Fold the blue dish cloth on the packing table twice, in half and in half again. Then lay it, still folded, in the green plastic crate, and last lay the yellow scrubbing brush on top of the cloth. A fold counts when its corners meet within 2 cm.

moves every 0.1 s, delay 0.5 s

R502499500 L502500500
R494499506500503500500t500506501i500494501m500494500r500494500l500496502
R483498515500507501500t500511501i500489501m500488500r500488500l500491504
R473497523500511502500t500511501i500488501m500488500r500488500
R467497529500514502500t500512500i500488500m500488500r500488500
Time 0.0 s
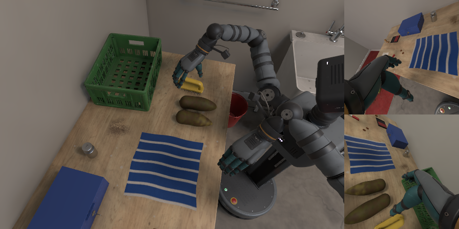C557 R518671405500600500414500450096t515488623i521606624m504606625r487607622l472604602e594647445 L551663313500600500586500550096t515512623i521394624m504394625r487393622l472396602e611628271

R465497531500516502500t500512500i500489500m500488500r500488500l501495503
R465498531500517502500t500508500i500495500m500493500r500493500l501492503e480493491
R466499530500517502500t500514500i500494500m500496500r500494500l501490503e479493489
R466501530500516503500t500502500i500498500m500498500r500498500e476494488
R466504529500514503500t500507500i500496500m500497500r500497500l500496500
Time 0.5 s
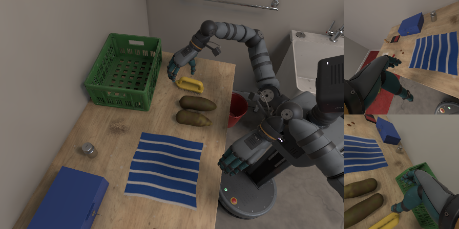C557 R509670413499600500408499461080t515499624i521594626m504595625r488595622l472596606e590646444 L551663314500600500586500550096t515512623i521394624m504394625r487393622l472396602e611628271

R468506528500513502500t502523496i500487499m500491499r500498500
R472507525501511502500t500502500i500499500m500499500
R475507522501510502500t500494500i500501500m500499500
R479507519500509502500 L502499499
R482506515500508502500
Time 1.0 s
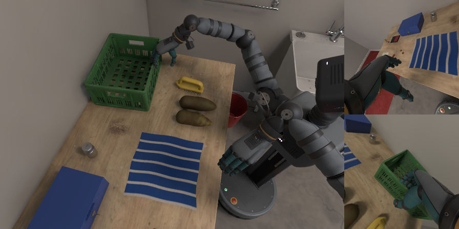C557 R488670430496600500400496491057t515513624i521584626m504585625r488584622l473586609e579643438 L551663314500600500586500550096t515512623i521394624m504394625r487393622l472396602e611628271

R489504510501506502500
R497501504
hold
hold
R502499498500500500500
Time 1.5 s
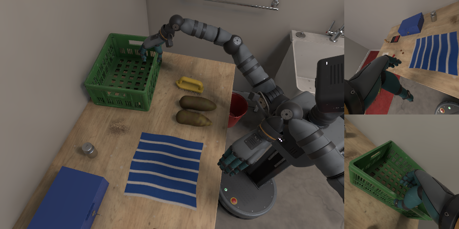C557 R473675443494600500401494511053t515513624i521581625m504582625r488583622l473584609e565644430 L551663314500600500586500550096t515512623i521394624m504394625r487393622l472396602e611628271

hold
R503502499
R503511500
R503520500
R503525499
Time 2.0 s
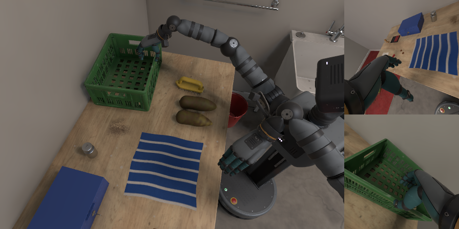C557 R471675446493600501401493515054t515512624i521581625m504582625r488583622l473584609e561644428 L551663314500600500586500550096t515512623i521394624m504394625r487393622l472396602e611628271

R504525499
R508522499
R513517497e512505512
R516508496
R518501497
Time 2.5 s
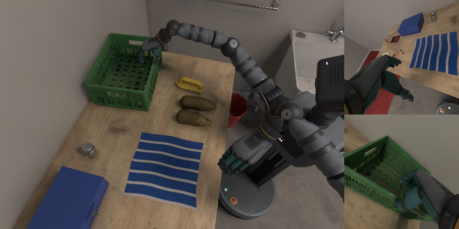C557 R471681445493600501401493515054t515512624i521581625m504582625r488583622l473584609e562646430 L551663314500600500586500550096t515512623i521394624m504394625r487393622l472396602e611628271

R520499497
R522499496
R523499496
R523500496
R524500496
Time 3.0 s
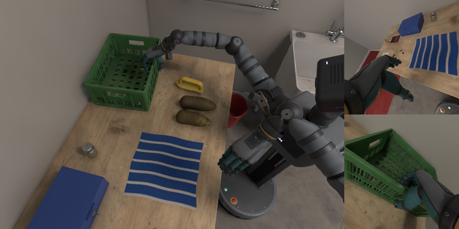C557 R475691445493600501401493515054t515512624i521581625m504582625r488583622l473584609e569650437 L551663314500600500586500550096t515512623i521394624m504394625r487393622l472396602e611628271

R525499496
R524499497r500499500
R523500497i500498500m500498500
R522500497
R520500496
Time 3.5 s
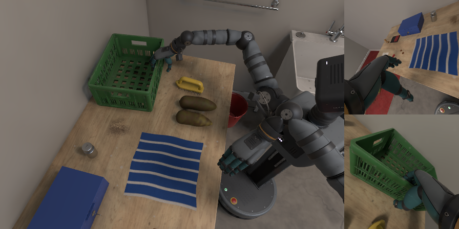C557 R487691443493600501401492515056t515512624i521583626m504583625r488583622l473584609e580646441 L551663313500600500586500550096t515512623i521394624m504394625r487393622l472396602e611628271

R517500497i500498499r500498500
R511498498
R501493500i500498499m500498499
R493487501i500498500
R493478500i500500501r500501500
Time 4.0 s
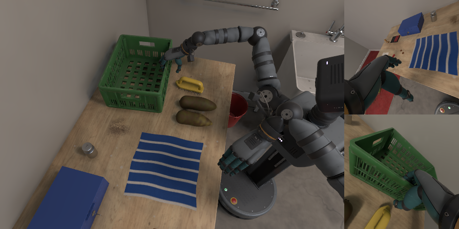C557 R499691441493600501401493515056t515512624i521583626m504583625r488583622l473584609e592642442 L551663314500600500586500550096t515512623i521394624m504394625r487393622l472396602e611628271

R496471500i500501501m500501501
R498469500e492494495
R499473500e492493494
R500484500
R501494500
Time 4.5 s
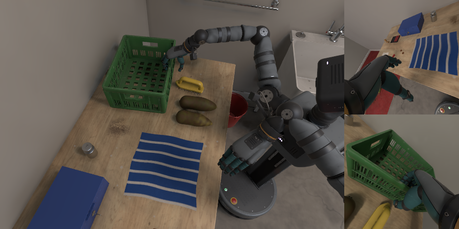C557 R500687441493600501401493515054t515512624i521580625m504581625r488581622l473584609e595641442 L551663314500600500586500550096t515512623i521394624m504394625r487393622l472396602e611628271

hold
hold
hold
hold
R502499499
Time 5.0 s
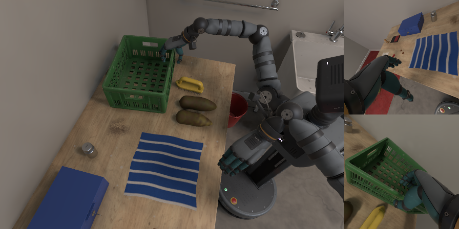C557 R498674441493600501401493515055t515512624i521582625m504582626r488582622l473584609e592638440 L551663313500600500586500550096t515512623i521394624m504394625r487393622l472396602e611628271

R503499499
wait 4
L502501501502500500500
L503503503504500499500
L504505505506499498500
L505506508508499497500e498502499
L507507510510499495500e499502498
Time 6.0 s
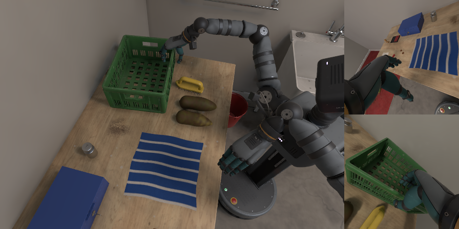C557 R498674441493600501401493515055t515512624i521582625m504582626r488582622l473584609e592638440 L551663314500600500586500550096t515512623i521394624m504394625r487393622l472396602e611628271

L508507512513498494500e498504497
L509508515516497493500e497506496
L510507518518497492500e497507495
L512506520519496491500e497508494
L514504521521495489500e497509493
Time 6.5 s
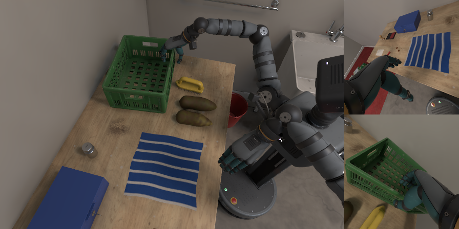C557 R498674441493600501401493515055t515512624i521582625m504582626r488582622l473584609e592638440 L552665317504599511586491551096t515512623i521394624m504394625r487393622l472396602e610629270

L515501523524494487500e497509493
L515497524525492486500e498510492
L515493525526491484500e497511492
L515487525528490481500e497513492
L514482523529489478500e498514491
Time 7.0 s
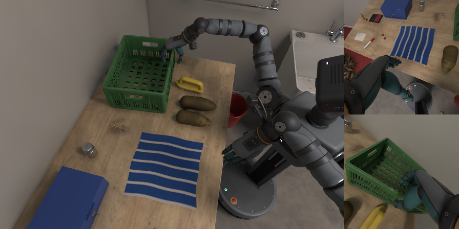C557 R498674441493600501401493515055t515512624i521582625m504582626r488582622l473584609e592638440 L558669328518588543578461548096t515512623i521394624m504394625r487393622l472396602e609632267

L512476520530487476500e498515490
L508471516530487473500e498515490
L505467512531487470500e498516491
L500463507531486468500e499517490
L495460500531486465500e500517490
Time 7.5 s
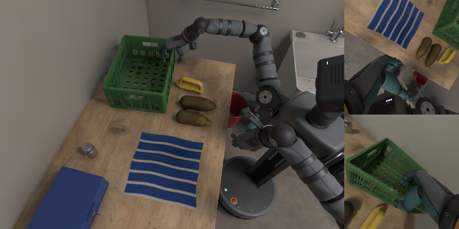C557 R498674441493600501401493515055t515512624i521582625m504582626r488582622l473584609e592638440 L566664344529547583551419528096t515512623i521394624m504394625r487393622l472396602e609638262

L489460493531487462500e500518491
L484462485531489460500e501519491
L478464478531490458500e501519491
L472469472531492456500e502519491
L466476467531493453500e501519493
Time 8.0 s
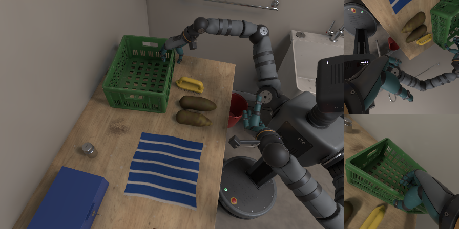C557 R498674441493600501401493515055t515512624i521582625m504582626r488582622l473584609e592638440 L567643352510479597496402479096t515512623i521394624m504394625r487393622l472396602e609646256

L458486465532493448500e502517494
L449499470531494443500
L445514481527494441500
R501499500 L448526495522493444500
L455534504518493448500
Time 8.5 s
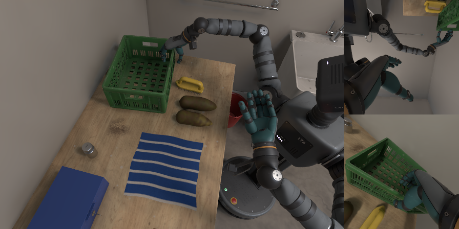C557 R498674441493600501401493515055t515512624i521582625m504582626r488582622l473584609e592638440 L552622339455442568443460428096t515512623i521394624m504394625r487393622l472396602e610656251

R502499500 L461539507516492451500
L468541507515490453500
L476543506515487455500e485492517
L483545505516485456500e487491517
L488545502516482459500e487492518
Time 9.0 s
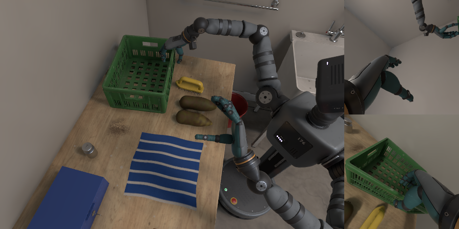C557 R498674441493600501401493515055t515512624i521582625m504582626r488582622l473584609e592638440 L521630328408496538467558426096t515512623i521394624m504394625r487393622l472396602e608660251

L494545501514480461500e488493518
L500542499513479464500e489492518
L505540498511477467500e490492518
L509537496509475470500e490493519
L511533495508474473500e491493519
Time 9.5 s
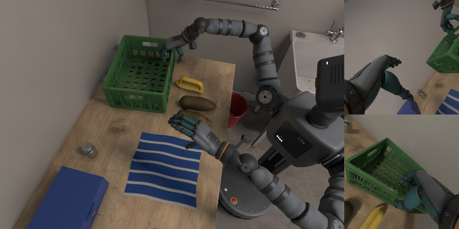C557 R498674441493600501401493515055t515512624i521582625m504582626r488582622l473584609e592638440 L506657331428563529546574451096t515512623i521394624m504394625r487393622l472396602e601656259

L512529493506473477500
L512524492504473481500
L512519492502473485500
L512515491500473488500
L511512491500474491500
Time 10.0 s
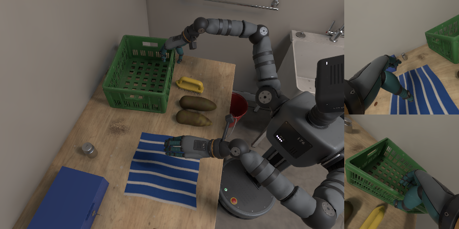C557 R498674441493600501401493515055t515512624i521582625m504582626r488582622l473584609e592638440 L509681330469592525595532498096t515512623i521394624m504394625r487393622l472396602e596652268

L510508492499476494500
L509506492498477495500
L509504493498479497500e493503517
L509502494497481499500e495503514
L509501494497483499500e496501514
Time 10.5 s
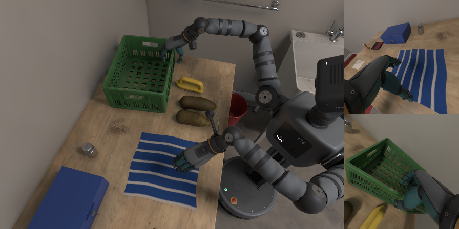C557 R498674441493600501401493515055t515512624i521582625m504582626r488582622l473584609e592638440 L515693325487597520587502549096t515512623i521394624m504394625r487393622l472396602e592649277

L509500494497486500500e496501512
L508499495497488500500
L506499497498490500500
L505499497499493501500
L505499498499495501500
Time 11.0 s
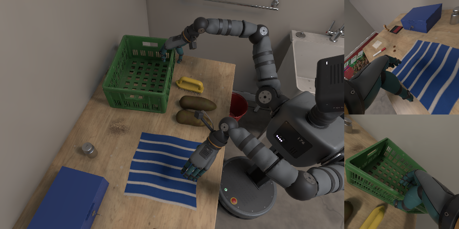C557 R498674441493600501401493515055t515512624i521582625m504582626r488582622l473584609e592638440 L519696321487598511560499580096t515512623i521394624m504394625r487393622l472396602e589649286

hold
hold
hold
L501500499500500500500
hold
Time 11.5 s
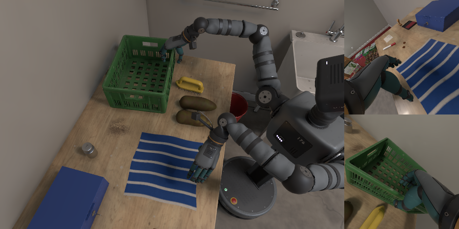C557 R498674441493600501401493515055t515512624i521582625m504582626r488582622l473584609e592638440 L522696319484599504543503590096t515512623i521394624m504394625r487393622l472396602e588649290

Re496510505
Re494519510
Re492522510 L502499500
Re491521508
Re490522507
Re489524507
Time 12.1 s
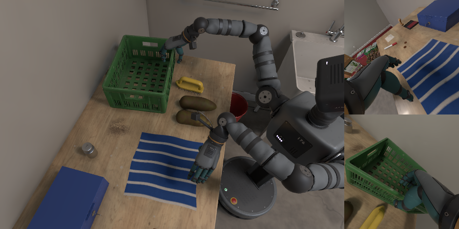C557 R498674441493600501401493515055t515512624i521582625m504582626r488582622l473584609e592638440 L522696318484599504542503591096t515512623i521394624m504394625r487393622l472396602e588649290

Re488522505
Re488519503
Re487520502
R502500496500499500500t500504500i500497500m500496500r500497500l500496500e487519501 L502500500t500497501i500503501m500503500r500503500l500502501
R501500483501495500500t500506500m500498500r500495500l500495500e491513500 L501503500500499500500t500492501i500508501m500509500r500509500l500506503
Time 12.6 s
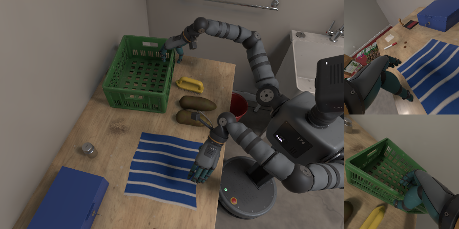C557 R498674441493600501401493515055t515512624i521582625m504582626r488582622l473584609e589649444 L522696318484599504542503591096t515512623i521394624m504394625r487393622l472396602e588649290

R501500468501490500500t501521497i500489499m500494499 L501506500t500488501i500511501m500512500r500512500l500508504
R501501457502487500500t500501500i500499500m500499500 L501507500500499500500t500488500i500512500m500512500r500512500
R500501451502485500500t501514498i500491499m500494499 L501507500t500489500i500511500m500512500r500512500l500504502
R500501449502484501500t499491501i500503500m500500501 L500507500500499500500t500488500i500511500m500512500r500512500l501507503
R500502448502484501500i500502500m500501500 L500508501500498500500t500486500i500512500m500512500r500512500l501511503
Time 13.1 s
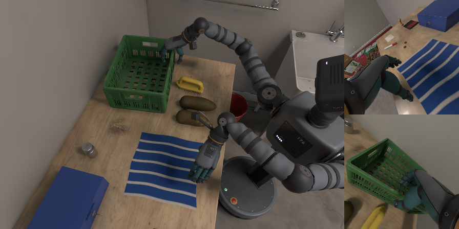C557 R498674440493600501401493513052t515513624i521580626m504580626r488581622l473582609e584660447 L522696319484599504542503591096t515511623i521396625m504395625r488395622l472397603e588649290

R499502449501485500500m500502500 L500508501t500498500i500500499m499500500r500505500l501510502
R498504449501486500500 L500508500500499501500t500487499i500506500m500503500r500505500l500510501e496511503
R495507450501486500500 L500508500500499501500t500499500i500503500m500503500l500501500e496513502
R492510453502486501500 L500507500500499500500t500497500r500504500l500504500e496511504
R489514459502484501500 L500507500500498500500t500501500i500503500m500505500l500503500
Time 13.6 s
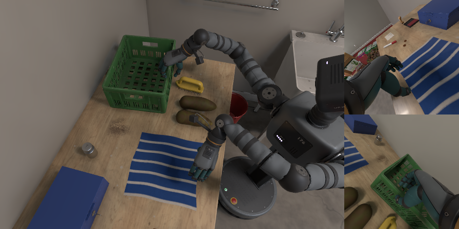C557 R498675414491600503401492486036t516524624i521574625m504575625r488578622l473580609e577663445 L521700319485599503540503592063t515492624i521415626m504415625r488414622l472407608e587651291

R487517463502483500500 L501507501t501484498i500508499m500503499
R483521463502484500500 L501506501500499500500t500499500i500502500m500502500l499500500
R481524461502484501500 L501506500500499500500t500489498i500506499m500504499l500501500
R480524460501484501500 L500506500500499500500t499508501i500497501m500500501
R481524460501484501500 L501506500500499500500
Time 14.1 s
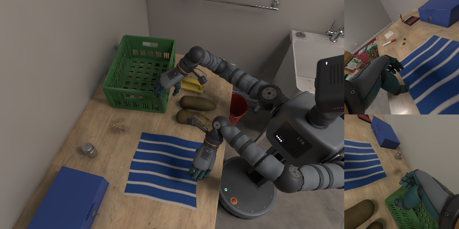C557 R494679387490599504409493459045t515517624i521577625m504577625r488578622l473580609e557676432 L520704319484599503537503593049t515484624i521421625m504420625r488422622l473418609e585655292

R481524460502484502500 L501506500
R481524461502484502500 L501505501500499500500m500499500e498509504
R481523462501485501500 L501505501e497511505
R482522464501486501500 L501505500500499500500e498510503
R484520467502487501500 L501504500
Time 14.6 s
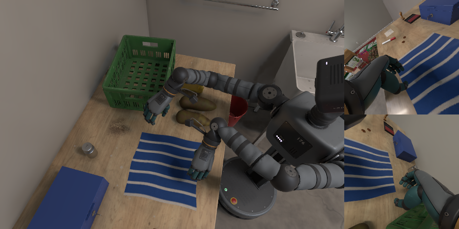C557 R483692366489599504427495432045t515517624i521577625m504577625r488578622l473580609e546683418 L520708320485599502535503594038t515478624i521426625m504424625r488422622l473421609e584658294

R486518471501488501500 L501504500500499501500
R488515475501490501500 L501504500
R489513478501491501500 L501504500500499500500
R491511482500492501500 L501504500
R495508486500494501500 L501503500
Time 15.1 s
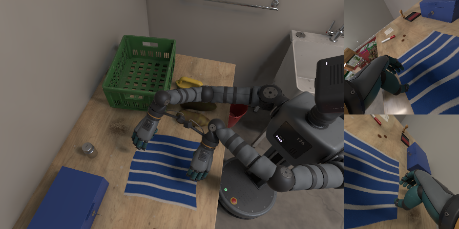C557 R471705345487599504450497414045t515517624i521577625m504577625r488578622l473580609e538686399 L519712320485599502534503594045t515483625i521424626m504423626r488422622l473421609e583662295

R499503492
R502500498
hold
hold
hold
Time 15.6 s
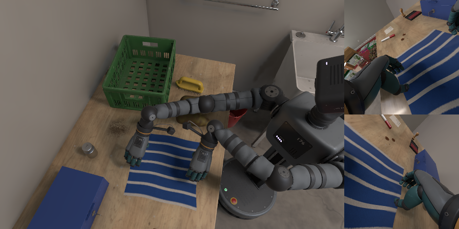C557 R464714332486599503467498406045t515517624i521577625m504577625r488578622l473580609e536681380 L519714320484599502532503595045t515483625i521424626m504423626r488422622l473421609e583664296

hold
L503499499
R505499501 L504499499
hold
hold
hold
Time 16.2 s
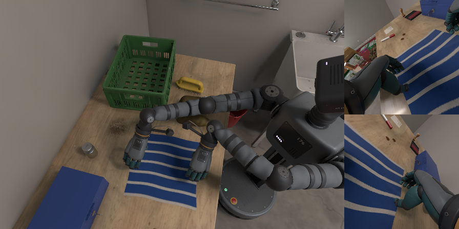C557 R463714331485599503468498405045t515517624i521577625m504577625r488578622l473580609e536679377 L519714320484599502532503595045t515483625i521424626m504423626r488422622l473421609e583664296

R505508499500500501500 L503509498499500500500
R506517499499500501500 L504518498
R505520499 L503519499e498519500
R504517499 L503516499e499517499
R504513499 L503513499e498513502
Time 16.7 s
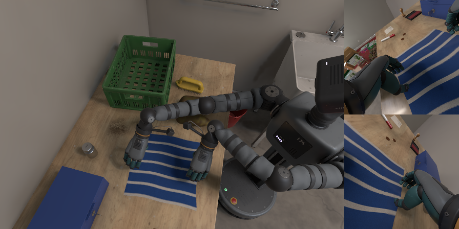C557 R464714331485599503468498405045t515517624i521577625m504577625r488578622l473580609e536680377 L519714320484599502532503595045t515483625i521424626m504423626r488422622l473421609e583664295

R504508500 L502509499499499501500e500510502
R503507501 L502507499e500509502
hold
Rt503500501
Rt504500501
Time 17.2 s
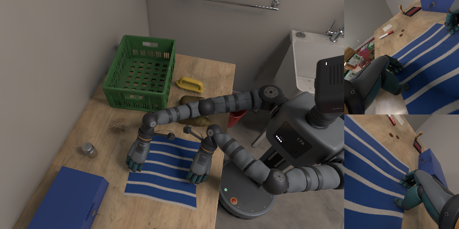C557 R465723330484599502468497405045t515516624i521577625m504577625r488578622l473580609e536686380 L520723320484599501532504595045t515483625i521424626m504423626r488422622l473421609e582670294

Rt503503501i500498500m500497500r500497500l500497500 Lt500497501i500504500m500503500r500503500l500502500
Rt502505500i500495500m500495500r500495500l500494500 Lt500495500i500506499m500505499r500505500l500504500
R501508500r500495500 L501506500i500506500m500505500r500505500
Ri500495500m500495500r500495500l500495500 L501505499t500495500i500506500m500505500r500505500l500504500
Ri500495500m500495500r500495500l500495500 L501505498499500500500i500505500m500504500r500505500l500504500
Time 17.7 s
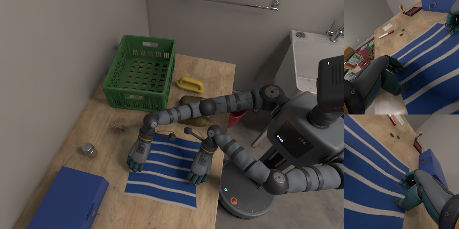C557 R465723330484599502468497405045t513517624i521577625m504577625r488578622l473580609e536686379 L520723320483599501532504595046t515483624i521424626m504423626r488422622l473421609e582672294

R501508500m500495500r500495500l500495500 Lt500496500i500506500m500505500r500505500l500504500
Rt502505500i500495500m500495500r500495500l500495500 Lt500495500i500506500m500505500r500505500l500504500
Rt502506500i500495500m500495500r500495500l500495500 L501504499t500494500i500506500m500505500r500505500l500505500
Ri500495500m500495500r500495500l500495500 Li500506500m500505500r500505500l500505500
R502508501t502502500i500494500m500495500r500495500l500495500 Lt500493500i500506500m500505500r500505500l500505500
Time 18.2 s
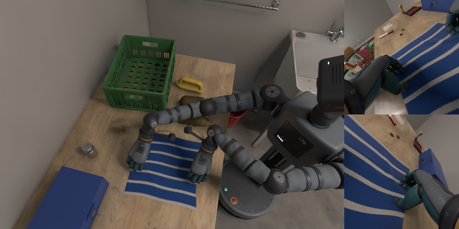C557 R465723330484599503467497405039t513518624i521572625m504571625r488571622l473573609e536686379 L520723320484599501532504595037t515481624i521431626m504429625r488429622l472426609e582672295

Ri500494500m500495500r500494500l500495500 L501505498t500493500i500506500m500505500r500505500l500506500
Ri500493500m500495500r500494500l500495500 Lt500493500i500506500m500505500r500505500l500506500
Ri500492499m500495500r500494500l500495500 L501504498t500492500i500507500m500505500r500505500l500506500
Ri500491499m500495500r500494500l500495500 Lt500491499i500507499m500505500r500505500l500506500
R502509503501500499500i500491499m500495500r500494500l500495500 Lt499491499i500507498m500505500r500505500l500506500
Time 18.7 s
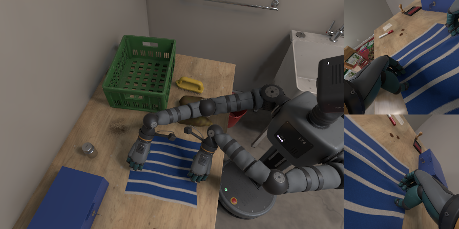C557 R465723330484599502468497405034t513517624i521568626m504563625r488564622l472565609e536686379 L520723320484599502532504595027t515480625i521440626m504436625r488436622l472433609e582672294

Ri500493499m500495500r500494500l500495500 Lt499492499m500505500r500505500l500506500
Ri500494500m500495500r500494500l500495500 L502504500t499494500i500503499m500505500r500505500l501506500
Ri500493500m500495500r500495500l500495500 L502505500t500495500m500504500r500505500l501506500
Ri500494500m500495500l501495500 Lt500494500m500504501r500505500
Ri500492499m500496500 Lt499498500m500504501
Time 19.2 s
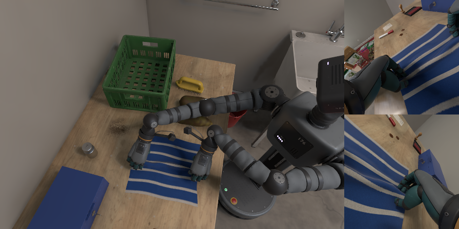C557 R465723330484599501468496405025t514518624i521560626m504556625r488555622l472557609e536686379 L520723320483599501532504595011t516472625i521450626m504443625r488444622l472442610e582672294

Rt501510499i500495498m500499499 Lt499497499i500501500m500502500
Rt501517498i500492497m500498498 Lt500490497i499503499
Rt502522496i499493497m500496498 L502505501t501483495i499507498m500501499
Rt502522495i500494497m500495498 Lt501479493i499510496m500503498
Rt503518496i500497499
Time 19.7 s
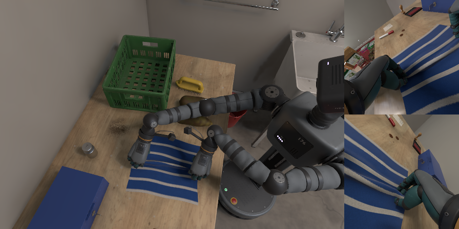C557 R465723330484599501468495405018t514518624i521554627m504548626r488547622l472550609e536686379 L520723319483599500532505595000t516466625i521452625m504450625r488452622l473450610e582672294

R502507499t503517496i500496498
Rt503517496
Rt503517496 Lm501504499
Rm501498499
Rt503516496
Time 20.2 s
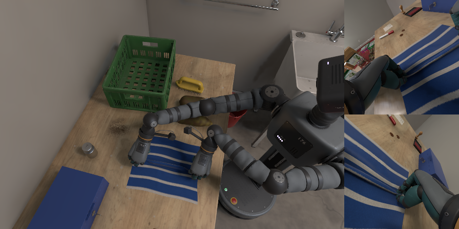C557 R465723331484599502467497406000t514529623i520542622m504544624r488547622l473549609e536686379 L520723320483599500532505595000t515463624i522451625m504452624r488453622l473450610e582672295

R502507498
R502505498 L501503500
R503496498 L500494500
R504485499 L500483500
R504475500t503515495 L501474501t502481493
R506473501t502510497i498496498m500498499 L502474502t501486496i498508497m500502499
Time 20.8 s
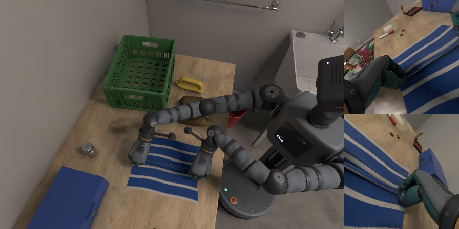C557 R465723331484599502468497405000t513532623i522544623m504545624r488547622l473549609e536686379 L520723319483599500532505595000t515463624i522451625m504452624r488454621l473450610e582672294

R506483501t502505499i499498499m500499500 L502484501t500490498i498506498m500501500
Ri499498499
Lt501490497m500502499
Lt501490497
hold
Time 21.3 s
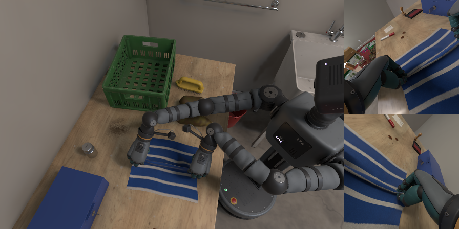C557 R465718330485599502468497405000t514533623i522545624m504545625r488547622l473549609e536684380 L519717319484599501532505595000t515463624i522451625m505452625r488453622l473450610e582669295

Li499507497
hold
R502499499
hold
hold
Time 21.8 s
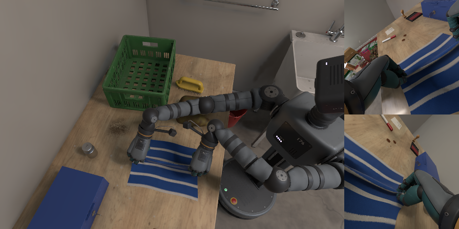C557 R466714330484599502468497405000t514533624i521546624m504546625r488547622l473549609e536683380 L519713320484599500532505595000t515463625i522450625m504452625r488453622l473450610e582667295

L502500500
hold
hold
Re499493502
hold
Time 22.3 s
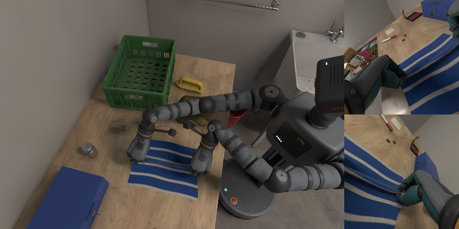C557 R466714330484599502468497405000t514533624i521546624m504546625r488547622l473549609e536683380 L519713320484599500532505595000t515463625i521451625m504452625r488453622l473450610e582667295

Re499491503
Re499490503
Re499490502
Re500490502
hold
Re500491500
hold
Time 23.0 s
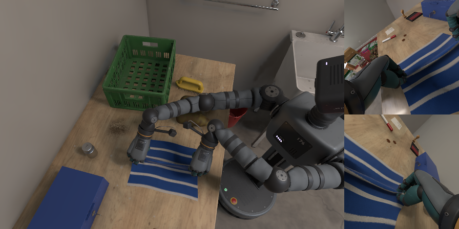C557 R466714330485599502468497405000t514533624i521546624m504546625r488547622l473549609e536680382 L519713320484599500532505595000t515463625i521451625m504452625r488453622l473450610e582667295

Re499492498
hold
hold
R503501500
hold
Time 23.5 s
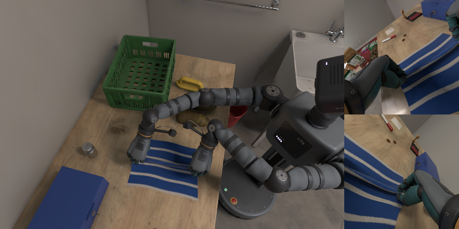C557 R466714330484599502468497405000t514533624i521546624m504546625r488547622l473549609e535675385 L519713320484599500532505595000t515463625i521451625m504452625r488453622l473450610e582667295

hold
hold
R504488503500505501500 L499488494500505500500
R505476507499510501500 L496476488499511500500
R506468509499513501500t502506499m500498499 L496468484499514501500
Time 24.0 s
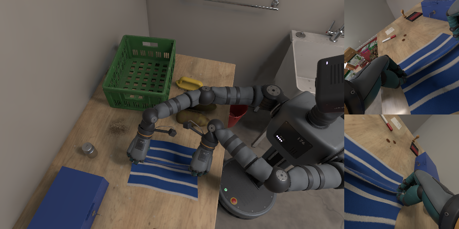C557 R466714330484599502468497405000t514533624i521546624m504546625r488547622l473549609e535673386 L519713320484599500532505595000t515463625i521451625m504452625r488453622l473450610e582667295

R507465510499515501500t502508498i499496499 L495465482499516501500
R507466509499516501500t502510497i499495498m500497498e503483511 L492466481499517501500
R506470509498516500500t502511496i499493497e504483509 L490469480499517500500e509486483
R506474508498516500500t503513496i499493497 L490474481499517500500e509488484
R507479507498516500500t503515495i499493497m501497498 L489479482498516501500
R507483505497516501500t503514496 L488484482497516501500
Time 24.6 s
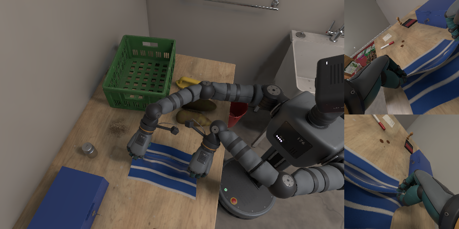C557 R466705333484599503456495410000t514533624i521546624m504546625r488547622l473549609e536670392 L517704316484599502544506589000t515463625i521451625m504452625r488453622l473450610e584662289

R507487504497516501500t503515495 L488488483496517501500
R508490504497515500500 L488491484496517501500t501488497i499507498
R508493502497515500500 L489494485497516501500t501489497
R507494502497516500500 L488495485497516501500
R507495501497516501500 L487495485496517502500
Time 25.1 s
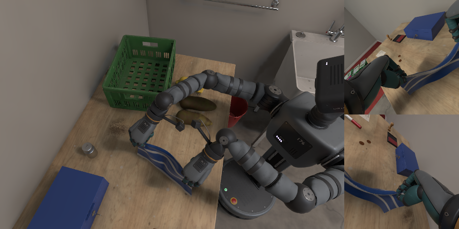C557 R469690337484599505431492428000t514533624i521545624m504545624r488547622l473549609e538661399 L511688305484599504571508570000t515463625i521451625m504452625r488453622l473450610e589655279

R508495500496515502500 L486495485496516504500
R509495499496514504500t503513496 L485496485496515506500t501488496i499509497m500504499
R510496499496514505500t503515495 L484496485496515507500t502486495i498510496m500504498
R511496498497514506500 L483497485496514508500t502484494i498511496
R511497497497514507500 L483497486496513508500t502481493i498511495m501505497
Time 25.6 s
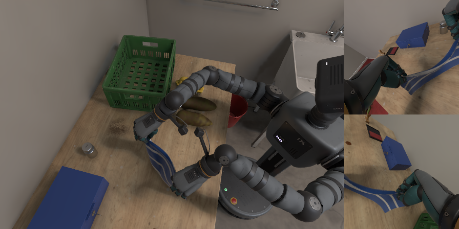C557 R472685339484599503412488453000t514533624i521545624m505545625r488547622l473549609e539659402 L503684296485599503589513544000t515462625i522450626m504451625r488453622l473450610e591656274

R512497495496514507500 L484498487497513507500t503480492i499512495
R511498495496514507500e498496490 L487499489497511506500
R511499495496513506500t503512496i499494497 L492501491497509505500i497512495
R514506498498508502500t502507498i499496498m500498499 L503507496498505502500e501503496
R516516500500502498500t502505499i500497499m500499500 L514515500499501499500
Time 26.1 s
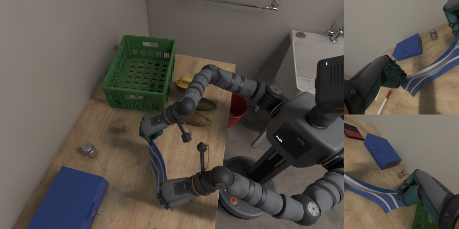C557 R476682339477597501404478481000t514533624i521545624m505545625r488547622l473549609e540658403 L492681288475597501596525514000t514462625i521451625m504452625r488453622l473450610e591659272

R520523502500500496500 L521522501500500497500t502483494i499511496m500505498
R524527502500500496500 L526528502500500496500t503481493i500512495m500506497
R527528502 L529529502t503480493i499512495
R530527502500500500500 L531527502500500501500
R531525502500500502500 L531526503501500502500
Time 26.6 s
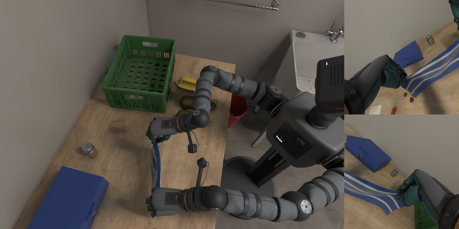C557 R482683337467594502406467505000t513532624i521545624m505545624r488547622l473549609e539657400 L486682283467594502594533495000t514462625i521451625m505452625r488453622l473450610e589662274

R531525503501500503500e499508501 L532526504501500502500e522513478
R531526503501500503500e499506497 L532526503500500503500
R531525503500500503500 L531525503500501503500
R531524502500500503500 L531525503501501503500
R531524502501500503500 L531523503501500504500
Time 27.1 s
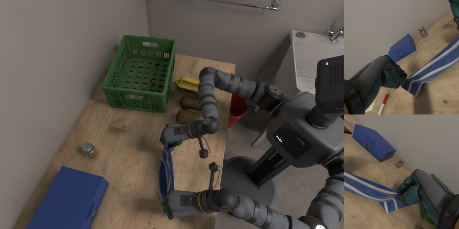C557 R495698338470595501405470505000t514533624i522545624m505546625r488547622l473549609e539663404 L499697284470595501595530495000t514462625i521451625m504452626r488453622l473450610e599669258

R529521502501500504500 L530520502500500503500t503485495i499509497m500504498
R527516502500500503500 L527516502500500503500t503487496i500508497
R524512501500500502500e496502483 L523513502500500503500t503489496i500507497
R519509501501500502500e497488478 L519509502500500502500t502490497
R511505501501500502500e498484483 L511505502
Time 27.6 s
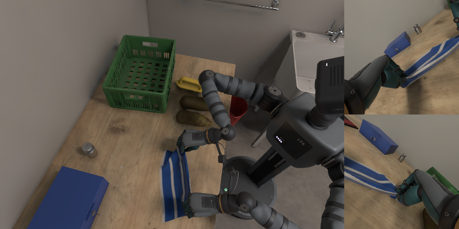C557 R511712340464593501407464505000t514533624i522545624m505546625r488547622l473549609e539668403 L516711285464593502593536495000t513462625i521451625m504452626r488453622l473450610e613679246

L504502501m500503498
hold
hold
hold
hold
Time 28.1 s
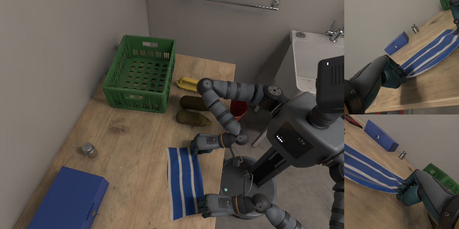C557 R525720340458591502409458504000t514533624i522545624m505546625r488547622l473549609e536670394 L529719286458591502590542496000t514462625i522450625m504451626r488453622l473450610e624687242

R500499501
R499499501 L500500501
hold
hold
hold
Rt502504499i499500500m500501500r500502500l499502500 Lt502492497i498505498m501501499r500498500l499499500
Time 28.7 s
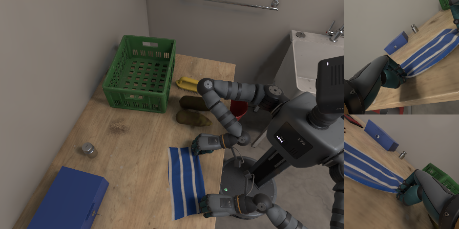C557 R525721341458591502409458504000t514533624i522545624m505546625r488547622l473549609e536668393 L530720287458591502591542496000t514462625i522450625m503451625r488453622l473450610e625687242

Rt501498500i500511503m499511501r499512501l498508501 Lt502501499i499494501m500492500r499489501l498492501
Rt501492501i501520503m499521501r499521500l498520501 Lt501512500i500483501m500480501r499479500l499480500
Rt501489501i500523502m500523501r500521500l500522500 Lt501516500i500480500m500484500r500478500l500481500
Ri500518500m500516500r501514499l501515499 Lt500515500i500483499m501485500l501486499
Ri499510498m500508499r501507499l502508499 Lt500508500l501492499
Rl501504500 Lm500495500
Rt500497500
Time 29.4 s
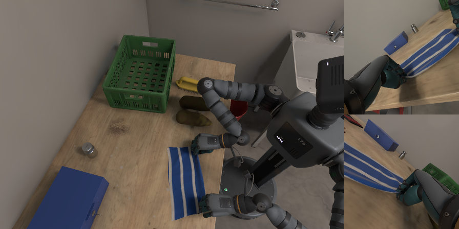C557 R525721341458591502409458504000t514533624i521547625m504548625r487550622l472551609e536668394 L530720287458591502591542496000t514462624i521450625m504450625r487450622l472449610e624688242

Rl500501500
Lt500499500l500499500
Rt500497500
hold
hold
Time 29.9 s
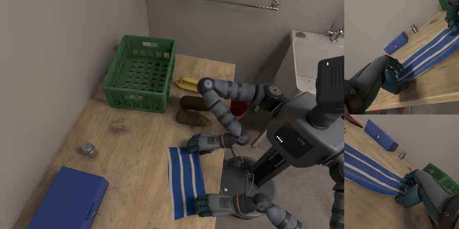C557 R525721341458591502409458504032t515524624i521570625m504571625r488572621l472573609e536668394 L530720287458591502591542496034t515478624i521429625m504429625r487428622l472427609e625688242

R503501501499500493500t500496500i500502500m500502500r500502500l500502500 L503500501500500493500t500502500i500499501m500499500r500498500l500499500
R505501501499500485500t500495500 L505500501499500485500
R508501502499500482500r500501500 L508499502499500482500i500499500m500499500
R513500502499500482500 L513500503499500482500
R518500502499500485500t500500501 L518500502499500485500e494482501
R519497502499500489500t500502500 L519497502500500489500
R511484499500500494500 L513486502500500494500
R500472496500499498500t500502500 L503475503500501498500
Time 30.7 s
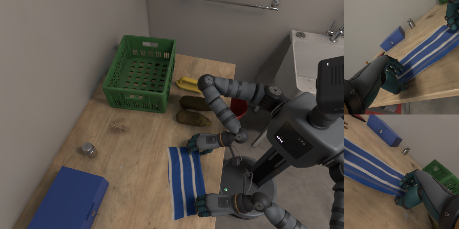C557 R527721341472596501404472505038t515520624i521573625m504573625r488574621l472575609e537667397 L531721287472596501596528496037t515479624i521427626m504428626r487427622l472425609e622684242

R492473493501491499500e505485507 L497475507500507499500
R488481490501483499500 L495479511499513499500
R487488489500477499500 L494485512499519500500
R486492488500472500500 L494491512499523500500
R484492486501471500500 L494493513499525499500
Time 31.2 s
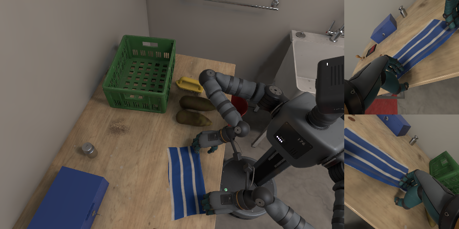C557 R534717341493600500400493505038t515520624i521573625m504573625r488573621l472576609e538665402 L539717288492600500600508495037t515479624i521427625m504427626r487426622l472425609e619675243

R482492485501471500500 L493493514499526499500
R482494484500471500500 L493494514500525500500
R482496483500471499500 L493496515500525500500
R481498483501471499500 L493497516499526500500
R481499483500471500500e495501490 L492499517499526499500
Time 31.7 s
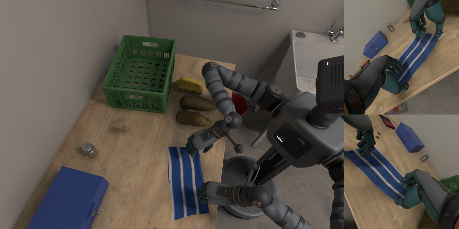C557 R527708335495600499406495465038t515521624i521573625m504573625r488573621l472576609e542662410 L536708294494600501593505463037t515479624i521427625m504427626r487426622l472425609e615670245

R482501483500471500500 L492500517499525499500
R482503483501471500500 L492502516499525500500
R482505483501470500500 L492503516499525500500
R482504483500471500500 L493504516499525500500
R484503485500474500500 L493503515499523500500
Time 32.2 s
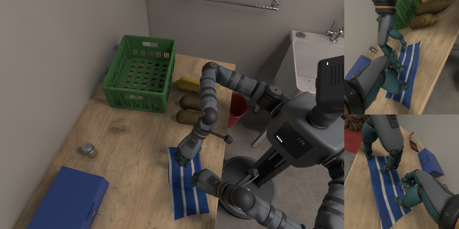C557 R516706326498600499439498421038t515521624i521573625m504573625r488573621l472576609e543664413 L531706303497600502564504424037t515479624i521427625m504427626r487426622l472425609e605672252

R487502487501478500500 L494503513499520500500e480486544
R493501492500487500500 L498501508499513500500
hold
R502499500500499501500
hold
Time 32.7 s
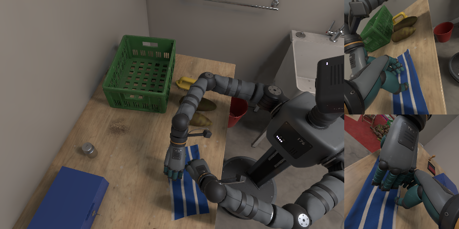C557 R505708316500600499489499401038t515521624i521573625m504573625r488573621l472576609e538667400 L526707312500600502522502402037t515479624i521427625m504427626r487426622l472425609e591673268

hold
hold
L503500501
R502504500 L504504501
R503512500e500504500 L505513500
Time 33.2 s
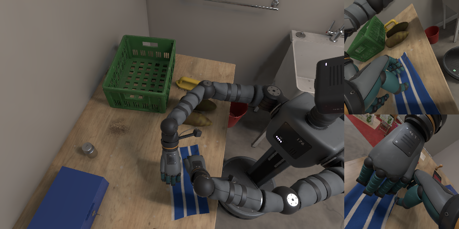C557 R502708314501600499506499400038t515521624i521573625m504573625r488573621l472576609e536669390 L524708315500600501506501400037t515479624i521427625m504427626r487426622l472425609e586669280

R504519500e499505499 L506521499500499500500
R504522500500499500500 L507523500e503512491
R504521500 L506522501500499500500e504509494
R503519500500499501500 L505519501
R503516500 L504516500
R502511500 L503512500
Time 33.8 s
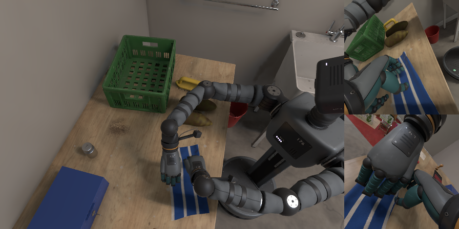C557 R502711314500600499506499400038t515521624i521573625m504573625r488573621l472576609e536670391 L524710315500600500506500400037t515479624i521427625m504427626r487426622l472425609e586670279

R502506500 L503507500
R502505500 L503505499
Lt501499500
hold
Lm501499500
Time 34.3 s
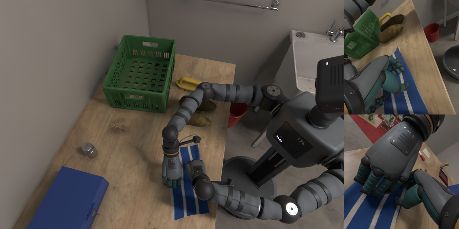C557 R503722314500600499508499400038t515521624i521573625m504573625r488573621l472576609e536674392 L526722315500600500508500400037t515479624i521427625m504427626r487426622l472425609e588676275

Rt500505500i500496500m500496500r500496500l500495500 Lt501495500i500504500m500505500r500506500l500505500
R501506500
Ri500496500m500496500r500496500 Lr500506500l500505500
R502507500t500501500i500496500m500496500r500496500l500495500 L502505500t501495500i500504500m500505500r500506500l500505500
Ri500496500m500496500r500496500l500495500 Lt501495500i500504500m500505500r500506500l500505500
Ri500496500m500496500r500496500l500495500 Li500504500m500505500r500506500l501505500
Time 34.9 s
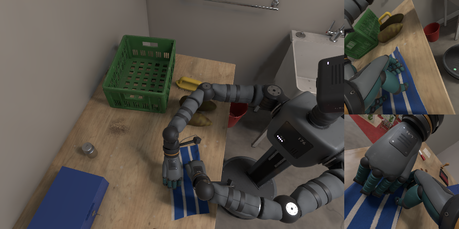C557 R503723314499600499508499400038t515520624i521573625m504573625r488573621l472576609e536674391 L526723316500600500508500400038t514480624i521427625m504427625r487426622l472425609e588677275

Rt500501500i500496500m500496500r500496500l500495500 Lt501494500i500504500m500505500r500506500l501505500
Rt500501500i500496500m500496500r500496500l500494500 L502505500501500500500t501494500i500504500m500505500r500506500l500505500
Ri500496500m500496500r500496500l500494500 Lt501498500i500504500m500505500r500506500l500505500
Ri500495500m500496500r500496500l500494500 L502504500i500504500m500505500r500506500l500505500
Ri500495500m500496500r500496500l501494500 Li500504500m500505500r500506499l500505500
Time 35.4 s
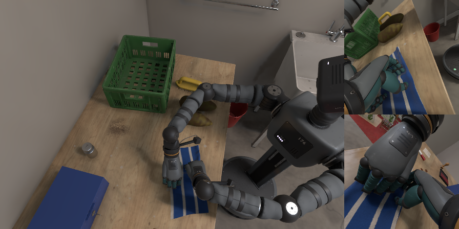C557 R503723313499600499508499400032t515521624i521567625m504567625r488567621l472568609e536674391 L526723316500600500508500400029t514477625i521433625m504434625r487436622l472433609e588677275

Ri500495500m500496500r500496500l501494500 L502505500i500504500m500505500r500506499l500505500
Ri500495500m500495500r500496500l500494500 Li500504500m500506500r500506499l500505500
Ri500495500m500495500r500495500l500494500 Li500504501m501506500r500505500l500505500
R501508502i500494500m500495500r500495500l500495500 Li500504501m501506500l500505500
Ri500494500m500495500r500495500 Li500505500m500506500l500504500
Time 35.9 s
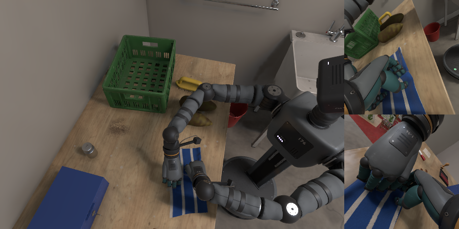C557 R503723313499600499508499400027t515520624i521562625m504562625r488561621l472560609e536674391 L526723315499600500508500400021t514475625i521438625m504441625r487444622l472441609e588677275

Ri500494499m500495500r500495500 Li500507499m500505499
Ri500493498m500495500r500495500 L503506499i500506499
Rm500495500r500495500 Lt501494499i500503499m500502499
Rt500508500i500498500m501500500 Lt501487498i500503499m500503499
Rt500515498i499496499m500499499 Lt502480496i499505498m501505498
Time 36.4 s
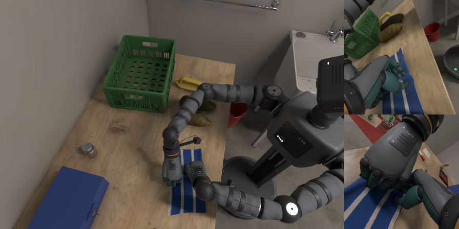C557 R503723313499600499508499400020t515520624i521555626m504555625r488554621l472551610e536674391 L526723316499600501508501400014t515476625i521445626m504448626r487452622l472448609e588677275

Rt501522495i499493497m500498498 L502506499t503476494i499506497m501507497
Rt501521494i499491496m500496498 Li499506497
R502506500t501517496m500496499
Lt503481494i500506497
Rt501516496m501496499
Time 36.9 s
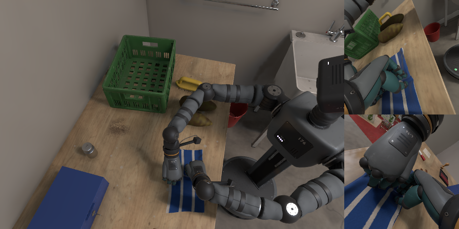C557 R503723313499600499508499400011t515522624i521547624m504548625r488547622l472549610e536674391 L526723316499600501508501400007t514475625i521453624m504451626r487453622l472451609e588677275

Rt501517495i499491496m501495498
hold
hold
hold
hold
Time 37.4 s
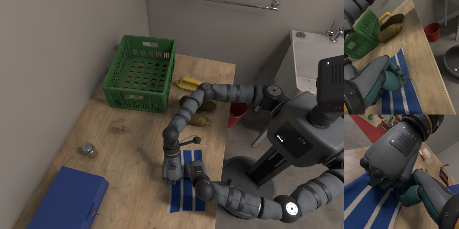C557 R503723314499600499508499400001t516531624i521547624m504547625r488547622l472549610e536674391 L526723316499600501508501400000t514469624i521455624m504453625r487453622l472451609e588677275

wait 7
R502496500 L502495498
R502485501 L502484498
R503476500 L501475500i499507497
R505474500 L503474501
R504483501 L503484501
hold
hold
hold
hold
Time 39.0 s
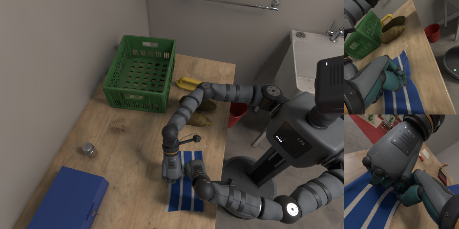C557 R503718313500600500508500400001t516531624i521547625m504547625r488547622l472549610e536672392 L525717315500600501508501400000t514468624i521455624m504453625r487453622l472451609e588674275

hold
L504500499
R503500499
hold
hold
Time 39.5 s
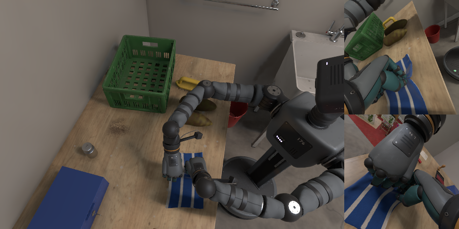C557 R503713314500600499508499400001t516531624i521547625m504547625r488547622l472549610e536670392 L526713316500600501508501400000t514468624i521454624m504453625r487453622l472451609e587672276

L503500500
Lt502481494
hold
hold
hold
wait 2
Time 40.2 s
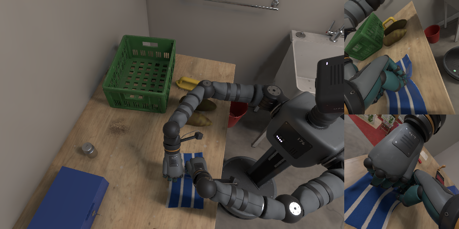C557 R504714314500600499508499400001t516531624i521547625m504547625r488547622l472549610e536671392 L526713315500600501508501400000t514468624i521454624m504453625r487453622l472451609e588672275

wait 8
R501488502 L502489502e499490505
R501476505 L502477505e496481509
R501468508 L502468508
R502465510 L502464510499500500500
R501464511 L502464511
R501467512e502483499 L502467512
R501471513501500500500 L502472513500500502500
R501475514 L502476514500500503500
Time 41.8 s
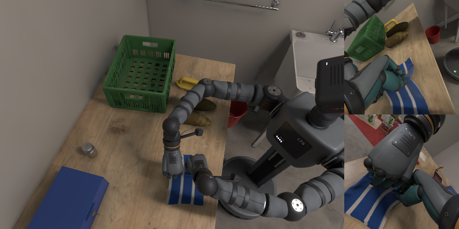C557 R503707315500600499508499400001t516531624i521547625m504547625r488547622l472549610e536668393 L526707317500600501508501400000t514468624i521454624m504453625r487453622l472451609e588668276

R501480513 L502480514
R501484513 L502484513500500502500
R501487512 L503488512500500502500
R501492508 L503492508500500502500
R502503498 L503504498501500500500
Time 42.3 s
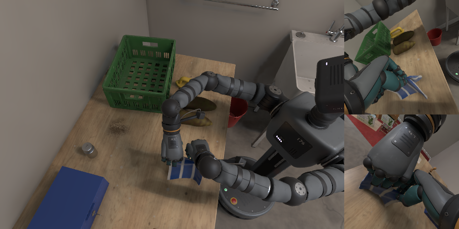C557 R503689322500600500508500400001t516531624i521547625m504547625r488547622l472549610e537660395 L525689324498600500508500400000t514468624i521454624m504453625r487453622l472451609e586658284

R503515488 L504515488
R503524480 L504524479502499498500
R504527476 L504528476502500497500e502516483
R504528474 L505528474503500498500e501515482
R504527474 L505526473503500499500
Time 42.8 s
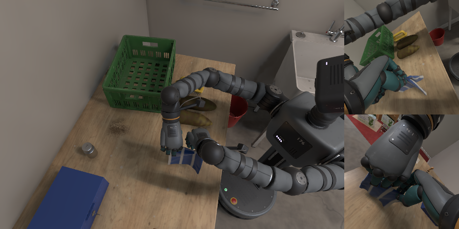C557 R502682328500600500507500400001t516531624i521547625m504547625r488547622l472549610e539658397 L525682330495600500508500400000t514468624i521454624m504453625r487453622l472451609e586653290

R504525473 L505526471503500500500
R504525472 L505526471502500500500
R505526471e498509475 L505526471502500500500
R504526471e500508474 L505526471502500500500
R504524472 L506525471503500500500
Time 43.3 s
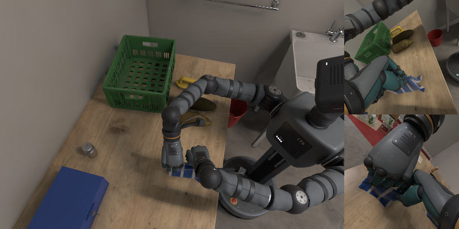C557 R503696316500600500508500400001t516531624i521547625m504547625r488547622l472549610e537662392 L526696318499600504508504400000t514468624i521454624m504453625r487453622l472451609e587661279

R505523473 L506523472503500501500
R504520474 L505520474502500502500
R504516476 L505516476502500503500
R504511479 L505512479501500504500
R503508483 L505509483501499503500
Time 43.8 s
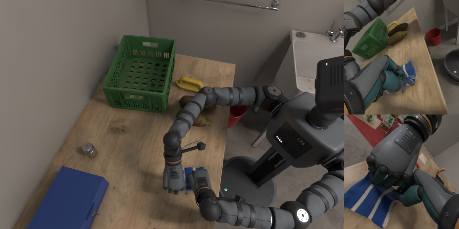C557 R504711300500600500508500400001t516531624i521547625m504547625r488547622l472549610e535667380 L527711302499600509508509401000t514468624i521454624m504453625r487453622l472451609e590670270

R503504491 L504504491
L503501498500500501500
hold
Rt501517495
L503499501
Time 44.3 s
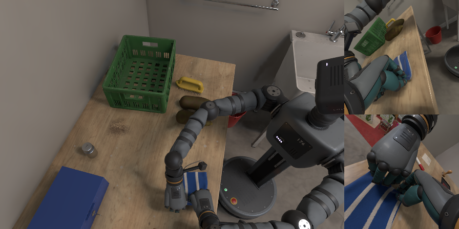C557 R506720286500600500508500400001t516531624i521547625m504547625r488547622l472549610e537673366 L528720288494599513508514401000t514468624i521454624m504453626r487453622l472451609e594677265

hold
hold
hold
R501499502
hold
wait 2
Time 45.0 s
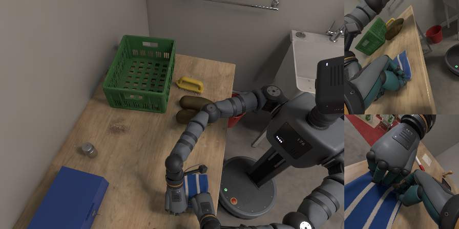C557 R506721285500600500508500400001t516531624i521547625m504547625r488547622l472549610e538673364 L528721286493599514508514401000t514468624i521454624m504453626r487453622l472451609e595678263

Rt500515495i499493497m500497498r500503500l499502500 Lt502484495i499505498m500503498r500498500l500498500
Rt500505498i500506500m500508500r499512501l498510501 Lt501494498i500492501m500491500r499488501l499492501
Rt499494500i500520501m500516500r499522501l499520501 Lt501507500i500479502m500482500r498476502l499481501
Rt499489501i500523501m500520501r499526501l500522500 Lt501512500i500476501m501478500r500475501l500480500
Rt499487501i499521500m500515500r501516499l501515499 Lt500514501i500479499m501485499r501485499l501486499
Rt500493501i499510500m500512500l501508499 Lm500490500l501492499
Rm500506500l501504499 Lt500503500l501495499
Li500499500
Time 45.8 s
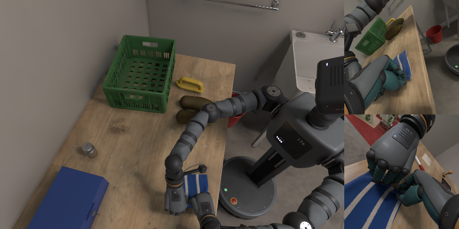C557 R506721285500600500508500400002t516532624i522548625m504549625r487550622l471552610e538673364 L528721286493599514508514401000t514467624i521453625m503451625r487450622l472448609e595678263

Rm500501500
Ll500499500
hold
hold
hold
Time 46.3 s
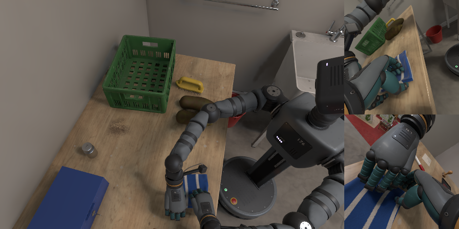C557 R506721285500600500508500400036t515521625i521573625m504572625r488573621l472574609e538673364 L528721286493599514508514401036t515479624i521427625m504428625r487427622l472427609e595678263

hold
L503499502
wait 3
R502493501t500499500i500501500m500501500r500501500l500501500 L504485500
R502486501 L507470498
R503481501 L516463492500498500500
R504481501 L524462487500496500500
R508484504 L530464482500495500500e528486473
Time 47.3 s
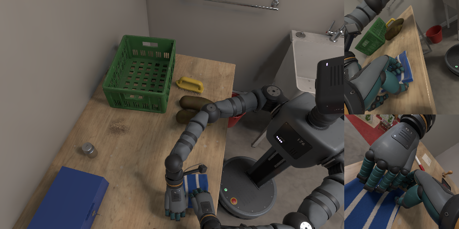C557 R506721285500600500508500400037t515521625i521573625m504573625r488573621l472575609e538673364 L528721287493599514508514401037t515479624i521427625m504428625r487427622l472425609e595678263

R511487507 L533466480500494500500e530486474
R513493509 L534467482500493499500e530488478
R514499510 L535467485499491498500e531488481
R513501510 L534467488497489497500e529485485
R512502509 L534466489496487496500
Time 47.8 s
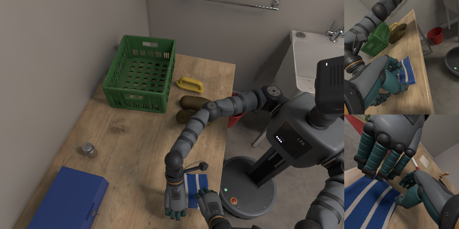C557 R506714285500600500508500400038t515520625i521574625m504574625r488574621l472576609e538670364 L534706283493599513511514402037t515479624i521427625m504428625r487427622l472425609e601672256

R511502508 L532467490496487496500
R510502507e500497509 L530470492497488496500
R509501507e500497508 L527473493497490496500
R508501506 L525476493497491497500
R505501504499500499500 L522479495498492498500
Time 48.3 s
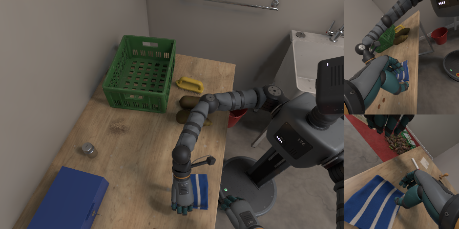C557 R512711289500600500508500400038t515520625i521574626m504574625r488574621l472576609e536668373 L552687273493599509527511404037t515479624i521427625m504428625r487427622l472425609e620664243

R503500502 L518482496498494498500
R502499501500500500500 L510490498499497499500
L503497500
hold
hold
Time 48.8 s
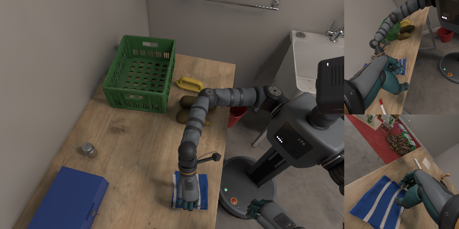C557 R517712293500600500508500400038t515520625i521574626m504574625r488574621l472576609e536667379 L569671267498600502548503412037t515479624i521427625m504428625r487427622l472425609e634657239

hold
hold
R500500502 L499500501
hold
hold
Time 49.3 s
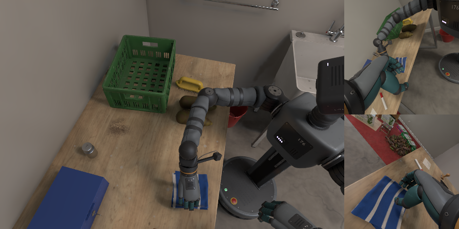C557 R518712293500600499507499400038t515520625i521574625m504574625r488574621l472576609e536667379 L573666266499600500553501415037t515479624i521427625m504428625r487427622l472425609e637655239

hold
R502510500500504500500
R503520498500507500500
R503521498500507500500
R503519499500506500500
R502515500
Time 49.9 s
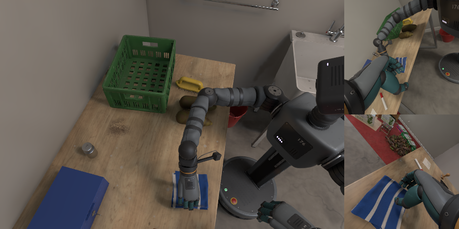C557 R517712293500600499507499400038t515520625i521574625m504574625r488574621l472576609e536667379 L573666266499600500553501415037t515479624i521427625m504428625r487427622l472425609e636655239

R501511501
hold
R501506502 L500500501
hold
Ri501500500
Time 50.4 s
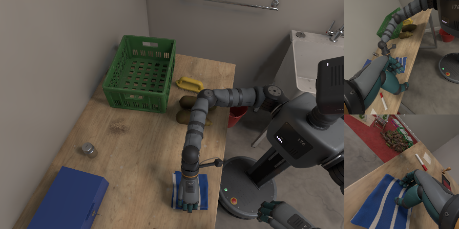C557 R518721292500600500497500400038t515520625i521574625m504574625r488574621l472576609e535670380 L573666266499600500553501415037t515479624i521427625m504428625r487427622l472425609e636655239

Rt500504499i500498500m500498500r500498500l500496500
Rt500506499i500495500m500496500r500496500l500494500
R501507502t500506500r500496500
Ri500495500m500496500r500496500l500495500
R501507503501500500500i500495500m500496500r500496500l500495500
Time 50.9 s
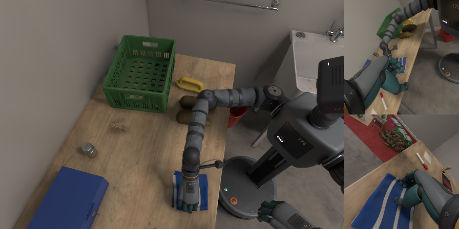C557 R518722292500600499497499400038t515520625i521573625m504573625r488574621l472576609e535671380 L573666266499600500553501415037t515479624i521427625m504428625r487427622l472425609e636655239

Rt500505500i500495500m500496501r500496500l500495500
Rt500505500i500495500m500496501r500496500l500495500
Rt500506500i500495500m500496501r500496500l501495500
R501508503t500506500i500495500m500495500r500496500l501495500
Rt500507500i500494500m500495500r500496500l500495500
Rt500507500i500494500m500495500r500496500l500495500
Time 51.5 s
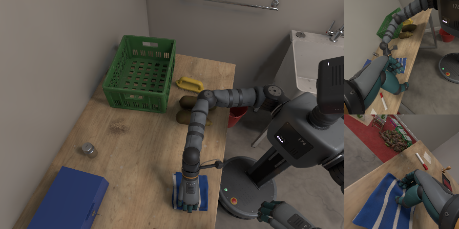C557 R518722291500600499497499400029t515524625i521568625m504568625r488569621l472568609e535671380 L573666266499600500553501415037t515479624i521427625m504428625r487427622l472425609e636655239

Rt500503499i500494500m500495500r500496500l500495500
Ri500494500m500495500r500496500l500495500
Ri500493499m500495500r500496500l500495500
Ri500493500m500495500r500496500l500495500
R501507504i500493499m500495500r500496500l500495500
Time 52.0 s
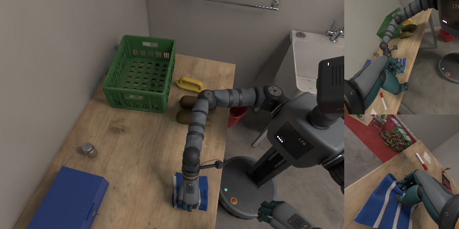C557 R518722291500600499496499400019t515528625i521562626m504561625r488563621l473561609e535671380 L573666266499600500553501415037t515479624i521427625m504428625r487427622l472425609e636655239

Ri500494499m500495500r500496500l500496500
R501508504i500494498m500495500r500496500
Rt500503500i500497499m500499500r500495500
Rt501510498i500496499m500498499r500494500
Rt502516496i499494498m500498498
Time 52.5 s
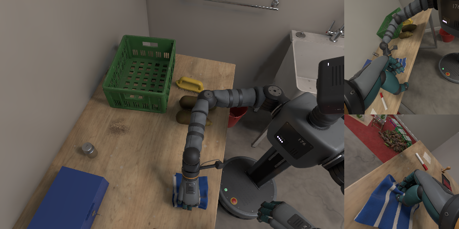C557 R518722291500600498496498400010t514529624i521554626m504554625r488557621l472553609e535671379 L573666266499600500553501415037t515479624i521427625m504428625r487427622l472425609e636655239

R501508504t502520494i499491496m500495498
Ri499491496
Rt502519494
hold
Ri499490496m501496498
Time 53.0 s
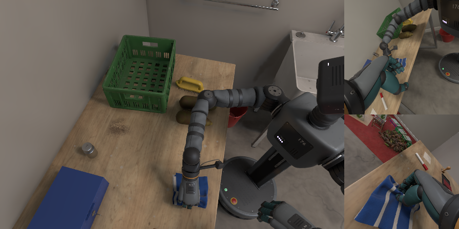C557 R518722291500600499497499400005t515530625i521549625m504550625r488550622l472549609e535671379 L573666266499600500553501415037t515479624i521427625m504428625r487427622l472425609e636655239

hold
hold
Rt502520494
Ri498490496m500495498
R501502504
R502494506
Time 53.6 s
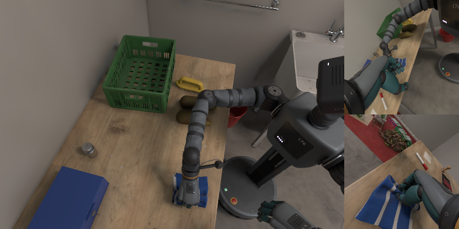C557 R518723291500600499496499400002t515532624i521549625m504549625r488547621l472549609e535671380 L573666266499600500553501415037t515479624i521427625m504428625r487427622l472425609e636655239

R501483508i499489495
R502474510
R502471510
R501472509t501520494m501494498
R501473508
R501472509e502486504
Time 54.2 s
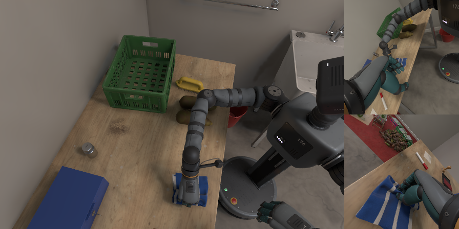C557 R518721293500600500497500400001t515533625i521549625m503549625r488547621l472549609e535671380 L572666266499600501553501415037t515479624i521427625m504428625r487427622l472425609e636655239

R501473509t501520493
R502473509
R502474509
R501476508
R500484506
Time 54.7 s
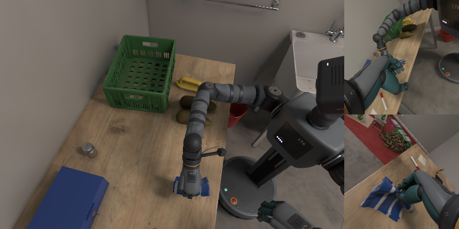C557 R518706297500600499497499400001t516533625i523549625m503549626r488547621l472549609e536665385 L573666266499600500553501415037t515479624i521427625m504428625r487427622l472425609e636655239

R501493503
hold
hold
hold
hold
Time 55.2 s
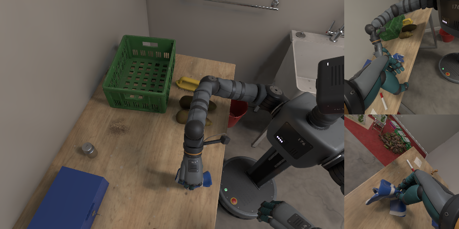C557 R519692302500600499497499400001t516533625i523549625m503549626r488547621l472549609e537659387 L573666266499600500553501415037t515479624i521427625m504428625r487427622l472425609e636655239

hold
hold
hold
hold
hold
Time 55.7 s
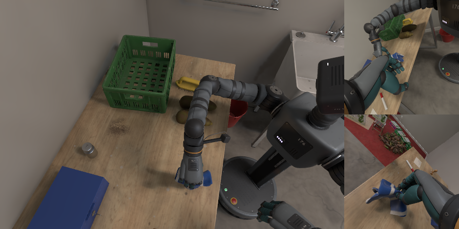C557 R519691302500600500497500400001t516533625i523549625m503549626r488547621l472549609e537658387 L573666266499600500553501415037t515479624i521427625m504428625r487427622l472425609e636655239

hold
hold
hold
hold
hold
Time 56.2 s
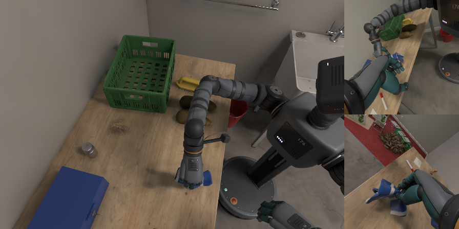C557 R519691302500600500497500400001t516533625i523549625m503549626r488547621l472549609e537658387 L573666266499600500553501415037t515479624i521427625m504428625r487427622l472425609e636655239

hold
R501499501
hold
hold
R498490510500505500500
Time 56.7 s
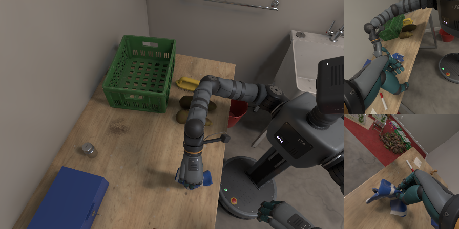C557 R519691302500600500497500400001t516533625i523549625m503549626r488547621l472549609e537658387 L573666266499600500553501415037t515479624i521427625m504428625r487427622l472425609e636655239

R495480519500509500500
R493473527499511501500
R491469532499512501500e507486520
R489468537500513500500e509486522
R488471538500513500500
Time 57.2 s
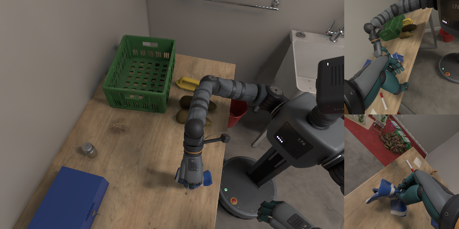C557 R519690302500600500496500400001t516533625i523549625m503549626r488547621l472549609e537658387 L573666266499600500553501415037t515479624i521427625m504428625r487427622l472425609e636655239

R489477535500514500500
R491481532500516501500
R490481536500517501500
R488480541500517501500
R487479544500517500500
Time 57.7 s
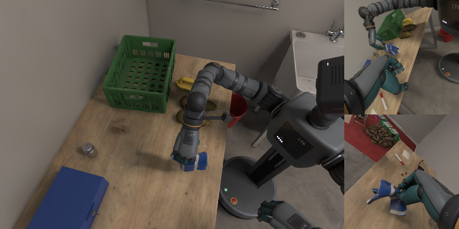C557 R513674319499600499473498404001t515533625i523549625m503549626r488547621l472549609e541652399 L573666266499600500553501415037t515479624i521427625m504428625r487427622l472425609e636655239

R486479545500517500500e510495515
R486480545500515501500e510496514
R486483545500514501500e508498511
R486487544500515501500e507500510
R487491543500516501500e506501510
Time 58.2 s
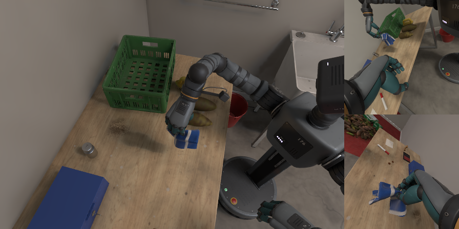C557 R506663340497600498444497417000t514534625i523549625m503549626r488547621l472549609e546650411 L573666266499600500553501415037t515479624i521427625m504428625r487427622l472425609e636655239

R488495543501516500500e506502510
R487498544500517500500
R486499546500517501500
R486500548500516501500
R486499547500516501500
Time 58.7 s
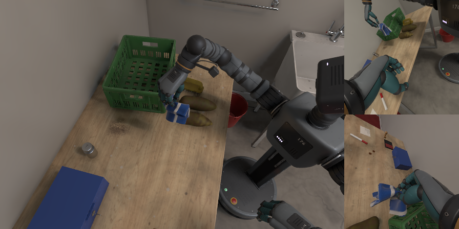C557 R497654365496600498422495437000t514534625i523548625m503549626r488547621l472549609e551649419 L573666266499600500553501415037t515479624i521427625m504428625r487427622l472425609e636655239

R485499548500517501500
R485500548500517501500
R486500547501517501500
R486499546501517501500e502494498
R487500543500516501500
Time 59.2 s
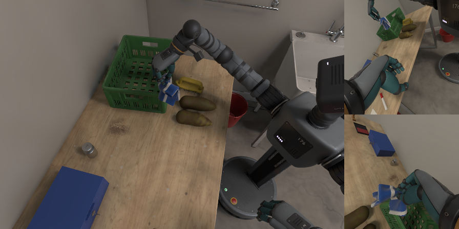C557 R489654391495600499406495465000t514534625i523548625m503549626r488547621l472549609e555652425 L573666266499600500553501415037t515479624i521427625m504428625r487427622l472425609e636655239

R489503537500516501500
R491509530501515501500
R492522524501509500500
R493536520500503498500
R496545512500501498500
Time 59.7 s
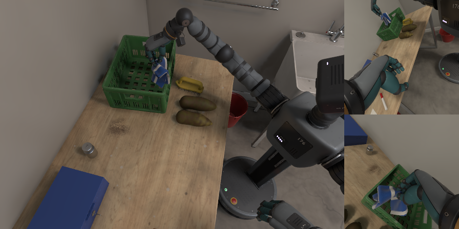C557 R480654418494600500400494497000t513534625i523548625m503549626r488547621l472549609e556651426 L572666266499600500553501415037t515479624i521427625m504428625r487427622l472425609e636655239

R499546504500500498500
R501543500
R501539499500500499500
R501534499499500498500
R500530499499500498500
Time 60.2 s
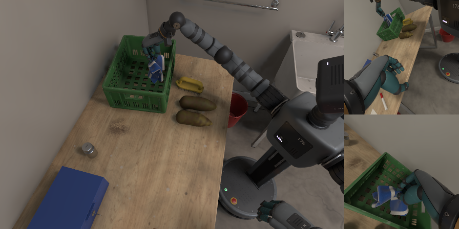C557 R475667433496600500401496515000t513534624i523548625m503549626r488547621l472549609e556655428 L572666266499600500553501415037t515479624i521427625m504428625r487427622l472425609e636655239

R498529500
R496529501
R490526501500500501500
R485522502
R481519502501500502500
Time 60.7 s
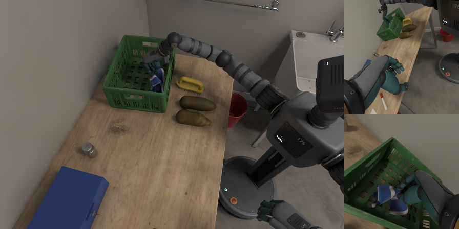C557 R474690433500600500401500515000t513534624i523548625m503549626r488547621l472549609e560666435 L573666266499600500553501415037t515479624i521427625m504428625r487427622l472425609e636655239

R480516503501500504500e487496487
R480513503500500504500e485495484
R480510503500500504500
R482509503501500505500
R484506502501500505500
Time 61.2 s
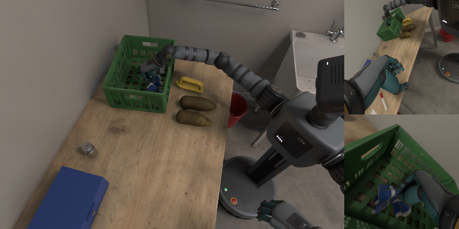C557 R468705434500600500401500515000t513534624i523548625m503549626r488547621l472549609e559669434 L573666266499600500553501415037t515479624i521427625m504428625r487427622l472425609e636655239

R486503502501500505500
R489502501501500505500
R495501500
hold
hold
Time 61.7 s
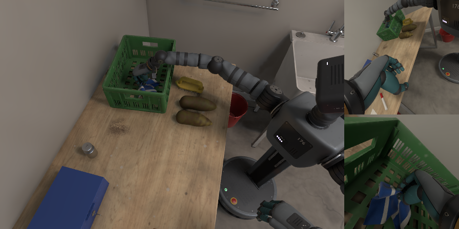C557 R456712436492600501401492515000t513534624i523548625m503549626r488547621l472549609e551668426 L572666266499600500553501415037t515479624i521427625m504428625r487427622l472425609e636655239

hold
hold
hold
R504499498
hold
hold
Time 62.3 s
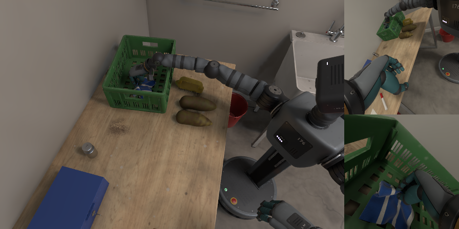C557 R451713436487599502402487514000t513534624i523548625m503549626r488547621l472549609e546669420 L573666266499600500553501415037t515479624i521427625m504428625r487427622l472425609e636655239

hold
R501500494498501501500
R499502491496502501500
R499503490495502501500
R500503488495501501500
R501504488495501501500
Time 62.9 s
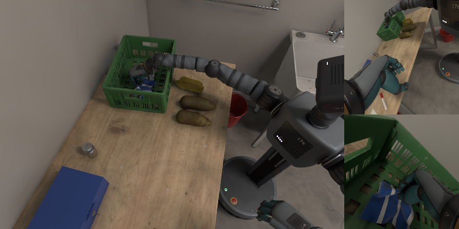C557 R451713436487599502402487515000t513534624i523548625m503549626r488547621l472549609e547669421 L573666266499600500553501415037t515479624i521427625m504428625r487427622l472425609e636655239

R502504489495502500500
R504504491495501499500
R506504492496500498500
R507504495498500497500
R508503497499500497500
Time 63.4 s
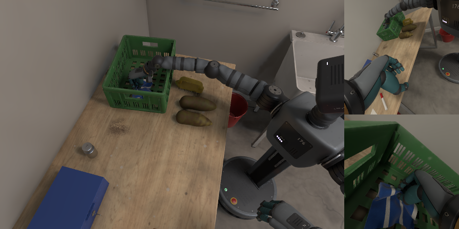C557 R450715431486599494402487518000t513534624i523548625m503549626r488547621l472549609e547670421 L572666266499600500553501415037t515479624i521427625m504428625r487427622l472425609e636655239

R506501498500500498500
hold
hold
R502502500501500499500i497490496
R502504500501500498500t503511496i498498499m501501498r499507501l498506501
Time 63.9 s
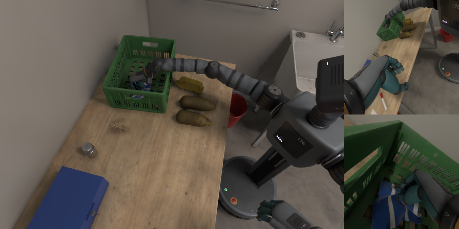C557 R452717427489599488402492520000t513534624i523548625m503549626r488547621l472549609e547671421 L573666266499600500553501415037t515479624i521427625m504428625r487427622l472425609e636655239

Rt502496499i499513501m500517501r499517501l498515502
Rt502485500i499523501m501520500r499529502l500527500
Rt502483501i500525501m500524500r500521500l502522499
Rt501486501i499519499m501519498r501512499
Ri499508499m501514498r501508498l501506499
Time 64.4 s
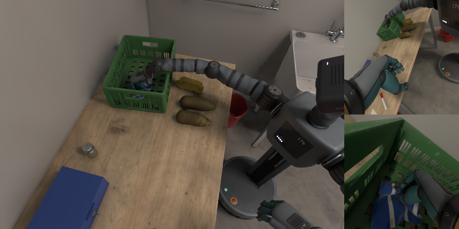C557 R452718427492599489402494520000t513534624i523549625m503549626r488547621l472549609e547671421 L573666266499600500553501415037t515479624i521427625m504428625r487427622l472425609e636655239

Rr500503499
Rt500498500m500499501l500501500
Rm499495501
R502497500t500502500i500499500m499501501r500498500l500498500
R502487500t500509499i500496500m500502500r500497500
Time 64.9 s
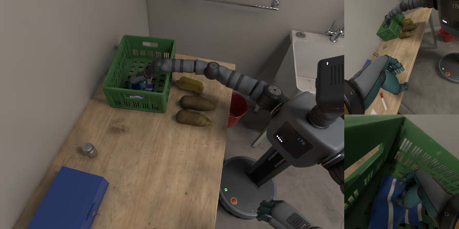C557 R452719427493599489402495520041t515519625i521575626m504576625r488574622l472576609e546671420 L572666266499600500553501415037t515479624i521427625m504428625r487427622l472425609e636655239

R503475499t501514498i500494499m500501500l500498500
R505464498t500498500i500501500m500495500r500501500l500501500
R507456499501500500500m500495500
R509452498504497502500
R511453497506495504500e509483509
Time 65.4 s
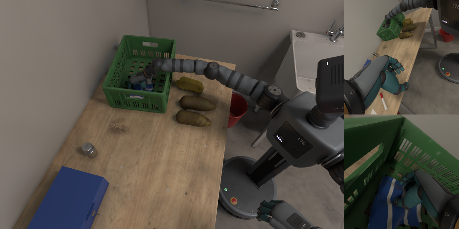C557 R452718427493599489402495520043t515519624i521575625m504579625r487576621l472577609e546671420 L572666266499600500553501415037t515479624i521427625m504428625r487427622l472425609e636655239

R509470499504496503500
hold
hold
R501500499
hold
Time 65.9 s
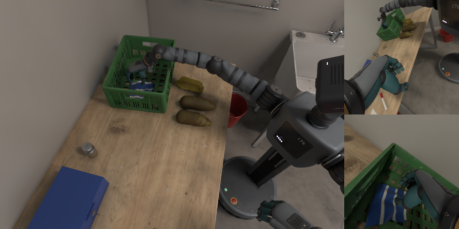C557 R454696427490599493402492517041t515519624i521575625m504575625r487576621l472577609e548663421 L573666266499600500553501415037t515479624i521427625m504428625r487427622l472425609e636655239

R503495499500500501500t500499500i500501500m500501500r500501500l500502500
R508477499502498503500
R514459499504496504500
R522456500505494503500
R528463502505491503500
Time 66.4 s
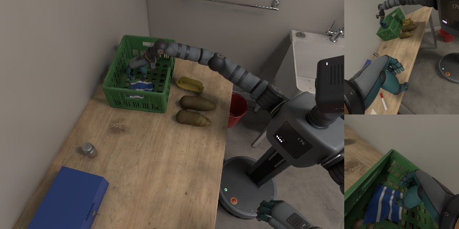C557 R455691427489599494402490514042t515518624i521575625m504575625r487576621l472577609e550661423 L572666266499600500553501415037t515479624i521427625m504428625r487427622l472425609e636655239

R527476503504487501500
R524487504502484499500
R524493504501482497500
R526495504501482497500
R528496505502482498500
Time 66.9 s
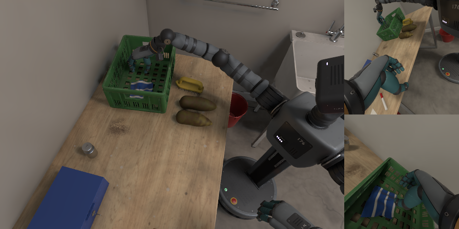C557 R462675427484599499401484506044t515518624i521576625m504576625r487577621l472579609e554658427 L573666266499600500553501415037t515479624i521427625m504428625r487427622l472425609e636655239

R530497506502482498500
R531498506501482497500
R531498506501482497500
R530498505501482497500
R528499505502483497500
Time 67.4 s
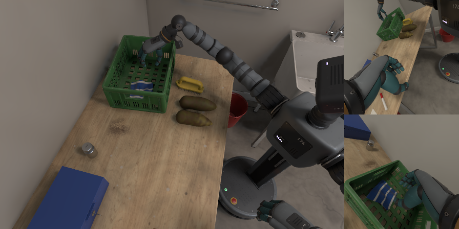C557 R476669430486599499404486474044t515518624i521576625m504576625r487577621l472579609e559660433 L572666266499600500553501415037t515479624i521427625m504428625r487427622l472425609e636655239

R526501505502483498500
R526504505501482498500
R529511505501483497500
R531516506501484497500
R525516505501489498500
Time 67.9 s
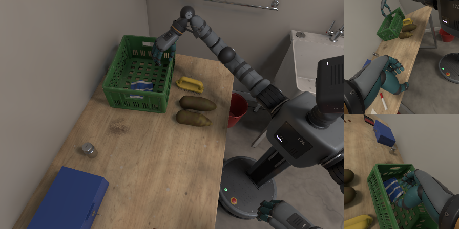C557 R492668434491600497418491443044t515518624i521576625m504576625r487577621l472579609e563663436 L573666266499600500553501415037t515479624i521427625m504428625r487427622l472425609e636655239

R516514502501493499500
R511513501500495499500
R510512501500496499500
R511512501500496499500
R512513502501495499500e511507506 Le499501500
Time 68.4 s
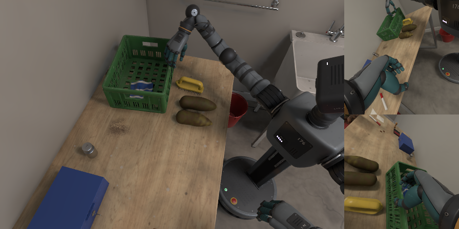C557 R507674437496600498440496420044t515518624i521576625m504576625r487577621l472579609e565667439 L573666266499600500553501415037t515479624i521427625m504428625r487427622l472425609e636655239

R516521503501493499500e515510508
R520529504501490499500
R519529504500490499500
R516525503500491499500e518508506
R514521502500493499500e517503506
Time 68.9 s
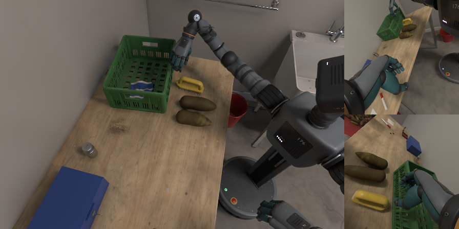C557 R513681438497600498448497415044t515518624i521576625m504576625r487577621l472579609e569674442 L572666266499600500553501415037t515479624i521427625m504428625r487427622l472425609e636655239

R512516501500495499500e514500505
R508509501500497500500
R503502500
hold
hold
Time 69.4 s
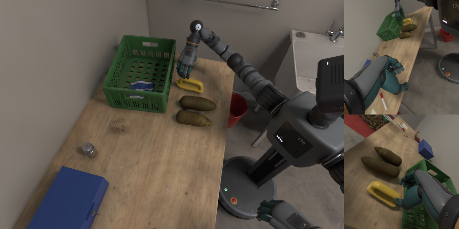C557 R522696440500600500463499407044t515518624i521576625m504576625r487577621l472579609e579680446 L572666266499600500553501415037t515479624i521427625m504428625r487427622l472425609e636655239

hold
hold
R501499500
hold
hold
R501500500
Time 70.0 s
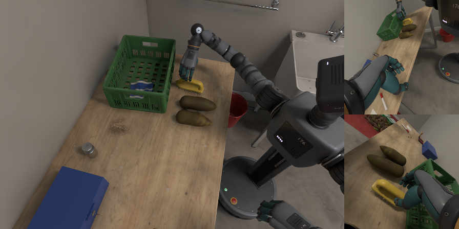C557 R524699440500600500467499406044t515518624i521576625m504576625r487577621l472579609e583681447 L573666266499600500553501415037t515479624i521427625m504428625r487427622l472425609e636655239

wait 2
R502510498
R503520497500501500500e512500504
R503522498e513502503
R503519498500501500500
R503516498
R503513498500501500500
R502507499
hold
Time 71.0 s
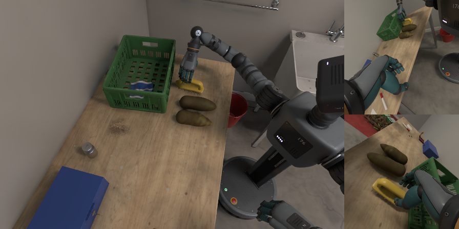C557 R524704440500600500466500406044t515518624i521576625m504576625r487577621l472579609e586681448 L572666266499600500553501415037t515479624i521427625m504428625r487427622l472425609e636655239

R501499499
hold
hold
hold
Rt500505500i500495500m500495500r500495500l501495500
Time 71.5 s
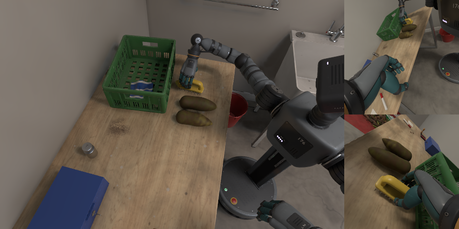C557 R525713439501600500465500406044t515518624i521576625m504576625r487577621l472579609e590683449 L573666266499600500553501415037t515479624i521427625m504428625r487427622l472425609e636655239

hold
Rt500505500i500495500l500495500
Rt500504500i500495500m500495500r500496500l500495500
Rt500504500i500495500m500495500r500496500l500495500
Rt500504500i500495500r500496500l500495500
Rt500504500i500495500m500495500r500496500l500495500
Rt500504500i500495500m500495500r500496500l500495500
Rt500504500i500495500r500496500l500495500
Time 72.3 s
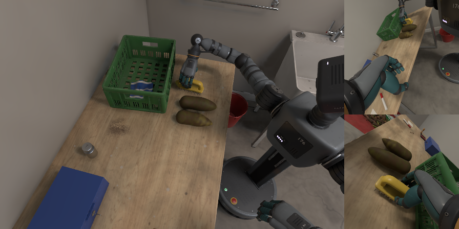C557 R524713439501600500465500406034t515522624i521571625m504572625r487572621l473574609e589683449 L573666266499600500553501415037t515479624i521427625m504428625r487427622l472425609e636655239

Rt500504500i500495500m500495500r500496500l500495500
Rt500504500i500495500m500495500r500496500l500495500
Rt500504500i500495500m500495500r500496500l500495500
Rt500505500i500494500m500495500r500496500l500494500
Rt499505500i500494500m500495500r500496500l500494500
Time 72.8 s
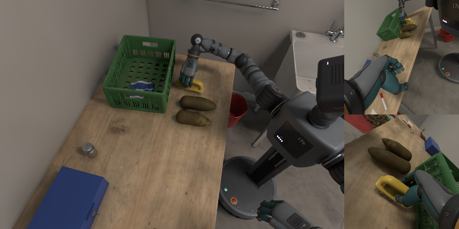C557 R524713439501600500465500406022t515527624i521564625m504564625r487566621l472567609e589683449 L573666266499600500553501415037t515479624i521427625m504428625r487427622l472425609e636655239

Rt499500500i500494500m500495500r500496500l501499500
Ri500499499m500495500r500496500
Rt500508498i500494498m500500499r500492500l501499500
Rt502517496i500492497m500500499r500492500
Rt503521493i499490496m500499498l500498499
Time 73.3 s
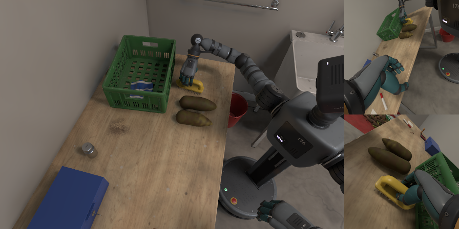C557 R524713439501600500465500406009t516533625i521556626m504557625r487560621l472560609e589683449 L573666266499600500553501415037t515479624i521427625m504428625r487427622l472425609e636655239

Ri499488496l500497499
Rt501517494i499488495
Rt501514496
hold
hold
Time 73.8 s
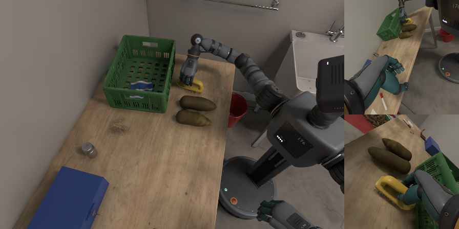C557 R524713439501600500465500406005t515534625i521555626m504553624r487551622l473558610e589683449 L572666266499600500553501415037t515479624i521427625m504428625r487427622l472425609e636655239

R501489500
R501479500500501501500
R502472500500502501500
R502467500500504501500
R501465499499508501500e497490500
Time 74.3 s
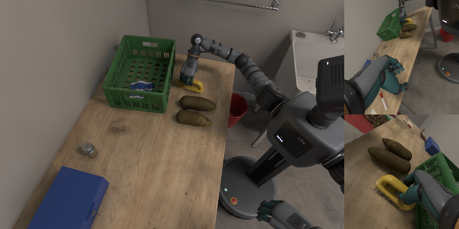C557 R525713439501600500465500406001t516536624i521554625m504551623r487549621l473557609e590683449 L573666266499600500553501415037t515479624i521427625m504428625r487427622l472425609e636655239

R502467499499511502500t500515495l501497499e501488502
R502471500499511502500e504490502 Le500496501
R502476500499509502500e503491501
R501486499e501495500
Re499497500
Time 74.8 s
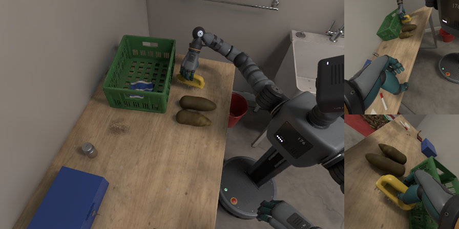C557 R524701439499600499461499408001t516536624i521554625m504551623r487549621l473557609e587681448 L573666266499600500553501415037t515479624i521427625m504428625r487427622l472425609e636655239

R501499500
hold
R502497500500501500500
R501486500499505501500
R498472500499510501500e496489499 Le499501500
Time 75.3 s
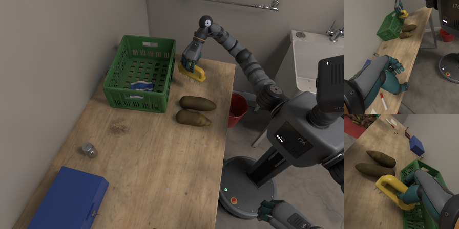C557 R525687439496600498447496415001t516537624i521554625m504551623r487549621l473557609e589676449 L573666266499600500553501415037t515479624i521427625m504428625r487427622l472425609e637654239

R496461500499513501500e494480498 Le498502500
R494457499499514502500e490478496
R489464498499512502500e484483494
R485474497500511501500
R483479498500510501500
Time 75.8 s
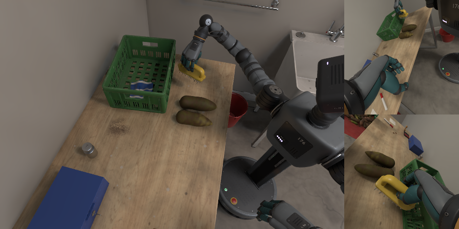C557 R524685439495600497444495417001t516537624i521554625m504551623r487549621l473557609e588675449 L572666266499600500553501415037t515479624i521427625m504428625r487427622l472425609e637654239

R482484497499511502500e487490494
R479489496498515503500e500488498
R474492495499517503500e502485498
R467495493499516502500
R463498493499515502500
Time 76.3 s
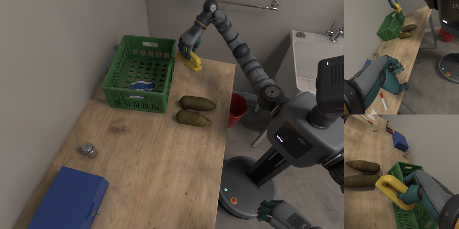C557 R518666439493600497426493433001t516537624i521554625m504551623r487549621l473557609e581665447 L573666266499600500553501415037t515479624i521427625m504428625r487427622l472425609e636655239

R461499493499515503500e491479490
R460498493499515503500e490475486
R461498493498516503500l502497499e486476483
R462500493498517503500
R464504493499516503500
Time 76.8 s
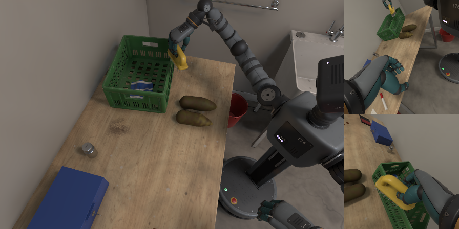C557 R504661437490599497411490456001t516537624i521554625m504551623r487549621l473557609e577658444 L573666266499600500553501415037t515479624i521427625m504428625r487427622l472425609e636655239

R466510493499513502500
R468521495500508501500t500514495l501498499
R470533496500503499500
R476540496500501498500
R483544497500500498500
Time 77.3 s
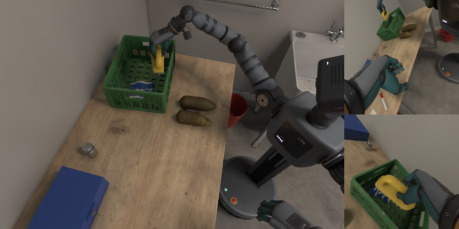C557 R481662433486599498402486485001t516537624i521554625m504551623r487549621l474557609e570646435 L573666266499600500553501415037t515479624i521427625m504428625r487427622l472425609e636655239

R489543499500500498500
R493540499500500497500
R496535498501500497500
R498531499501500498500
R500527499500500498500
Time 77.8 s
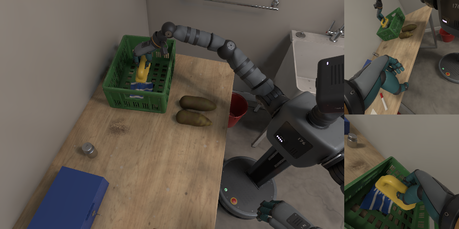C557 R463677430489599500401489498000t516537623i521554625m504551623r487549621l474557609e557646425 L572666266499600500553501415037t515479624i521427625m504428625r487427622l472425609e637655239

R501523500500500498500
R502517499500500499500
R503513499500500499500
R503507500
hold
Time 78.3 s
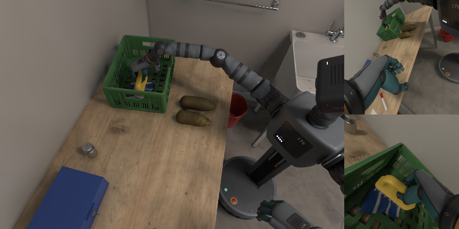C557 R458699429494600500400494498000t516537623i521554625m504551623r487549621l474557609e551655422 L572666266499600500553501415037t515479624i521427625m504428625r487427622l472425609e637655239

Rt501512497l500499499
hold
hold
hold
R502500499
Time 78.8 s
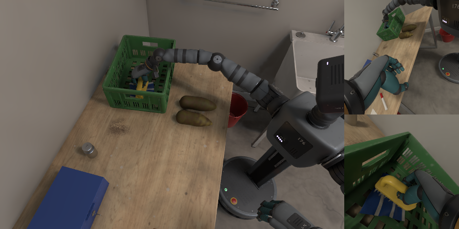C557 R458708429497600500400497498000t515538623i521554625m504551623r487549621l474557609e549659421 L573666266499600500553501415037t515479624i521427625m504428625r487427622l472425609e637655239

R502501499t502511496i499491497l500499500
Rt501505499i499496499l500499500
R503500499t500499500i500501500l500501500
Rt500498500m500501500r500501500
Rt500497500i500502500m500502500r500502500l500502500
Rt500497500i500502500m500504500r500503500l500503500
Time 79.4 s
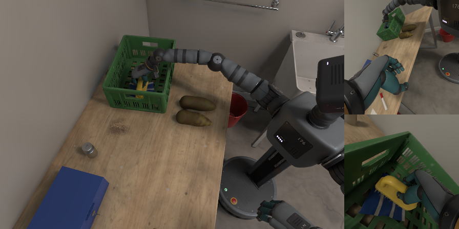C557 R458708430497600500400497498000t515538624i521554625m504551623r487549621l474558608e549659421 L573666266499600500553501415037t515479624i521427625m504428625r487427622l472425609e637655239

Rt500496500i500504500m500505500r500505500l500504500
Rt500490501i500511500m500513501r500511501l498510501
Rt500485501i500516500m500516502r500520501l500513501
Rt500482501i500518500m500517502r500522500l500513501
Rt500483500m500513501l500512500
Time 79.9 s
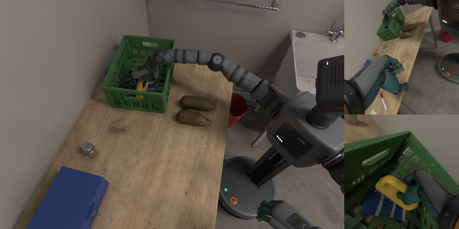C557 R458709429497600500400497498002t515536623i521555625m504552623r487550621l473558608e549659421 L572666266499600500553501415037t515479624i521427625m504428625r487427622l472425609e636655239

Rt500487499r500509499
Rt500491499m500504500
Rt500499500
Rt500505501
Rt500507501
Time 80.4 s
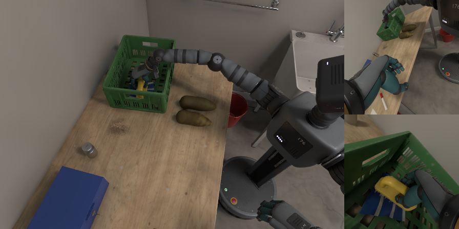C557 R458709429497600500400497498033t515522624i521571625m504569625r487569622l473572609e549659421 L573666266499600500553501415037t515479624i521427625m504428625r487427622l472425609e637655239

hold
hold
Rt500502500
hold
hold
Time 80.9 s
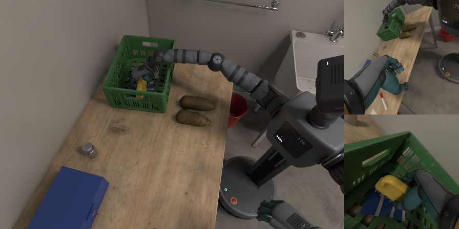C557 R458709429497600500400497498051t515511624i521577625m504577625r487578621l472580609e549659421 L572666266499600500553501415037t515479624i521427625m504428625r487427622l472425609e637655239

Rt500502499
hold
R503499499
Rt499501500
hold
R502499499
R502496499
R503485499500500501500
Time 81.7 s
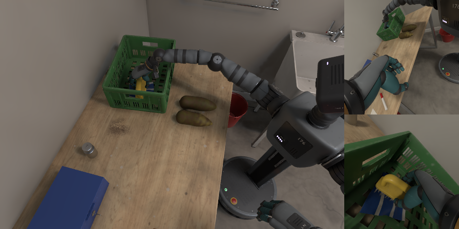C557 R458709429497600500400497498045t515517624i521577625m504577625r487578621l472580609e549659421 L573666266499600500553501415037t515479624i521427625m504428625r487427622l472425609e637655239

R504472499500500502500t500499500
R507461501500500502500
R511455503500501502500e508480500
R519453506500503502500
R526455509500505501500
R532463512500505500500
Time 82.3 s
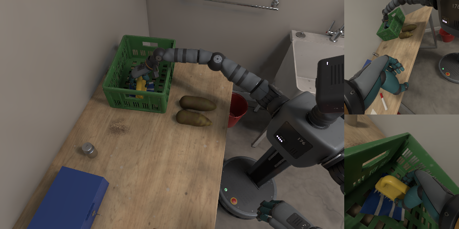C557 R458706429497600500400497498045t514517624i521577625m504577625r487578621l472580609e549658421 L572666266499600500553501415037t515479624i521427625m504428625r487427622l472425609e637655239

R534471513500505500500
R534482514500504500500
R532492513500503499500
R531497511500503499500
R532500511501503500500e526506517
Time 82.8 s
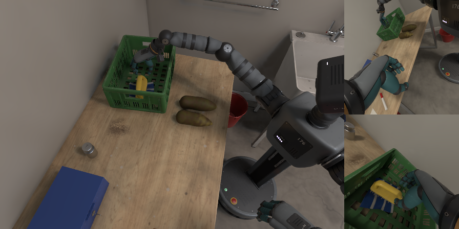C557 R465683432493600500400493502046t514516624i521577625m504577625r487578621l472580609e557647426 L573666266499600500553501415037t515479624i521427625m504428625r487427622l472425609e637655239

R533501512501503500500e528502514
R530500511500503499500e525500510
R525501509500503499500
R515501505
hold
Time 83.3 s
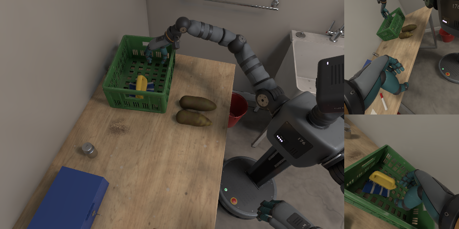C557 R482674440493600500401493510046t514516624i521577625m504577625r487578621l472580609e572649438 L573666266499600500553501415037t515479624i521427625m504428625r487427622l472425609e636655239

hold
hold
hold
R502499500
hold
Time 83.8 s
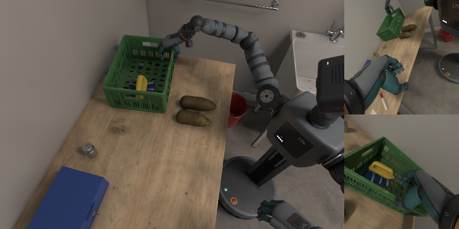C557 R495674445493600501401493515046t514516624i521577625m504577625r487578621l472580609e586649444 L573666266499600500553501415037t515479624i521427625m504428625r487427622l472425609e636655239

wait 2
R501509500
R501519500
R501524500
R501524500
R498521501
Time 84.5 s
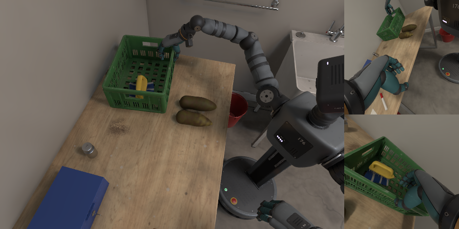C557 R495674445493600501401493515046t514516624i521577625m504577625r487578621l472580609e586649444 L573666266499600500553501415037t515479624i521427625m504428625r487427622l472425609e636655239

R494516501
R491508501
R489502502
R487500502500500501500
R485500502t501504500
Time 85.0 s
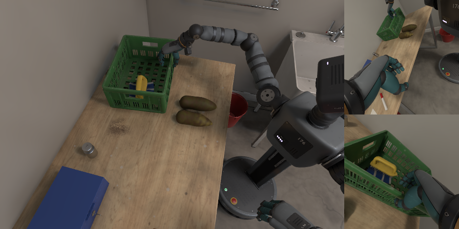C557 R494686445493600502401493515046t514516624i521577625m504577625r487578621l472580609e587652445 L573666266499600500553501415037t515479624i521427625m504428625r487427622l472425609e636655239

R483500502t501505500
R481500502500500501500t501506500
R482500502t501507500
R484499502501500501500t501508500e479512491
R486500503e484503491
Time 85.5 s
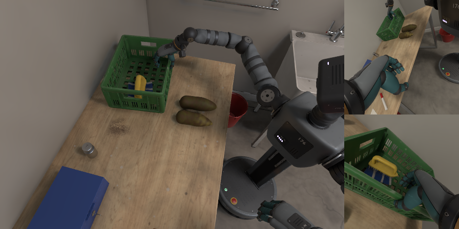C557 R488689447493600501401493515050t514512624i521577625m504577625r487578621l472580609e582655445 L573666266499600500553501415037t515479624i521427625m504428625r487427622l472425609e636655239

R488500503500500502500t501507500e489495493
R489499502e491488492
R490499501
R489499500
R490499500
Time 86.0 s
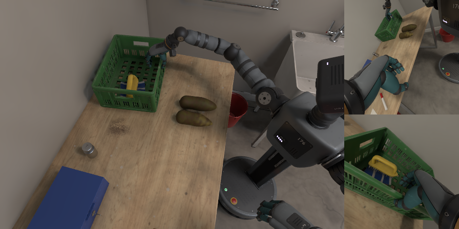C557 R478689448493600501401493515047t515515624i521577625m504577625r487578621l472580609e570662441 L572666266499600500553501415037t515479624i521427625m504428625r487427622l472425609e636655239

R492499500
R496499500
R499499500t500507499
hold
Rt500509499
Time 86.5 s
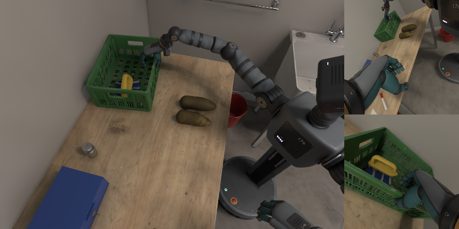C557 R471689449492600501401491515045t515517625i521577625m504577625r487578621l472580609e564657436 L573666266499600500553501415037t515479624i521427625m504428625r487427622l472425609e636655239

R501499500t500507499i500503500m500503500r500503500l500503500
R508497499t500501499i500509500m500509500r500509500l500509500
R514494498t500496500i500512500m500512500r500512500l500511499
R513486498500500501500t500492500
R509477498t500491500 L503499500500500500500
R508467497t500494500l501500500
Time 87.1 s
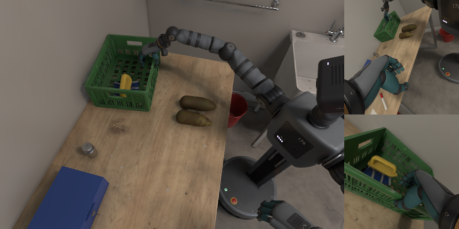C557 R469689449491600501401491515049t515513625i521577625m504577625r487578621l472580609e561655433 L573666266499600500553501415037t515479624i521427625m504428625r487427622l472425609e636655239

R510462496l501500500
R519465492
R528471488l500501500
R532478486500500499500
R532484485500500498500 L502500500
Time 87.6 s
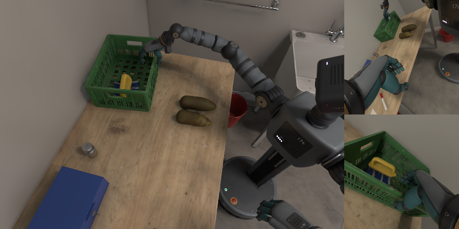C557 R473683449490599501402490515066t515508624i521589625m504589625r487590621l472591608e565655436 L573666266500600500553500415037t515479624i521427625m504428625r487427622l472425609e636655239

R529488486500500498500
R526490488
R523491489500500498500
R519492491e509495502
R512495494
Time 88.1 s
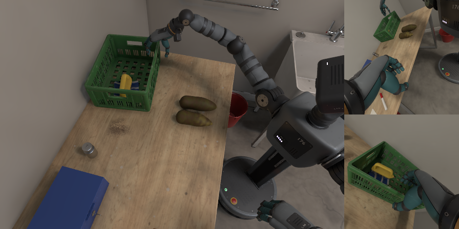C557 R484666444490600501402490515070t515504624i521590625m504589625r487590621l473592608e572650438 L573666266500600500553500415037t515479624i521427625m504428625r487427622l472425609e636655239

hold
hold
R502500500
hold
hold
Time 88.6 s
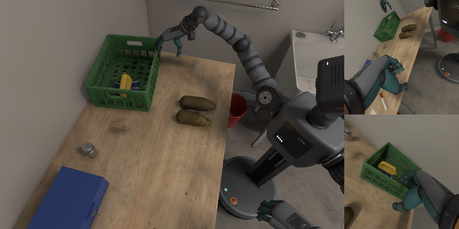C557 R496660438493600502401493515070t515504624i521590625m504589625r487590621l473592608e579651442 L573666266500600500553500415037t515479624i521427625m504428625r487427622l472425609e636655239

hold
hold
hold
hold
hold
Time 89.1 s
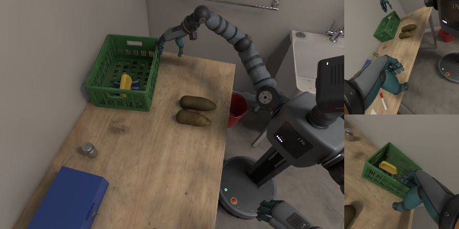C557 R497660437493600502401493515070t515504624i521590625m504589625r487590621l473592608e579651442 L572666266500600500553500415037t515479624i521427625m504428625r487427622l472425609e636655239

hold
hold
hold
hold
hold
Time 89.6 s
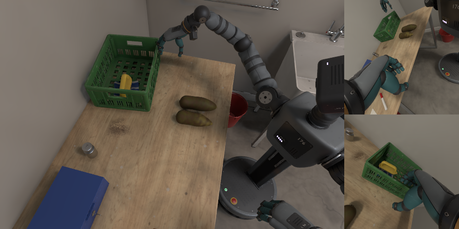C557 R497660437493600502401493515070t515504624i521590625m504589625r487590621l473592608e579651442 L573666266500600500553500415037t515479624i521427625m504428625r487427622l472425609e636655239

hold
hold
hold
hold
hold
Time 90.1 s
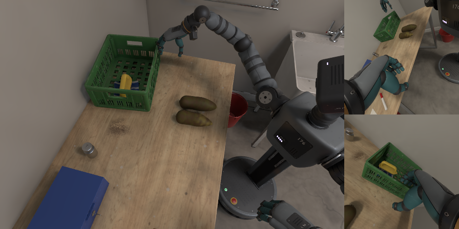C557 R497660437493600502401493515070t515504624i521590625m504589625r487590621l473592608e579651442 L573666266500600500553500415037t515479624i521427625m504428625r487427622l472425609e636655239

done
